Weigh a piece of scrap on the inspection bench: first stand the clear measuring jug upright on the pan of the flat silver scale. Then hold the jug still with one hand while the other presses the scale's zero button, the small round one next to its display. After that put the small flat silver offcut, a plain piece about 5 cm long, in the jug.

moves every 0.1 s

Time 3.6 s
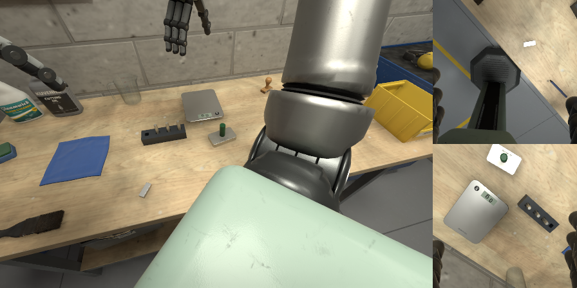C550 R484549386500600499447499415126t500425645i523574647m500574647r477574647e537481333 L433534292500600500552500585126t500576645i523426647m500426647r477426647e443474216

R500499498 L501499498
R500501498 L501502498
R501508498e498509501 L500509498e500510502
R501516498e499518501 L500517498e501519502
R500523498e499524502 L500523498e498523502
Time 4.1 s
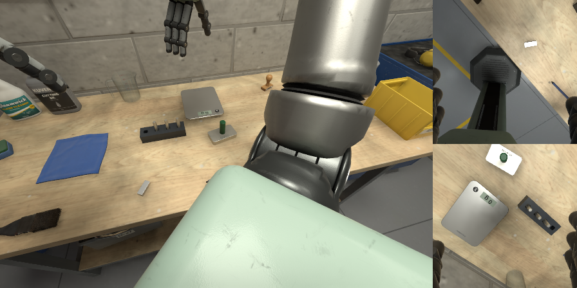C550 R484550386500600499448499415126t500425645i523574647m500574647r477574647e538481333 L432535292501600500552500585126t500576645i523426647m500426647r477426647e443474216

R500524499e501523503 L501525499e495523501
R501522499e500522502 L501523498e496522501
R501519498e499521501 L500520498e500521502
R500517498e498520500 L500518498e502520502
R500517498e497520500 L501517498e503520502
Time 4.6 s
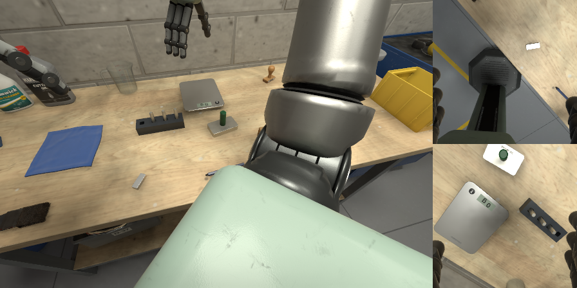C550 R483551386500600499447499415126t500425645i523574647m500574647r477574647e538482333 L432536292500600500552500585126t500576645i523426647m500426647r477426647e441474216

R501513498e495518498 L501513498e508519503
Re495510498 Le508511503
hold
R500499498
hold
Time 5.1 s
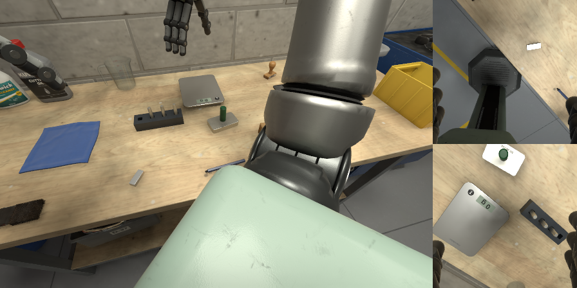C550 R483549386500600499447499415126t500425645i523574647m500574647r477574647e537481333 L433534292500600500552500585126t500576645i523426647m500426647r477426647e444474216

hold
R493502502504492497500t500501500i500499500m500499500r500499500
R485506506508483495500t500505500i500495500m500495500r500495500e484501504
R477509508511476492500e481505508
R474510510513472491500t500504500i500496500m500496500r500496500e481506510 L500500498
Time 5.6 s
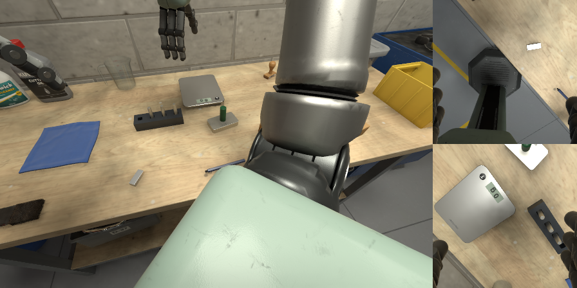C550 R478552389506599510468511406123t500429645i523569647m500569647r477569647e532482334 L432534292500600500552500585126t500576645i523426647m500426647r477426647e444474216

R473511511514470490500t500501500i500499500m500499500r500499500e483506509
R473511511515469490500t500509502i500496501m500496501r500496501e485506508
R473512511515468491500t500501500i500499500m500499500r500499500e487506506
R473511511514469491500t500504501i500498500m500498500r500498500e489505506
R473511511515469490500t500509502i500495501m500495501r500495501e489505506
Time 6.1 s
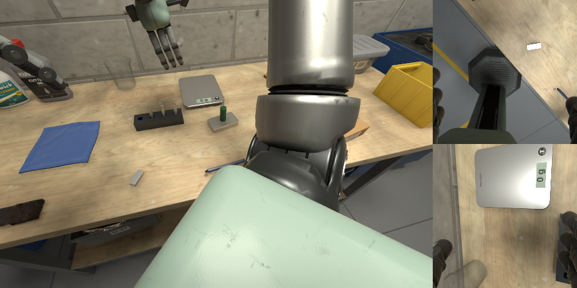C550 R463559397509591540528536411116t500433646i523566647m500566647r477566647e524484338 L433534292500600500552500585126t500576645i523426647m500426647r477426647e444474216

R473512511515469490500t500499500i500501500m500501500r500501500e491505505
R473513511514469491500t500504500i500498500m500498500r500498500e495509510
R474512511514469491500t500494498i500503499m500503499r500503499e499513515
R475513512514469491500e503520521
R475513512515468490500e506526525
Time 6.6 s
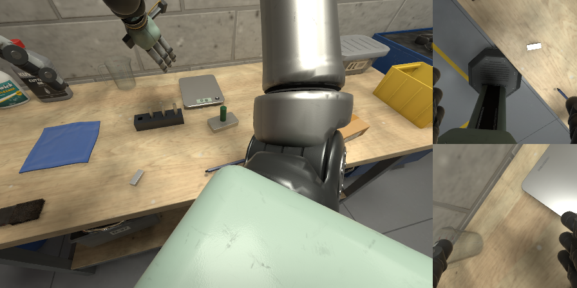C550 R447566405491575565581544460116t500433646i523566647m500566647r477566647e522490344 L433534292501600500552500585126t500576645i523426647m500426647r477426647e444474216

R475512512515469491500e509527525
R475512512514469491500e510526523
R475512512514469490500e511522518
R475513512515469490500
R475512513515469491500
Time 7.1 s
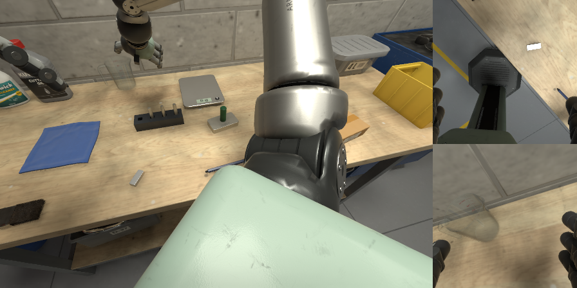C550 R432574413463561571593529523118t500431645i523567647m500567647r477567647e528502355 L433535292500600500552500585126t500576645i523426647m500426647r477426647e443474216

R475512514514469491500
R475512514514468491500
R476512513513469491500
R479510512512473492500
R484507509509479494500
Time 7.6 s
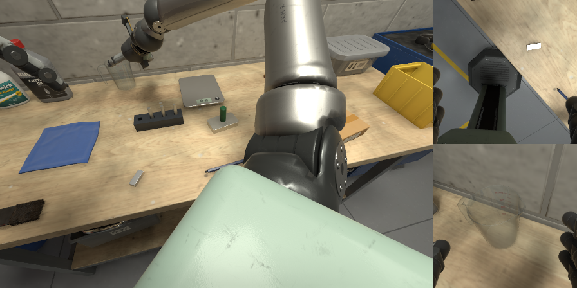C550 R418580420438554557569503572118t500431645i523567647m500567647r477567647e531510359 L433535292500600500552500585126t500576645i523426647m500426647r477426647e443474216

R491503504505488497500
hold
hold
hold
hold
hold
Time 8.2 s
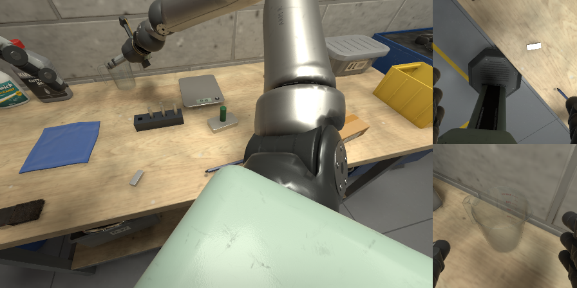C550 R417581421435553554564500577118t500431645i523567647m500567647r477567647e531511360 L433535292500600500552500585126t500576645i523426647m500426647r477426647e443474216

hold
R501498497
hold
hold
hold
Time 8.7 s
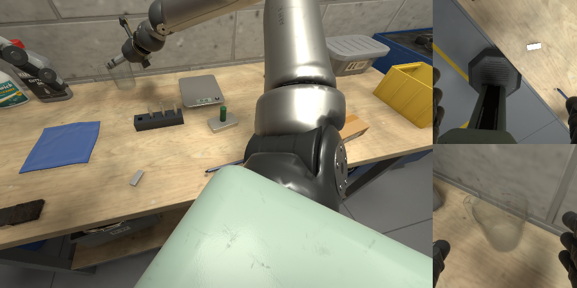C550 R417580421435553554564500577118t500431645i523567647m500567647r477567647e531511360 L433535292500600500552500585126t500576645i523426647m500426647r477426647e443474216

R493505504
R485512510
R478518514
R476519516e467515505
R476519516501500500500e466518504
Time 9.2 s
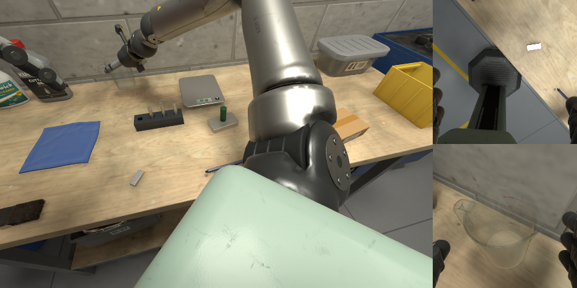C550 R407589428435554554564500577118t500431645i523567647m500567647r477567647e520515361 L433535292501600500552500585126t500576645i523426647m500426647r477426647e444474216

R478517515
R482514512
R487510508
R493505503
hold
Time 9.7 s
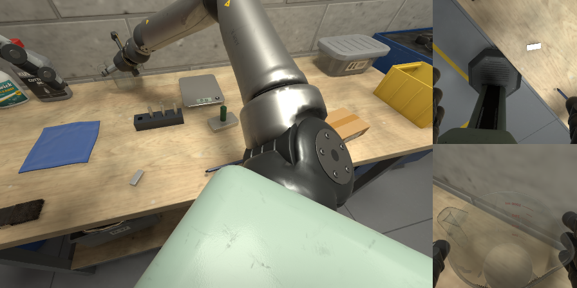C550 R400596433435553554564500577118t500431645i523567647m500567647r477567647e508521362 L433534292500600500552500585126t500576645i523426647m500426647r477426647e444474215

R501498499
hold
Rt500502500i500499500m500499500r500499500
Rt500505500i500496500m500496500r500496500
hold
Ri500496500m500496500r500496500
Rt500502500i500496500m500496500r500496500
Rt500502500i500496500m500496500r500496500
Ri500496500m500496500r500496500
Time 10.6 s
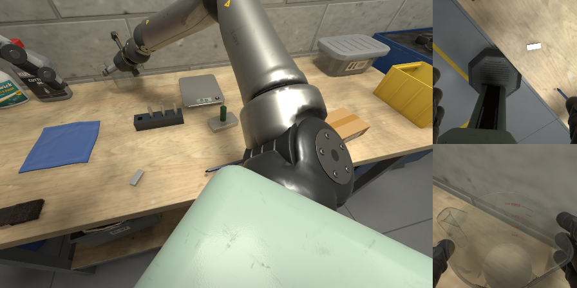C550 R400596433435553555564500577106t500437646i523560647m500560647r477560647e507521362 L433534292500600500552500585126t500576645i523426647m500426647r477426647e444474216

Rt500503500i500496500m500496500r500496500
Ri500496500m500496500r500496500
Rt500503500i500496500m500496500r500496500
Rt500503500i500496500m500496500r500496500
Rt500504499i500496500m500496500r500496500
Ri500496500m500496500r500496500
Rt500504500i500495500m500496500r500496500
Rt500504500i500495500m500495500r500495500
Rt500504500i500495500m500495500r500495500
Rt500499500i500500499m500501500r500495500
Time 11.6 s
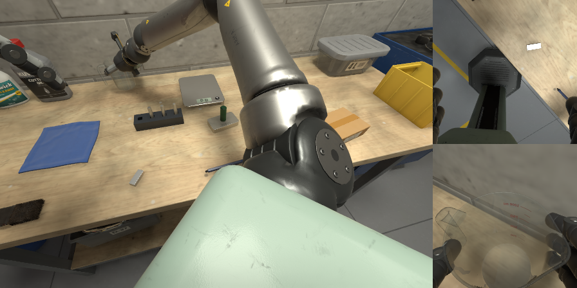C550 R400596433435553555564500577090t500444645i523550647m500551647r477550647e507521362 L433534292500600500552500585126t500576645i523426647m500426647r477426647e444474216

Rt500505500i500498500m500498500r500499500
Rt500511500i500496500m500496500r500497500
Rt500517500i500493500m500493500r500495500
Rr500494500
Rt500516500i500490500m500490500r500491500
hold
R501497498
Ri500491500
R501497499
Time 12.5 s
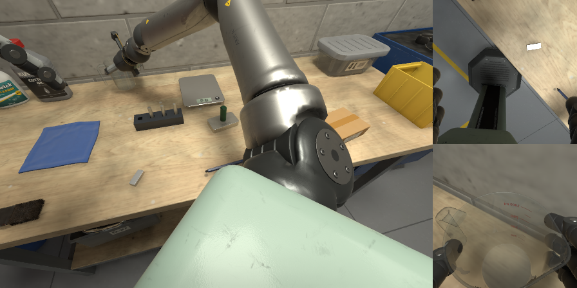C550 R400595433435553555564500576087t500445645i523549646m500550646r477549646e508521362 L433534292500600500552500585126t500576645i523426647m500426647r477426647e444474216

hold
R501498499
hold
R501491498 L501503500503502501500t500496500i500504500m500504500r500504500
R501477498500499500500 L503508505509505502500t500493500i500507500m500507500r500507500e467503483
R508468496500497500500 L505513509516508503500t500490500i500510500m500510500r500510500e453507474
R521467493500493500500 L508516513521511503500t500489500i500510500m500510500r500510500
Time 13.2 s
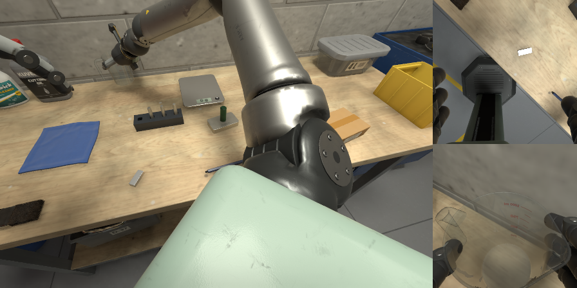C550 R400590433434553554563500577087t500445645i523549646m500550646r477549646e511517361 L433537294499600508557494582122t500571645i523431647m500431647r477431647e432475208

R536476492500488499500 L510518517524513504500t500490500i500511500m500511500r500511500
R547489492500484500500e558505506 L511520520526513504500t500492500i500511500m500511500r500511500
R552499491500482500500e562514505 L512521520527514504500t500494500i500511500m500511500r500511500
R553502490499481500500 L510522520527514504500t500495500i500511500m500511500r500511500
R550501488499480500500e548513497 L509522519526514504500t500494500i500511500m500511500r500511500
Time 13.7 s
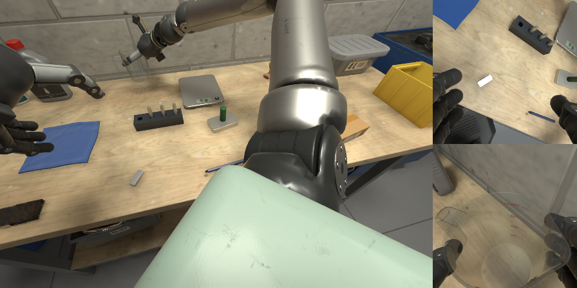C550 R425582429422553533539500592087t500445645i523549646m500550646r477549646e542519362 L439549307499583555577465553092t500558646i523449647m500449647r477449647e408486198

R550501487500480500500e539504492 L508523518526514504500t500493499i500511500m500511500r500511500
R551500488500481500500e528495490 L508524518527514505500t500491499i500511500m500511500r500511500
R551500489500482500500e518490490 L508523519526514505500t500490500i500512500m500512500r500512500
R553500490500481500500e511489491 L508524520526514504500t500490500i500512500m500512500r500512500
R552500490500481500500e505492494 L508523520526514504500t500490500i500505500m500505500r500505500
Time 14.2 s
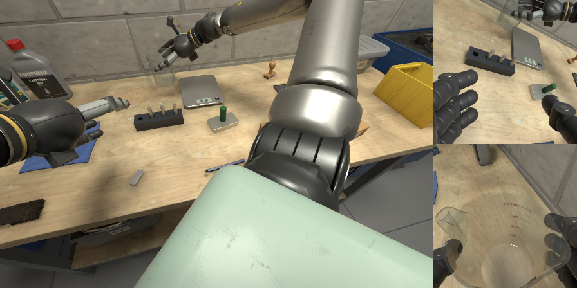C550 R452582422415552504505500600087t500445645i523549646m500550646r477549646e557517357 L444561319513550586589456512065t500548645i523465647m500465647r477465647e391507198

R551501490500481499500e502498498 L507524519525513504500t500490500i500505500m500505500r500505500
R551502489500482499500e501504502 L506522518524512504500t500490500i500503500m500503500r500503500
R543505490500486500500e501509504 L505517515520510504500t500489500
R533511492500491500500e500510505 L503514511515507503500t500497499i500503499m500503499r500503499
R520512494e499509505 L503509506510505502500t500490498i500506499m500506499r500506499
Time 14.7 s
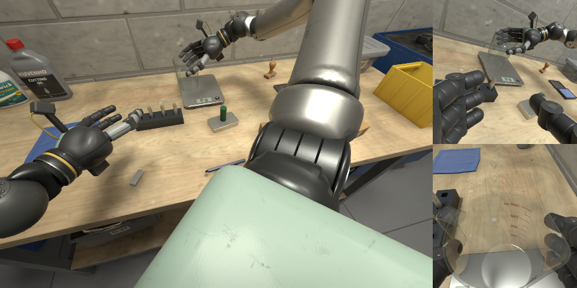C550 R475586417417553482478499598087t500445645i523549646m500550646r477549646e559517356 L448571328529517594591463479047t500535645i523470647m500470647r477470647e380539202

R509506497 Lt500498500i500501500m500501500r500501500
L500501499502501500500t500498500
Lt500499500
Lt500499500
Li500499500m500499500r500499500
hold
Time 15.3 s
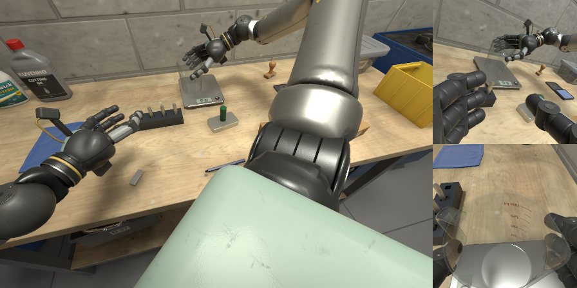C550 R477587417417553481477500597087t500445645i523549646m500550646r477549646e558518356 L448572329531513594590465475042t500531645i523472647m500472647r477472647e380543203

L502499497
hold
hold
hold
R500500498
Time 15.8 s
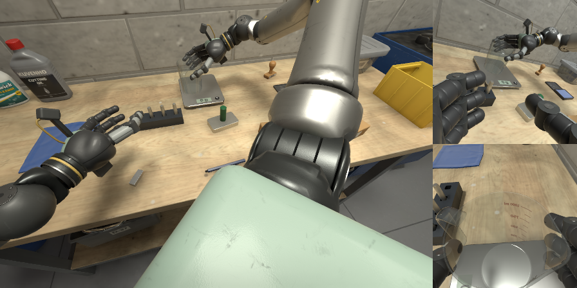C550 R477587417417553481477500597087t500445645i523549646m500550646r477549646e558518356 L448572329531513594590465475042t500531645i523471647m500471647r477471647e380543202

R500502498
R500504498e495504504
R501504499e493504505
R501503499
R500503498500500500500
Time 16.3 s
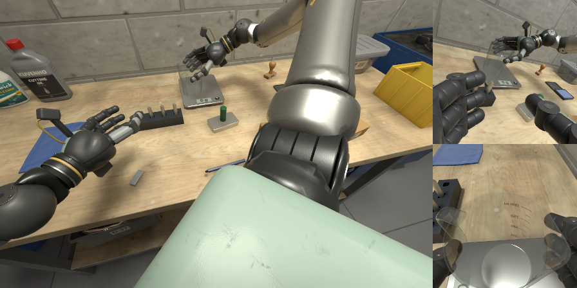C550 R477590417417553481477500597087t500445645i523549646m500550646r477549646e557519358 L448572329531513594590465475042t500531645i523471647m500471647r477471647e380543202

R500504498
R501504498
R501498498
hold
hold
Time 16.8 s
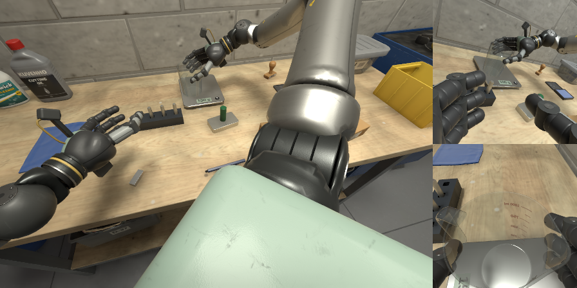C550 R477591416417553481477500597087t500445645i523549646m500550646r477549646e556519358 L448572329531513594590465475042t500531645i523471647m500471647r477471647e380543202

hold
hold
hold
Rt500511501i500494500m500494500r500495500 L504502511
Rt500502500i500499500m500499500r500499500 L508505525
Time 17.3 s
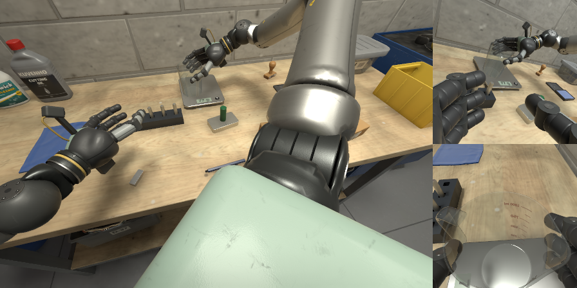C550 R477590417417553481477500597087t500445645i523549646m500550646r477549646e556519358 L449573332531513594590465475042t500531645i523471647m500471647r477471647e380543205

Rt500499500i500501500m500501500r500501500 L513507537
R502498500 L515508544
R510490501t500499500i500501500m500501500r500501500 L516508546
R520480502i500501500m500501500r500501500 L516509547e523509546
R528471504t500497500i500504500m500504500r500504500 L516508546500499500500
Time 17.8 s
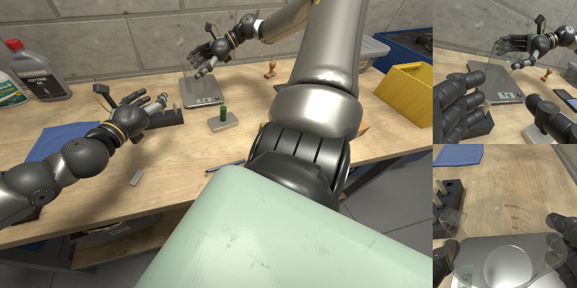C550 R483585418417553481477500597092t500442644i523551646m500552646r477551646e559518356 L457578357531513594590465475042t500531645i523471647m500471647r477471647e389548227

R532468505500500500500t500494500i500508500m500507500r500508500 L515508545
R535468503499502499500t500491500i500511500m500509500r500510500 L515509545
R536472499499504497500t500490500i500512500m500511500r500511500 L514509543
R531483491499507493500i500510500m500510500r500510500 L511506535
R524493483499511490500t500495500 L508504525
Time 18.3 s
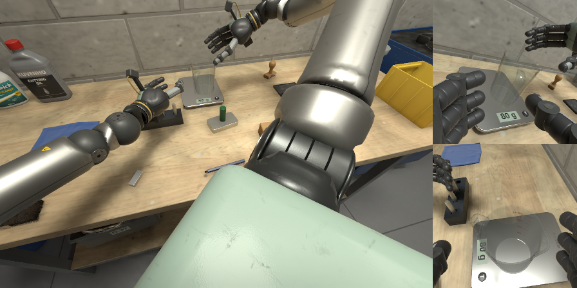C550 R500573417420559487486503599116t500432645i523565647m500565647r477565647e566511348 L464583379531513594590465475042t500531645i523471647m500471647r477471647e404554245

R520499479499514489500r500503500 L504502512
R518502479499514489500t500500501 L500500502
R517504480498514489500
R517504481498513489500t500501500
R514504484499511491500e486477478
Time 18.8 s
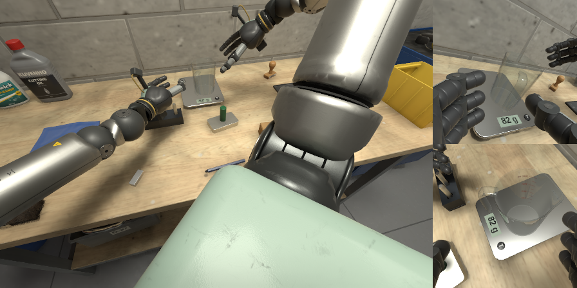C550 R510575408433574505513505599118t500432645i523567646m500567647r477567647e556487333 L465583382531513594591465475042t500531645i523471647m500471647r477471647e407555249

R510502488500508493500e501486480 L501499499
R509503492499507494500e524496479
R509503489499507494500e543505475
R511503483499509492500e547510472
R514503479498512489500e542512473
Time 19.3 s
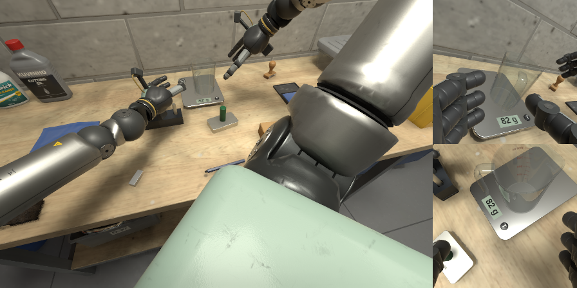C550 R515578402444581514529504596118t500432645i523567646m500567647r477567647e570486319 L465584382530513594591465475042t500531645i523471647m500471647r477471647e407555249

R515504479498513488500e532513479
R515505481498512489500e522511486
R513504485499510490500e514508491
R510502489499508493500e508505496
R505501493499504496500e503503500
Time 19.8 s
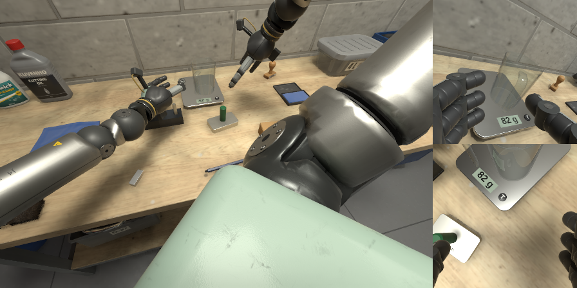C550 R521580395460589520546500589118t500432645i523567646m500567647r477567647e582491310 L465583382530513594591465476042t500531645i523471647m500471647r477471647e407555249

hold
R500499499500500499500
hold
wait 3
L500498498
hold
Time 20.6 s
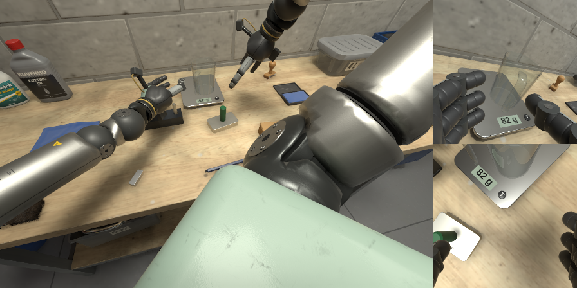C550 R522580394461590520547500588118t500432645i523567646m500567647r477567647e582491310 L465583382530513594591465476042t500531645i523471647m500471647r477471647e407555249

hold
hold
R499499504501497503500
R496499509501494506500
R494499514502491509500e501508514
R493499517502490511500e491500516
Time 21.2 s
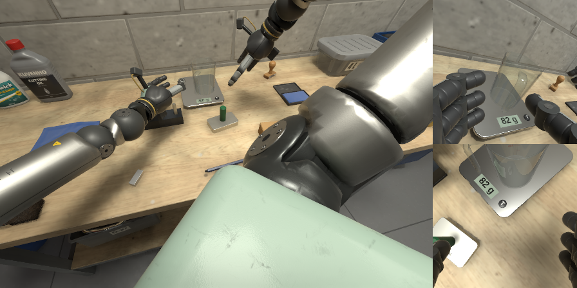C550 R520580398453586518540502592118t500432645i523567646m500567647r477567647e583493313 L465583382530513594591465476042t500531645i523471647m500471647r477471647e407555249

R493498517502489511500e486498519
R492498517503488511500e489503523
R492498517503489511500e493510525
R493498518503489512500e497516527
R493499518502489512500e500522528
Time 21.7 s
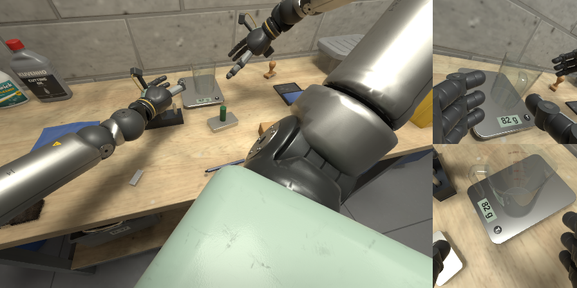C550 R516579407435576510521504598118t500432645i523567646m500567647r477567647e578496324 L465583382530513594591465476042t500531645i523471647m500471647r477471647e407555249

R492499518502489511500e501527529
R491499517503489511500e502531529 L500499499
R491499517503489511500e503535529
R487502516502489511500e500538530
R482505514502490510500e495537530
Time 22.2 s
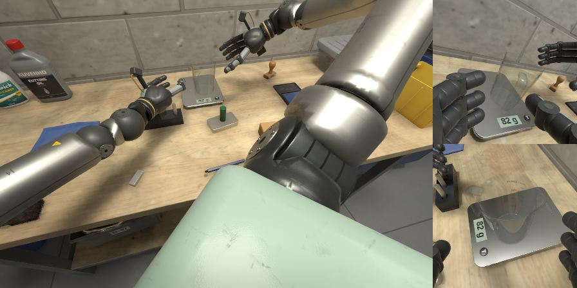C550 R511579417420560498499502600118t500432645i523567646m500567647r477567647e579512339 L465583382530513594591465476042t500531645i523471647m500471647r477471647e407555249

R476511508501494507500e489527525
R471514502501497504500e484515520
R470515497e482506517
R472515495e481502515
R477514495e482502513
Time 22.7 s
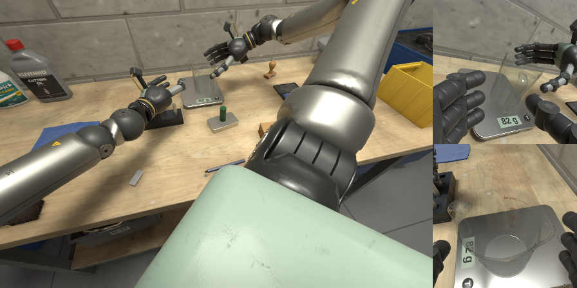C550 R495587420416553491490500599118t500432645i523567646m500567647r477567647e571518349 L465583382530513594591465476042t500531645i523471647m500471647r477471647e407555249

R483511497e485503510
R490505497
hold
R500498498
hold
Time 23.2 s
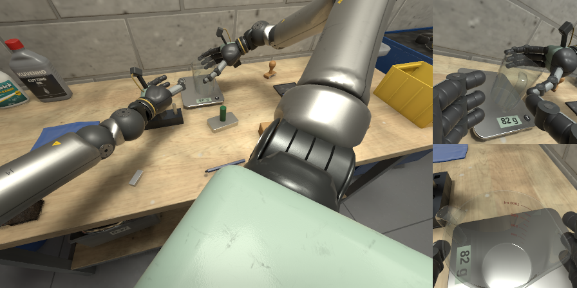C550 R490590419416553491490500599118t500432645i523567646m500567647r477567647e567518352 L465583382530513594591465476042t500531645i523471647m500471647r477471647e407555249

Rt500502500i500498500m500498500r500498500
Rt500505500i500494500m500495500r500495500
Rm500495500r500495500
Rt500504500i500495500m500495500r500495500
Ri500495500m500495500r500495500
Rt500502500i500495500m500495500r500495500
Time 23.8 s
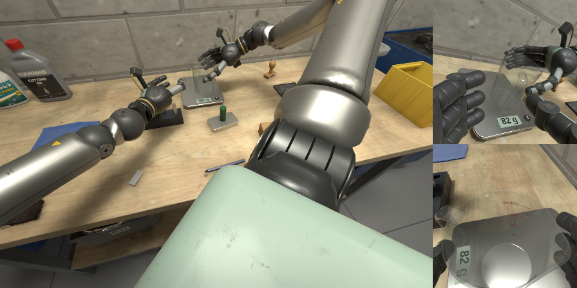C550 R490591420416553491490500599106t500437645i523560646m500561647r477560647e567518352 L465583382530513594591465476042t500531645i523471647m500471647r477471647e407555249

Rt500502500i500495500m500495500r500495500
Rt500503500i500495500m500495500r500495500
Rt500504500i500495500m500495500r500495500
Rt500504500i500494500m500495500r500495500
Rt500504500i500494500m500495500r500495500
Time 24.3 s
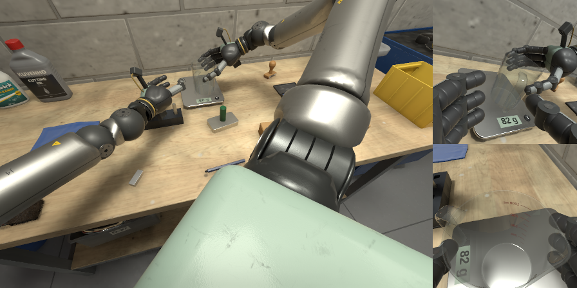C550 R490591420416553491490500599096t500440645i523553646m500554646r477554647e567518352 L465583382530513594591465476042t500531645i523471647m500471647r477471647e407555249

Rt500504500i500494500m500495500r500495500
Rt500504500i500494500m500495500r500495500
Rt500503500i500499500m500495500r500495500
Rt500499500m500499500r500499500
Rt500507500i500497500m500498500r500498500
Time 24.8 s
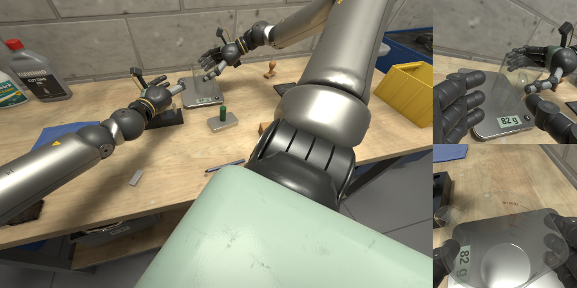C550 R490591420416553491490500599089t500442645i523548646m500549646r477548646e567518352 L465583382530513594591465476042t500531645i523471647m500471647r477471647e407555249

Rt500513500i500494500m500496500r500496500
Rt500517500i500492500m500493500r500494500
Ri500492500r500493500
R500497498t500517500i500489500m500490500r500490500
R499493498
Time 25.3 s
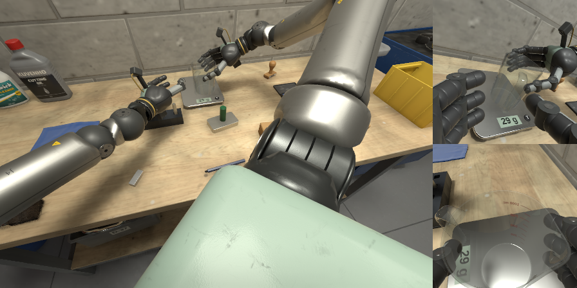C550 R490591419416553491490500599087t500445645i523548646m500549646r477549646e567518351 L465583382530513594591465476042t500531645i523471647m500471647r477471647e407555249

R497489498500499500500e496499502
R492490497500497500500e490499505
R487493496501496500500e486501509
R484496495501495500500e486504509
R482498494500494500500e487507509
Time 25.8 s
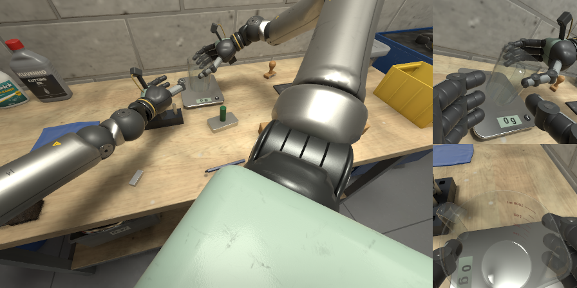C550 R485587418416553487484500599085t500445644i523546647m500548646r477548647e562516353 L465583382530513594591465476042t500531645i523471647m500471647r477471647e407555249

R482498494500495500500e487507511
R484499495500496501500e487507509
R489502496500496500500
R494505497
R497505497
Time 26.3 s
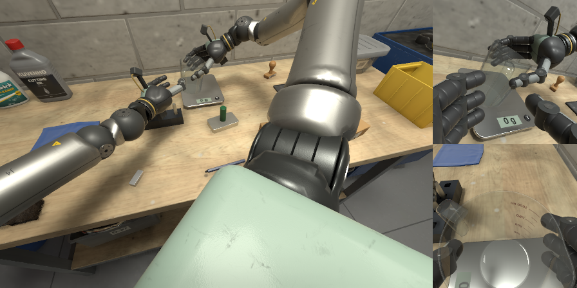C550 R477589417418553480477500597085t500446644i523545647m500548646r477547647e557519357 L465583382530513594591465476042t500531645i523471647m500471647r477471647e407555249

R499505497
hold
hold
hold
Rt500508501i500496500m500495500r500496500
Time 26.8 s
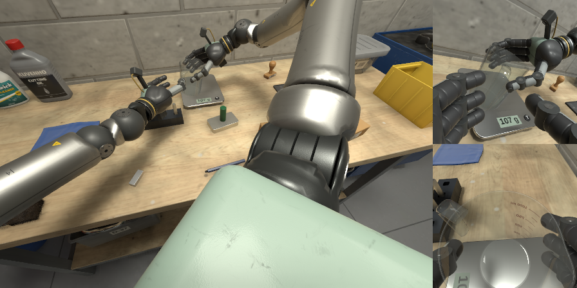C550 R477590417418553480477500597085t500446644i523545647m500548646r477547647e557519358 L465583382530513594591465476042t500531645i523471647m500471647r477471647e407555249

Rt500501500i500500501m500500501r500500501
Rt500499500i500501500m500501500r500501500
hold
Rt500499500i500501500m500501500r500501500
Rt500499500i500501500m500501500
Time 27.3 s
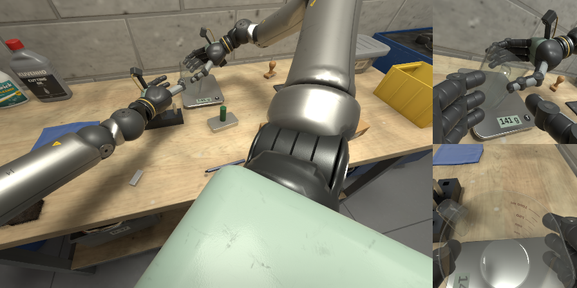C550 R477590417418553480477500597089t500444644i523547647m500550646r477549647e557519358 L465583382530513594591465476042t500531645i523471647m500471647r477471647e407555249

Rt500495500i500506500m500505500r500505500
Rt500492500i500510500m500507500r500508500
Rt500490500i500513500m500510500r500511500
Rt500491501i500513500m500511500r500512500
Rt500493501i500511500m500510500r500511500
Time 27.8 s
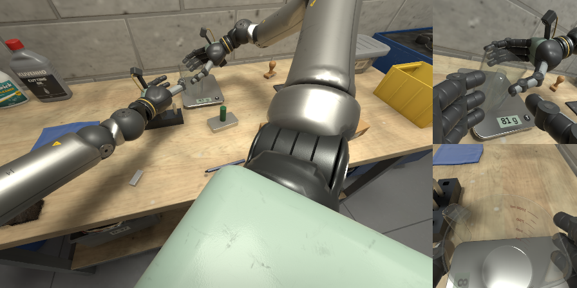C550 R477591417418553480477500597105t500436644i523558647m500559647r477558647e557519357 L465583382530513594591465476042t500531645i523471647m500471647r477471647e407555249

Rt500495501
Rt500497500
Rt500499500
Rt500501500
hold
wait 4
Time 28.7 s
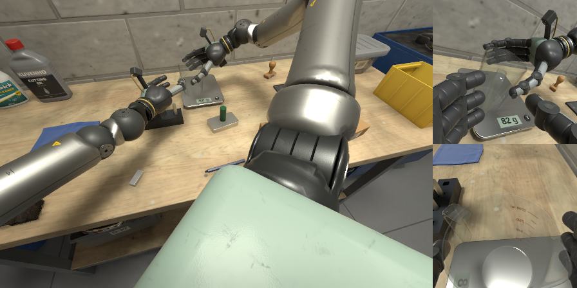C550 R477590417418553480477500597118t500432645i523567647m500567647r477567647e557519357 L465583382530513594591465476042t500531645i523471647m500471647r477471647e407555249

R512490501500501499500 Lt500497500i500503500m500503500r500503500
R524481504500503498500 Li500502500m500502500r500502500
R532473505500505496500 Lt500491498i500505499m500505499r500505499
R535472505500506495500 Lt500499500i500501500m500501500r500501500
R534476502500507494500 Lt500496499i500503499m500503499r500503499
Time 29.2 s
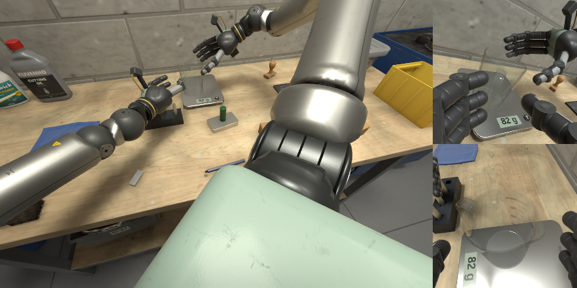C550 R489581419419557486484501599118t500432645i523567647m500567647r477567647e561513352 L465583382531513594591465475033t500526644i523475646m500475646r477475646e407555249

R530483498499509492500 L500500499t500502501i500499500m500499500r500499500
R520492493499511491500 L501501504
R510501489499511491500 L502503510
R506507487499511491500 L503504513500500499500
R505509486499511491500 L503504513
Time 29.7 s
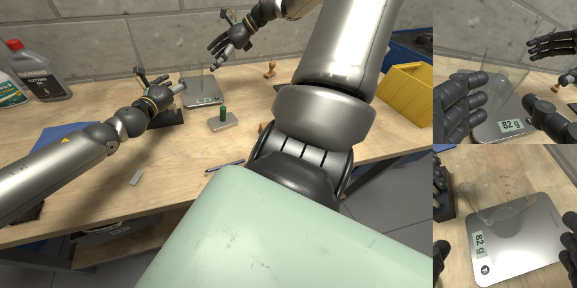C550 R499578417427568498501504600118t500432645i523567647m500567647r477567647e557496342 L465584385531513594590465475035t500527645i523474646m500474646r477474646e411556252

R504508486499511491500 L503504513
R504507486499511491500 L503503512
R504508486499511491500 L503504512
R503508486499511491500e492485485 L503504512
R503509486499510492500e514492483 L502503511e516511509
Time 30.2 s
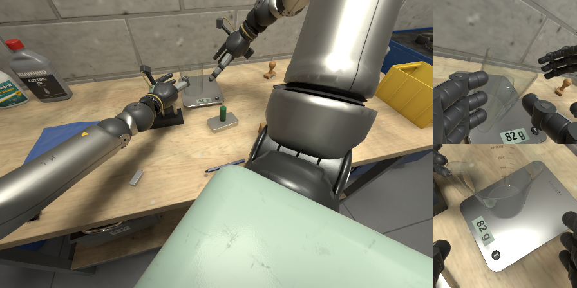C550 R501585410442580512525504597118t500432645i523567647m500567647r477567647e547484333 L467588394531513594590465475036t500527645i523474646m500474646r477474646e419560256

R504508486499510491500e524497484 L502502510e514514507
R504508486499511491500e521499487 L502502505e510510504
R503508486499511491500e514500491 Le505504502
R502507488499509492500e507500496 L500499498
R502505490499507493500e504501499
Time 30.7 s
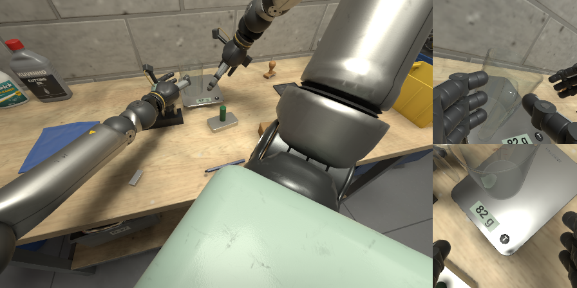C550 R503590404457588520543501590118t500432645i523567647m500567647r477567647e557482326 L467589397531513594590465475036t500527645i523474646m500474646r477474646e421563258

hold
R501500497
hold
hold
Lt500499500i500501500m500501500r500501500
Lt500495500i500504500m500504500r500504500
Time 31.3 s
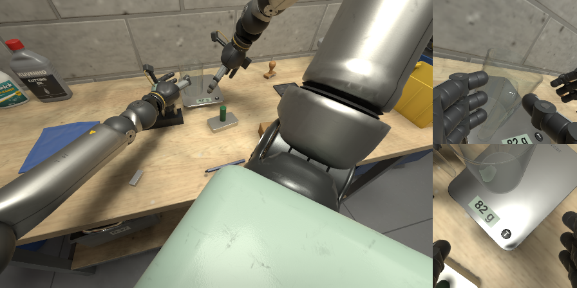C550 R503591402461590520546500589118t500432645i523567647m500567647r477567647e558482325 L468589397531513594590465476035t500527645i523474646m500474646r477474646e422563258

hold
Li500504500m500504500r500504500
Lt500496500i500504500m500504500r500504500
Lt500496500i500504500m500504500r500504500
Lt500496500i500504500m500504500r500501500
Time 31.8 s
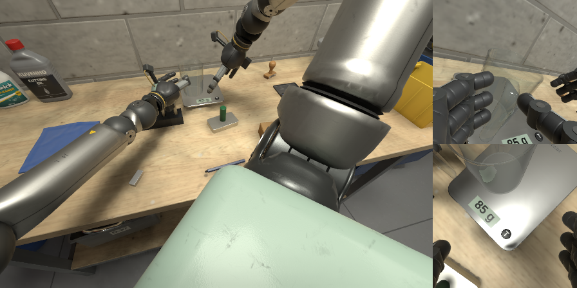C550 R503591402461590520546500589118t500432645i523567647m500567647r477567647e558482325 L468589397531513594590465476024t500522645i523480646m500480646r477479647e422563258

Lt500501500i500504500m500504500r500499500
Li500504500m500504500
Li500504501m500504501
Li500504500m500504500
Ri500499500 Li500504500m500504500
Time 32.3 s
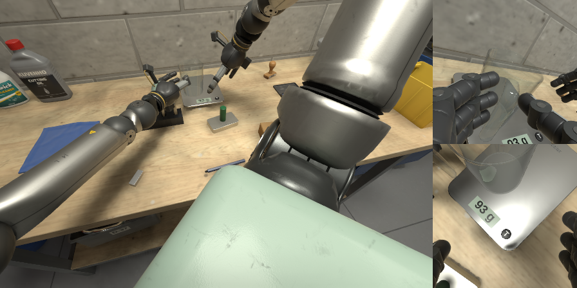C550 R503591402461590520546500589118t500432645i523567647m500567647r477567647e558482325 L468589397531513594590465476020t500523645i523486647m500486647r477477647e422563258

Rt500516506i500492503m500493503r500492503 Li500505500m500505500
Rt500546509i500476508m500474509r500477508 Li500505500m500505500
Rt500574503i500453508m500460510r500454509 Li500505500m500505500
Rt500593483i500449506m500448505r500452506 Li500505500m500500499
Rt500578474i500464502m500457500r500462502 Li500505500
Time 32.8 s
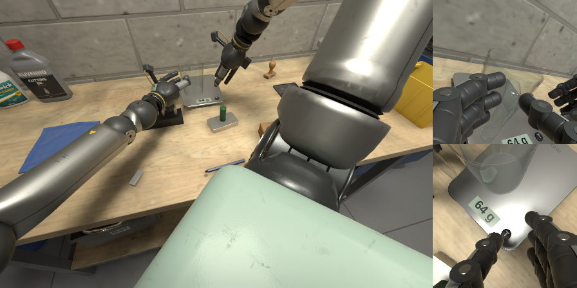C550 R503591402461590520546500589027t500489654i523531656m500534657r477532657e558482325 L468589397531513594590465476017t500524645i523492647m500489647r477478647e422563258

Rt500550476i500484500m500476499 Lt500498500i500500499m500502500r500501500
Rt500521488i500492499m500495500r500495500 Lm500503500
Rt500509495i500494496m500484496r500497497 Li500498500
Rt500500499i500491485m500476484r500493486 Lt500498499m500503499
Rt500490501i500494467m500477465r500491466
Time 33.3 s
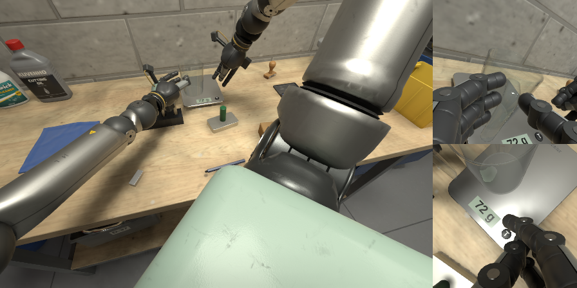C550 R503591402461590520546500589000t500518645i523504648m500526654r477506649e558482325 L468589397531513594590465476016t500523645i523492646m500489647r477478646e422563258

Rt500484501i500504459m500483453r500500457
Rt500483501i500509467m500483461r500508467
Rt500487502m500483471
Rt500494500m500499492
Rt500496499i500502498m500501496r500502498
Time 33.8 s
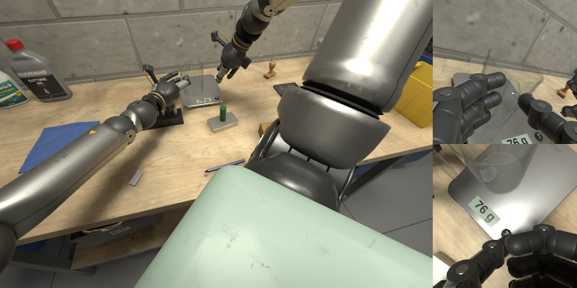C550 R503591402461590520546500589000t500503645i523511609m500511612r477511610e558482325 L468589397531513594590465476016t500523645i523492647m500489647r477478646e422563258

R500500499m500501496
R499508499m500500497e505508509
R498517499t500498501e511515515
R497522500500501500500e513520518
R497522500e511520518
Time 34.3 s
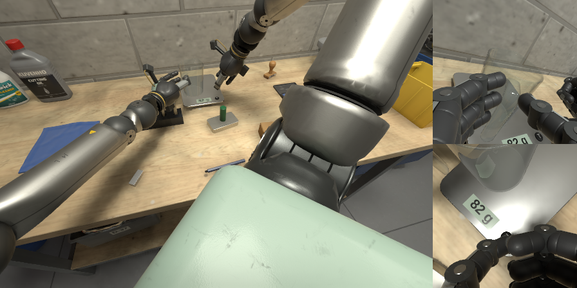C550 R502598403461590520547500588000t500500645i523511608m500511608r477511609e561487330 L468588397531513594590465476016t500523645i523492647m500489647r477478646e422563258

R497520499e506516517
R497517498e501511514
R498509498e498507509
R500502499e498503504
Re499502503
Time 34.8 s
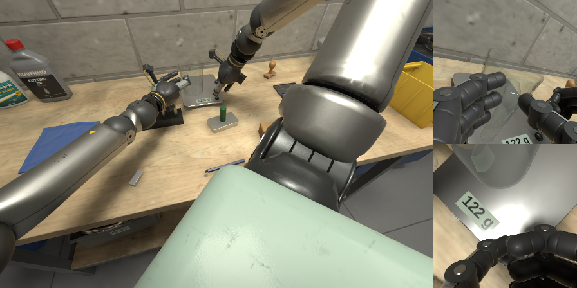C550 R501605403461590521547500588000t500500645i523511608m500511608r477511609e563492334 L468589397531513594590465476016t500523645i523492647m500489647r477478646e422563258

hold
R500499498
R500501498
R500503498
R500504499
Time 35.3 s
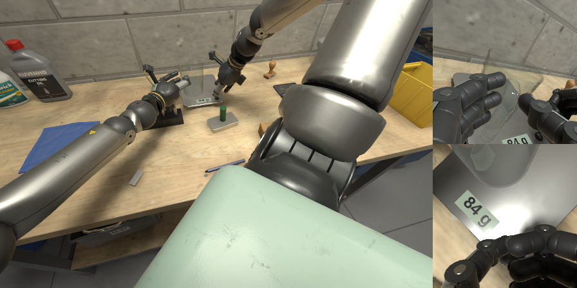C550 R501606403461590521547500588000t500500645i523511608m500511608r477511609e563493335 L468589397531513594590465476016t500523645i523492647m500489647r477478646e422563258

R500503498
R500503498
R500504498500500499500
R500504499
R501504499
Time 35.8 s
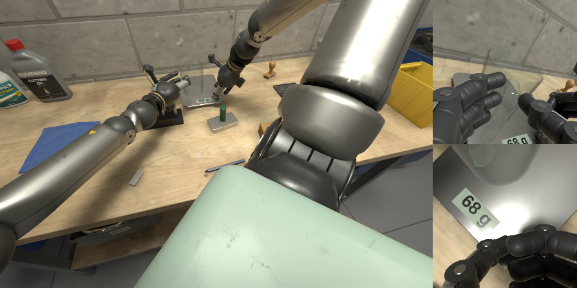C550 R501608403462590521547500588000t500500644i523511608m500511608r477511609e563494337 L468589397531513594590465476016t500523645i523492647m500489647r477478646e422563258

R501499499
hold
Rt500499501
hold
hold
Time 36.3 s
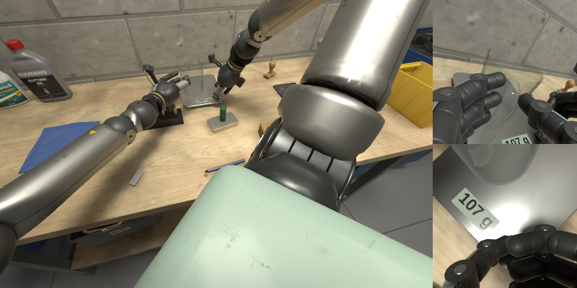C550 R501608403462590521547500588000t500500645i523511608m500511608r477511609e563494336 L468589397531513594590465476016t500523645i523492647m500489647r477478646e422563258

hold
R501493498
R501488498
R500487499
R500488499
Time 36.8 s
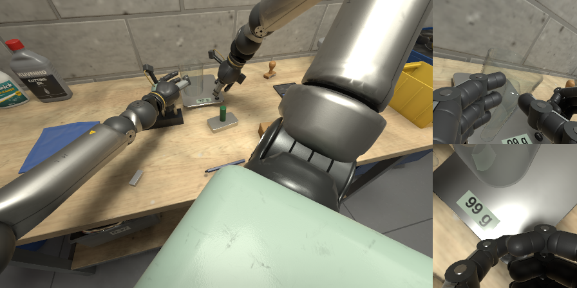C550 R501604403462590521547500588000t500500645i523511608m500511608r477511609e563492334 L468589397531513594590465476016t500523645i523492647m500489647r477478646e422563258

R500490499
R500491499
R500491499
R501489498
R507484495e507497490
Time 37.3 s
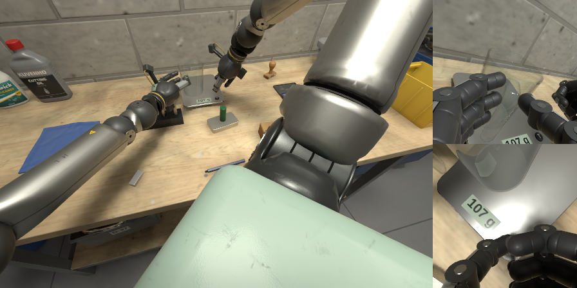C550 R502599403462590521547500588000t500500645i523511608m500511608r477511609e563490332 L468589397531513594590465475016t500523645i523492647m500489647r477478646e422563258

R514477492e519500484
R521473488e529503479
R526473486e532505476
R528475485e531508475
R528477485e529510476
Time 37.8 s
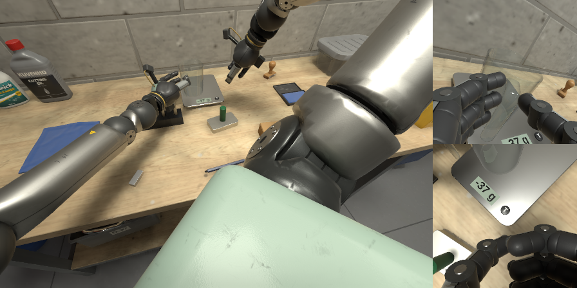C550 R514585396462590521547499588000t500500645i523511608m500511608r477511609e578491318 L468589397531513594590465475016t500523645i523492647m500489647r477478646e421563258

R525481486e524510480
R521486489e518509485
R512492493
hold
R500499499500500500500
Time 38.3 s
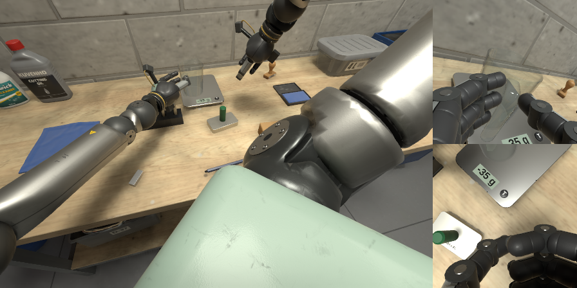C550 R521581393462590521547499588000t500500645i523511608m500511608r477511609e585494310 L467589397531513594590465475016t500523645i523492647m500489647r477478646e421563258

R500499499
hold
Lt500499500
Lm500501500
Lt500501500m500499500
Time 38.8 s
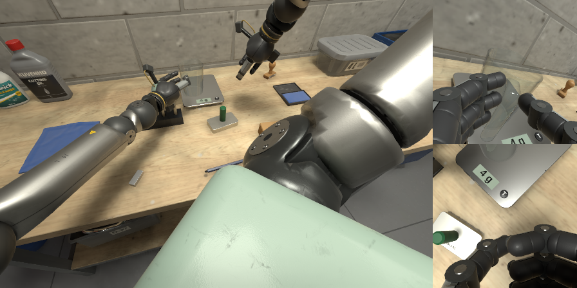C550 R521581393462590521547500588000t500500645i523511608m500511608r477511609e586495310 L468589397531513594590465476017t500523645i523492647m500489647r477478646e421563258

Li500499500r500499500
Lt500501500i500498500m500499500r500498500
Lt500502500m500498500
Lt500504500i500496500m500496500r500496500
Lt500507500i500491500m500491500r500493500
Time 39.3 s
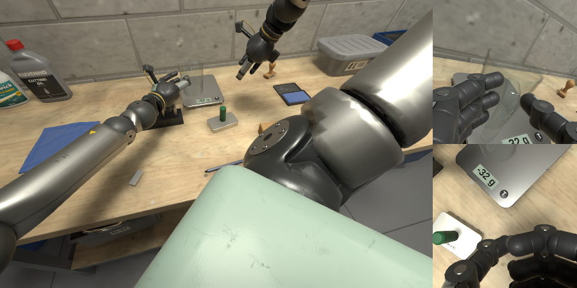C550 R521581393462590521547500588000t500500645i523511608m500511608r477511609e586495310 L467589397531513594590465476022t500526645i523489647m500486647r477476647e421563258

Lt500510500i500485500m500486500r500490500
Lt500512500i500483500m500483499r500489500
Lt500509500i500484500m500486499
Lt500505500i500489500r500496500
Lt500501500m500496500r500499500
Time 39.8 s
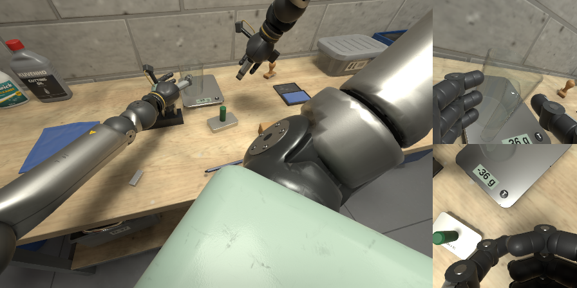C550 R521581393462590521547500588000t500500645i523511608m500511608r477511609e586495310 L467589397531513594590465476052t500537645i523469647m500468646r477464647e421563258

Lt500498500r500502500
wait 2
Rt500496501i500502505m500501504r500502504
Rt500478506i500517524m500510521r500517524 Lt500499500r500501500
Rt500456508i500550536m500533537r500552535
Rt500441503i500581520m500550534r500576523
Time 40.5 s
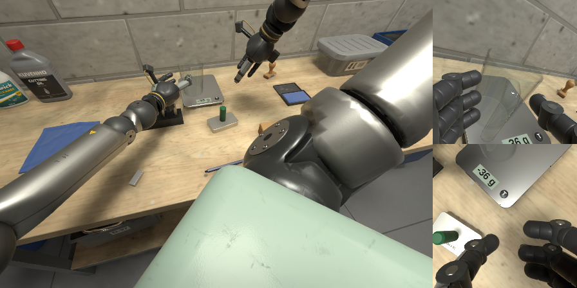C550 R521581393462590521547500588034t500476652i523538640m500528637r477538640e586495310 L468589397531513594590465476050t500535645i523467647m500467647r477467647e422563258

Rt500445497m500553518r500572502
Rt500460493i500543489r500548486
Rt500475492i500517490m500518498r500522487
Ri500510492m500506499r500509493
Ri500507494
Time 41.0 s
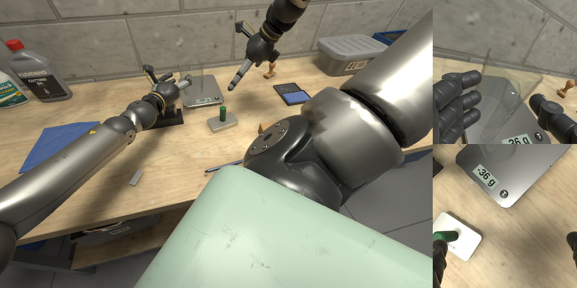C550 R521581393462590521547500588126t500427646i523599632m500574647r477601630e586495310 L468589397531513594590465476050t500535645i523467647m500467647r477467647e422563258

R496499494499502500500t500500498m500496500e501503504 L498496492
R488500487497506499500t500505499m500492500e504507506 L495491480
R479500479495510498500t500508500m500489500e505512512 L490485468
R472500473493513497500t500510500m500489500e504515518 L487482460
R469501470493514497500t500510500m500489500e502519526 L484480457
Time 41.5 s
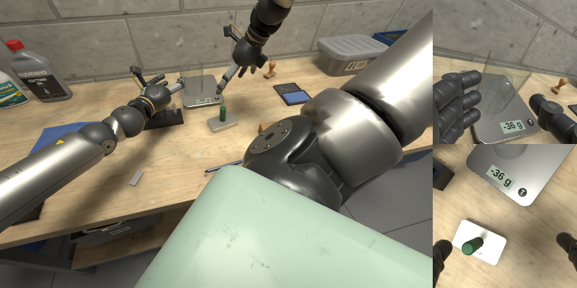C550 R511581384468593519561505579109t500435645i523602629m500561647r477602629e588499314 L463583383530513594590465476050t500535645i523467647m500467647r477467647e409559250

R468502469493515497500t500509500m500489500e498521532 L482479459
R469502470492515497500t500507500m500489500e489512532 L476478466
R469502470492515497500t500506500m500489500 L466476474
R468501469492515496500t500506500m500489500 L457474481
R468501468492515497500t500507500m500489500 L454475487
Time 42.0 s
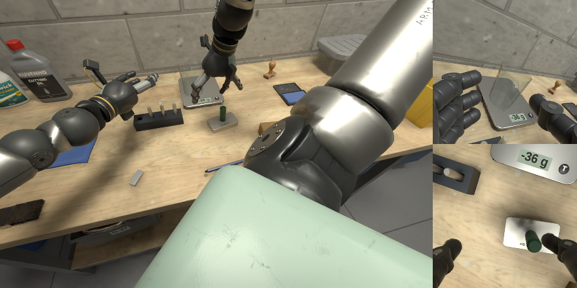C550 R494583368479597514581510557083t500445646i523602629m500545647r477602629e582503329 L445571369530513594590464476050t500535645i523467647m500467647r477467647e393550233

R468502468492516497500t500508500m500489500 L453475490
R469502469492516497500t500509500m500488500 L454475490
R469501470492515498500t500509500m500488500e463485514 L455476490
R469501470492515498500t500509500m500488500 L456477491
R469501470492516498500t500509499m500495499 L462479492
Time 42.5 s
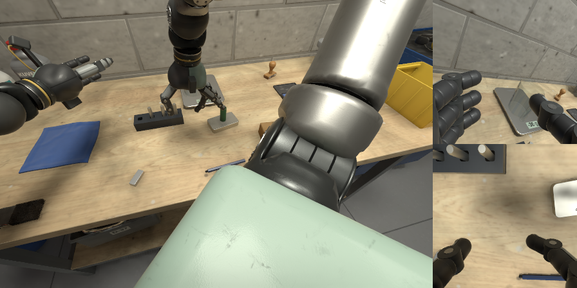C550 R477584352487599504595511529056t500456646i523602629m500529647r477602629e563495338 L420558365530513594590464476050t500535645i523467647m500467647r477467647e387543222

R469501470492516498500t500509499m500494499 L472485493
R469502470492516498500t500509500m500497500 L483490495
R469502470492515498500t500510500e461495510 L493495497
R469502470492515498500t500512500e463502513
R468502469491516498500t500503499m500494499e462503512
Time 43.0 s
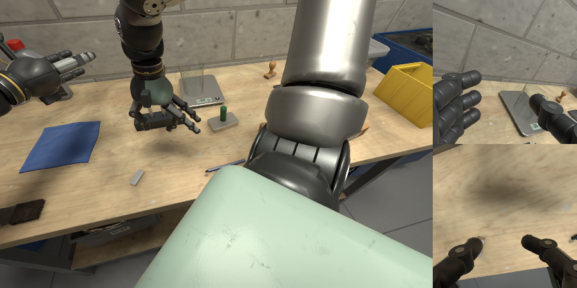C550 R460586335492599493600508498039t500469645i523602629m500525647r477602629e542491343 L414555364530513594590464476050t500535645i523467647m500467647r477467647e386541219

R469502470492515497500t500510498i500496503m500483495r500496503e464507513
R470503470492515497500t500502500i500501500m500501500r500500499e463508511
R472509472493515498500t500501500m500502500r500501499e466511511
R475516476494513499500t500501501m500509503e468516514
R482525482495509499500m500505501e471518514
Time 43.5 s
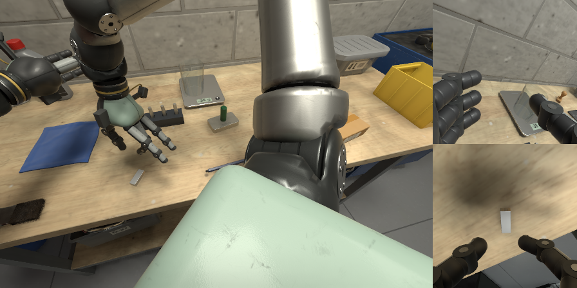C550 R445592321494598482596501472033t500472645i523603629m500523646r477603629e524495349 L414555364530513594590464476050t500535645i523467647m500467647r477467647e386541219

R491531490497504500500
R498530496m500501500
R501525499t500501500
R501517499
R501507499500501500500
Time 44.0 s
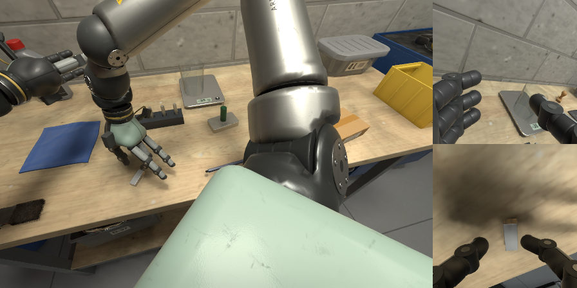C550 R444605320493598480595500470033t500474645i523603629m500524647r477603629e516502353 L415555363530513594590464476050t500535645i523467647m500467647r477467647e386541219

hold
hold
R501499498
R502501498
R502502497
R503503497
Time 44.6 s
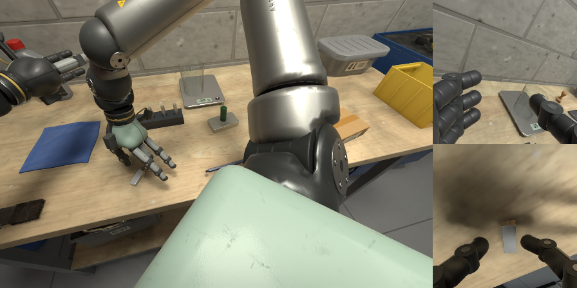C550 R444606319493598480595500469033t500474645i523603629m500524647r477603629e516502354 L414555363530513594590464476050t500535645i523467647m500467647r477467647e386541219

R503503497
R503503497
R503503497
R503503496500499500500
R503503496
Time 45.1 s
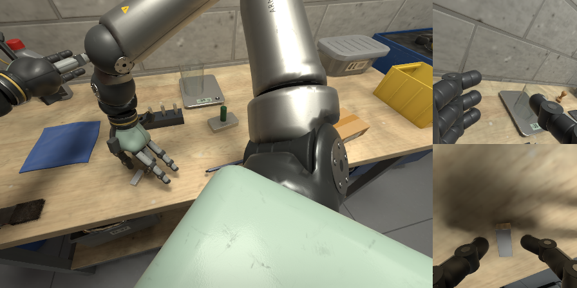C550 R446608318493598480595500469033t500474645i523603629m500524647r477603629e516503354 L415555363530513594590464476050t500535645i523467647m500467647r477467647e386541219

R502504498
R501504499
R500505499
R500505499
R500505499
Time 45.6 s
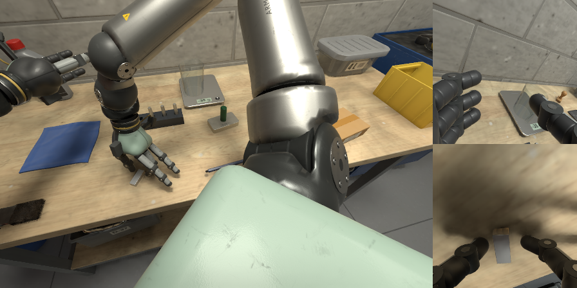C550 R446611318494598480595500470033t500474645i523603629m500524647r477603629e515504355 L415555363530513594590464476050t500535645i523467647m500467647r477467647e386541219

R501505499
R501505499
R500505498
R500499499
hold
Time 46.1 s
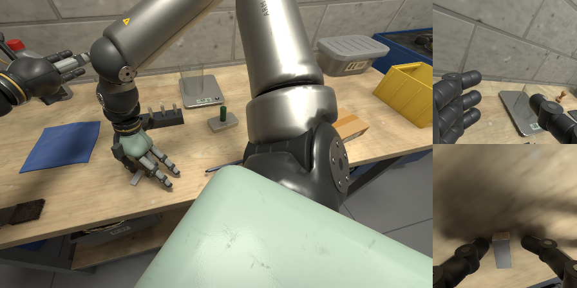C550 R446613318494598480595500470033t500474645i523603629m500525646r477603629e514505355 L414555364530513594590464476050t500535645i523467647m500467647r477467647e386541219

hold
R501499498
hold
hold
Rt500503500m500498500
Rt500505500m500495500
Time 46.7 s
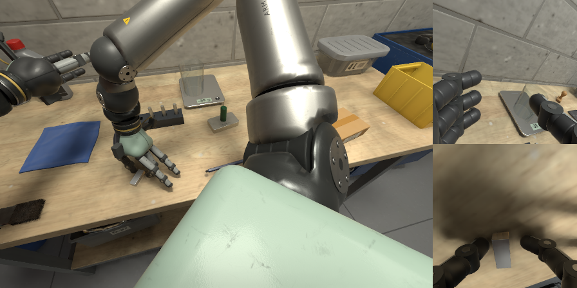C550 R446613318494598480595500470031t500475645i523603629m500524646r477603629e514504355 L414555363530513594590464476050t500535645i523467647m500467647r477467647e386541219

hold
Rt500505500m500495500
Rt500505500m500495500
Rt500505500m500495500
Rt500505500m500495500
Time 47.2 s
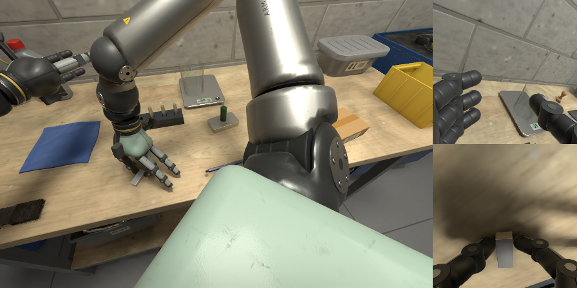C550 R446613318494598480595500470017t500481645i523603629m500516647r477603629e514504355 L414555363530513594590464476050t500535645i523467647m500467647r477467647e386541219

Rt500505500m500495500
Rt500501500m500499500
Rt500504498i500498502m500493497r500498502
Rt500508496i500494505m500487494r500494505
Rt500511496m500484493
Rt500510496i500494505r500494505
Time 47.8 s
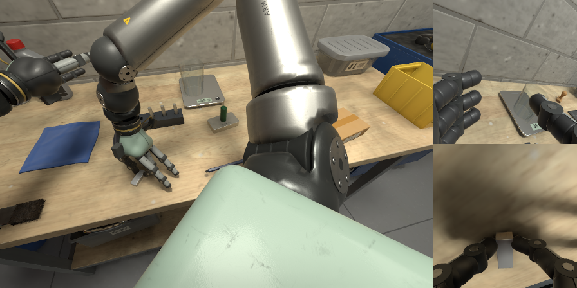C550 R446613318494598480595500470013t500483644i523599633m500514646r477599632e514505355 L414555363530513594590464476050t500535645i523467647m500467647r477467647e386541219

R500495498t500510496i500494505r500494505
R500486499501500500500i500494505r500494505
R501475501502499500500i500493505r500493505e508497500
R503464505505498500500r500493504e512493497
R504457510509496500500e512482488
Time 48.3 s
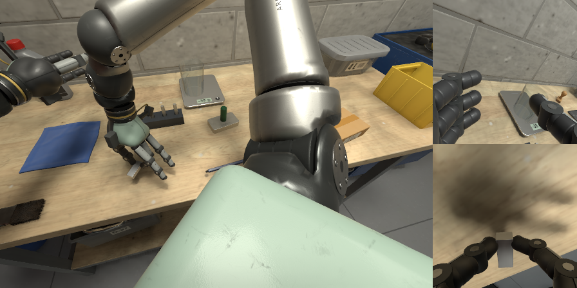C550 R447601320494599485596502472013t500484644i523590639m500514646r477588640e519502354 L415555363530513594590464476050t500535645i523467647m500467647r477467647e386541219

R505452514512494500500i500496502r500494503e512474481
R506454519514493500500i500496503r500493504e511480485
R508461526516493500500i500495503r500493504e511486489
R511468533517492500500r500493503e512486488
R512475539517492500500i500500499r500496502e514484486
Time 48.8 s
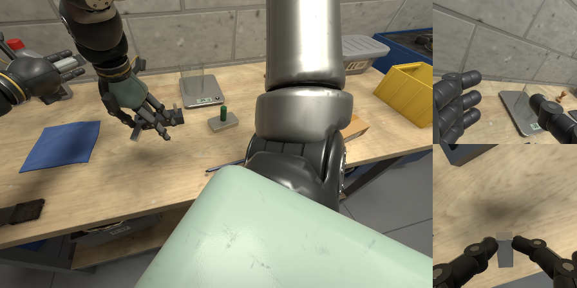C550 R450581333493599509599508485013t500484644i523584643m500514646r477580644e527492346 L414555364530513594590464476050t500535645i523467647m500467647r477467647e386541219

R513482541517492500500i500500499r500497501e515487488
R514486543517492501500i500498501
R514489544517492501500i500495503
R514490546517492500500
R514490546518492500500e517498495
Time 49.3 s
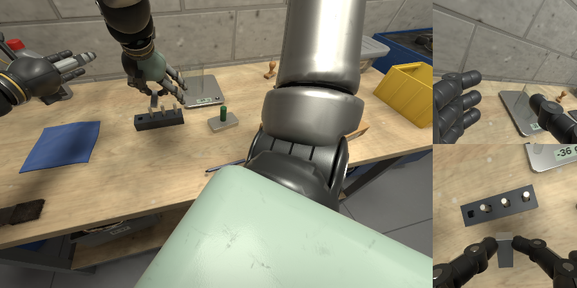C550 R457573358488592537599511504013t500484644i523581644m500514646r477577645e537490343 L414555364530513594590464476050t500535645i523467647m500467647r477467647e386541219

R515490545518492501500e519499495
R515490545517492501500
R515490546517492501500e521509503
R515491547518492500500e522512504
R514490545518492501500e524513503
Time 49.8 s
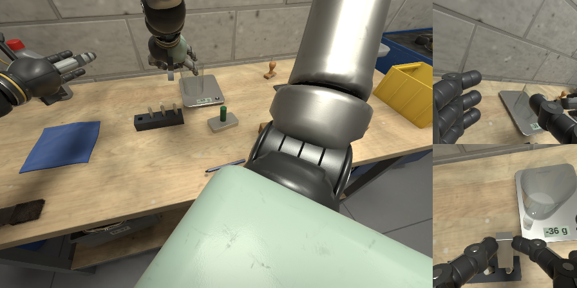C550 R466568387479575563597507524013t500484644i523580645m500514646r477577645e550493343 L414555363530513594590464476050t500535645i523467647m500467647r477467647e386541219

R514491545517492501500e525513501
R514491545517493501500e527520505
R514495544515494501500e528531511
R513502541511495501500e526542517
R511508535508497500500e520541517
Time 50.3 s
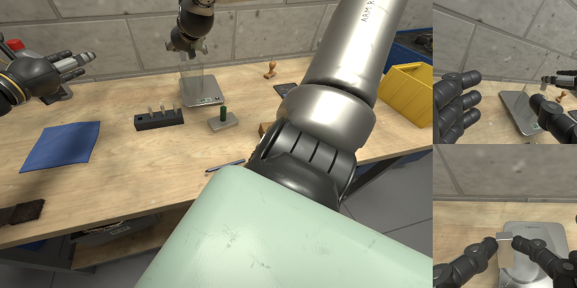C550 R472565409470558576593501535013t500484644i523580645m500514646r477577645e566507347 L414555363530513594590464476050t500535645i523467647m500467647r477467647e386541219

R508512528e512530512
R506511519
R503505508
hold
hold
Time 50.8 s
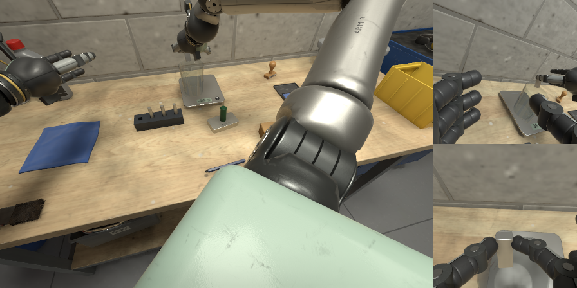C550 R475569418470556577593500536013t500484644i523580645m500514646r477577645e569516350 L414555363530513594590464476050t500535645i523467647m500467647r477467647e386541219

hold
R502509499
R503519500
R503523500
R503522499500499500500
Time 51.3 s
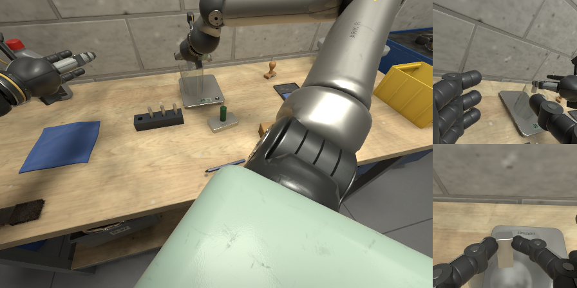C550 R476578419470556577593500536013t500484644i523580645m500514646r477577645e570519351 L414555363530513594590464476050t500535645i523467647m500467647r477467647e386541219

R502520498
R501517498
R500509498
hold
hold
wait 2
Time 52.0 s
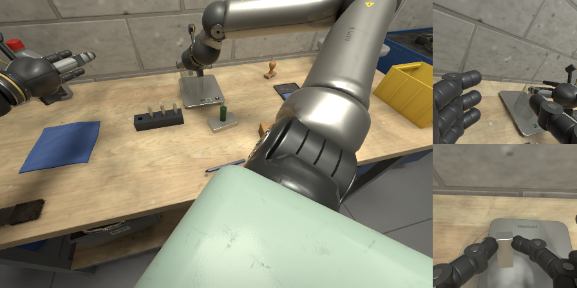C550 R476584419469556577593500537013t500484644i523580645m500514646r477577645e571523352 L414555363530513594590464476050t500535645i523467647m500467647r477467647e386541219

R501499499t500507498i500501499m500488496
Rt500502499i500501500m500496499
Rt500499500i500500501m500501500
Ri500499500
Rt500499500
Rt500499500i500500499m500500499
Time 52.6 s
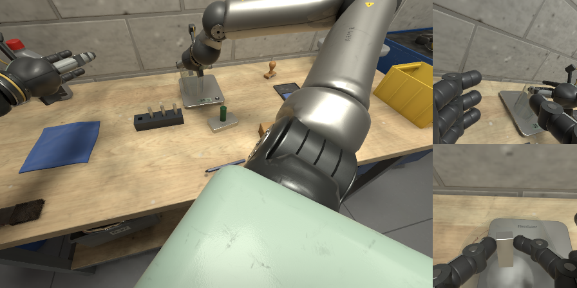C550 R476584419469556577593500537017t500482645i523578645m500516646r477577645e571523352 L414555363530513594590464476050t500535645i523467647m500467647r477467647e386541219

Rt500497500i500501499m500503500
Rt500493500i500509496m500507500r500508496
Ri500514492r500514492
Rt500496500i500514492r500514492
Rt500498500i500508494r500513492
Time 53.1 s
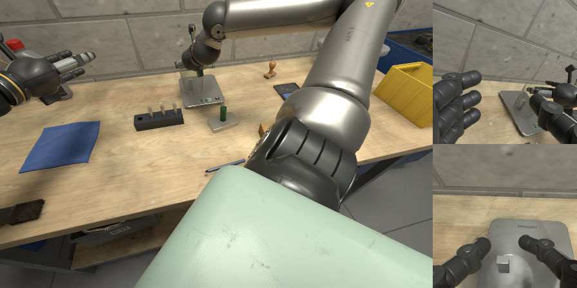C550 R476584419469556577593500537029t500476645i523590639m500522646r477588639e571523352 L414555363530513594590464476050t500535645i523467647m500467647r477467647e386541219

Ri500507495r500510493
Ri500511491r500509494
Ri500511491r500507494
R501497498i500507494r500505496
R502489494i500504496
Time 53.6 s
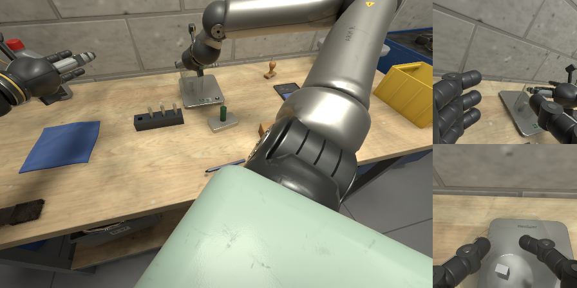C550 R476583418469556577593500537030t500476645i523601630m500523646r477600632e571522352 L414555363530513594590464476050t500535645i523467647m500467647r477467647e386541219

R504478490r500504496
R508468485i500501499r500504496
R514463481
R523465479r500503498
R532468478
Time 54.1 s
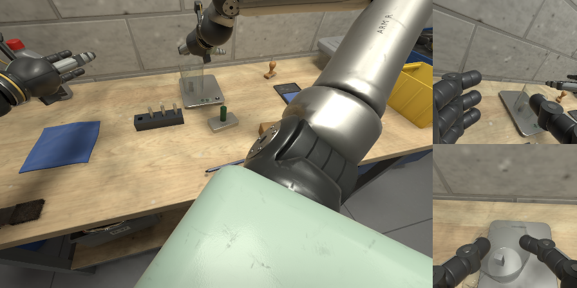C550 R482568411469555577593500537030t500476645i523603629m500523646r477600631e577513342 L414555363531513594590464476050t500535645i523467647m500467647r477467647e386541219

R536473478499500501500r500503497
R536476478r500501499
R529481482
R520487487
R510493493
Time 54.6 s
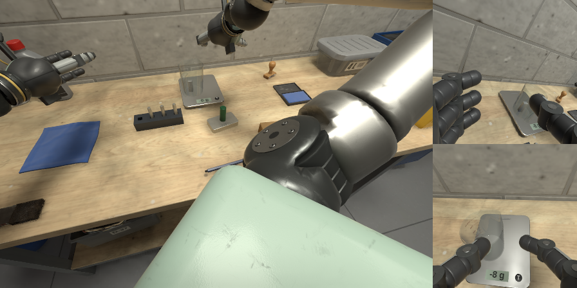C550 R498557401469555577593501537030t500476645i523603629m500523646r477602629e591510324 L414555364530513594590464476050t500535645i523467647m500467647r477467647e385541219

hold
hold
hold
hold
hold
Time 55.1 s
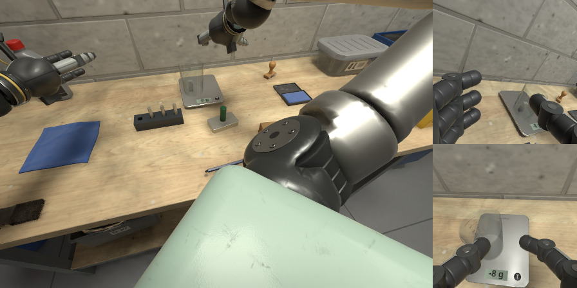C550 R499556401469556577593501537030t500476645i523603629m500523646r477602629e592510322 L414555363530513594590464476050t500535645i523467647m500467647r477467647e385541219

hold
hold
hold
hold
hold
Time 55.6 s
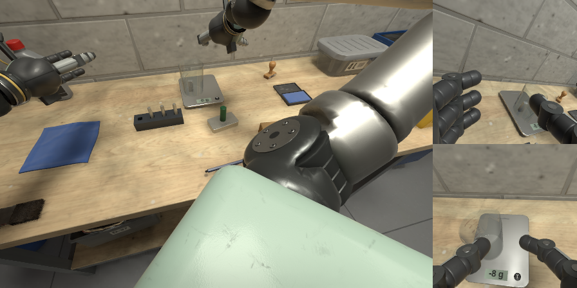C550 R499556401469556577593501537030t500476645i523603629m500523646r477602629e592510322 L414555363530513594590464476050t500535645i523467647m500467647r477467647e385541219

done
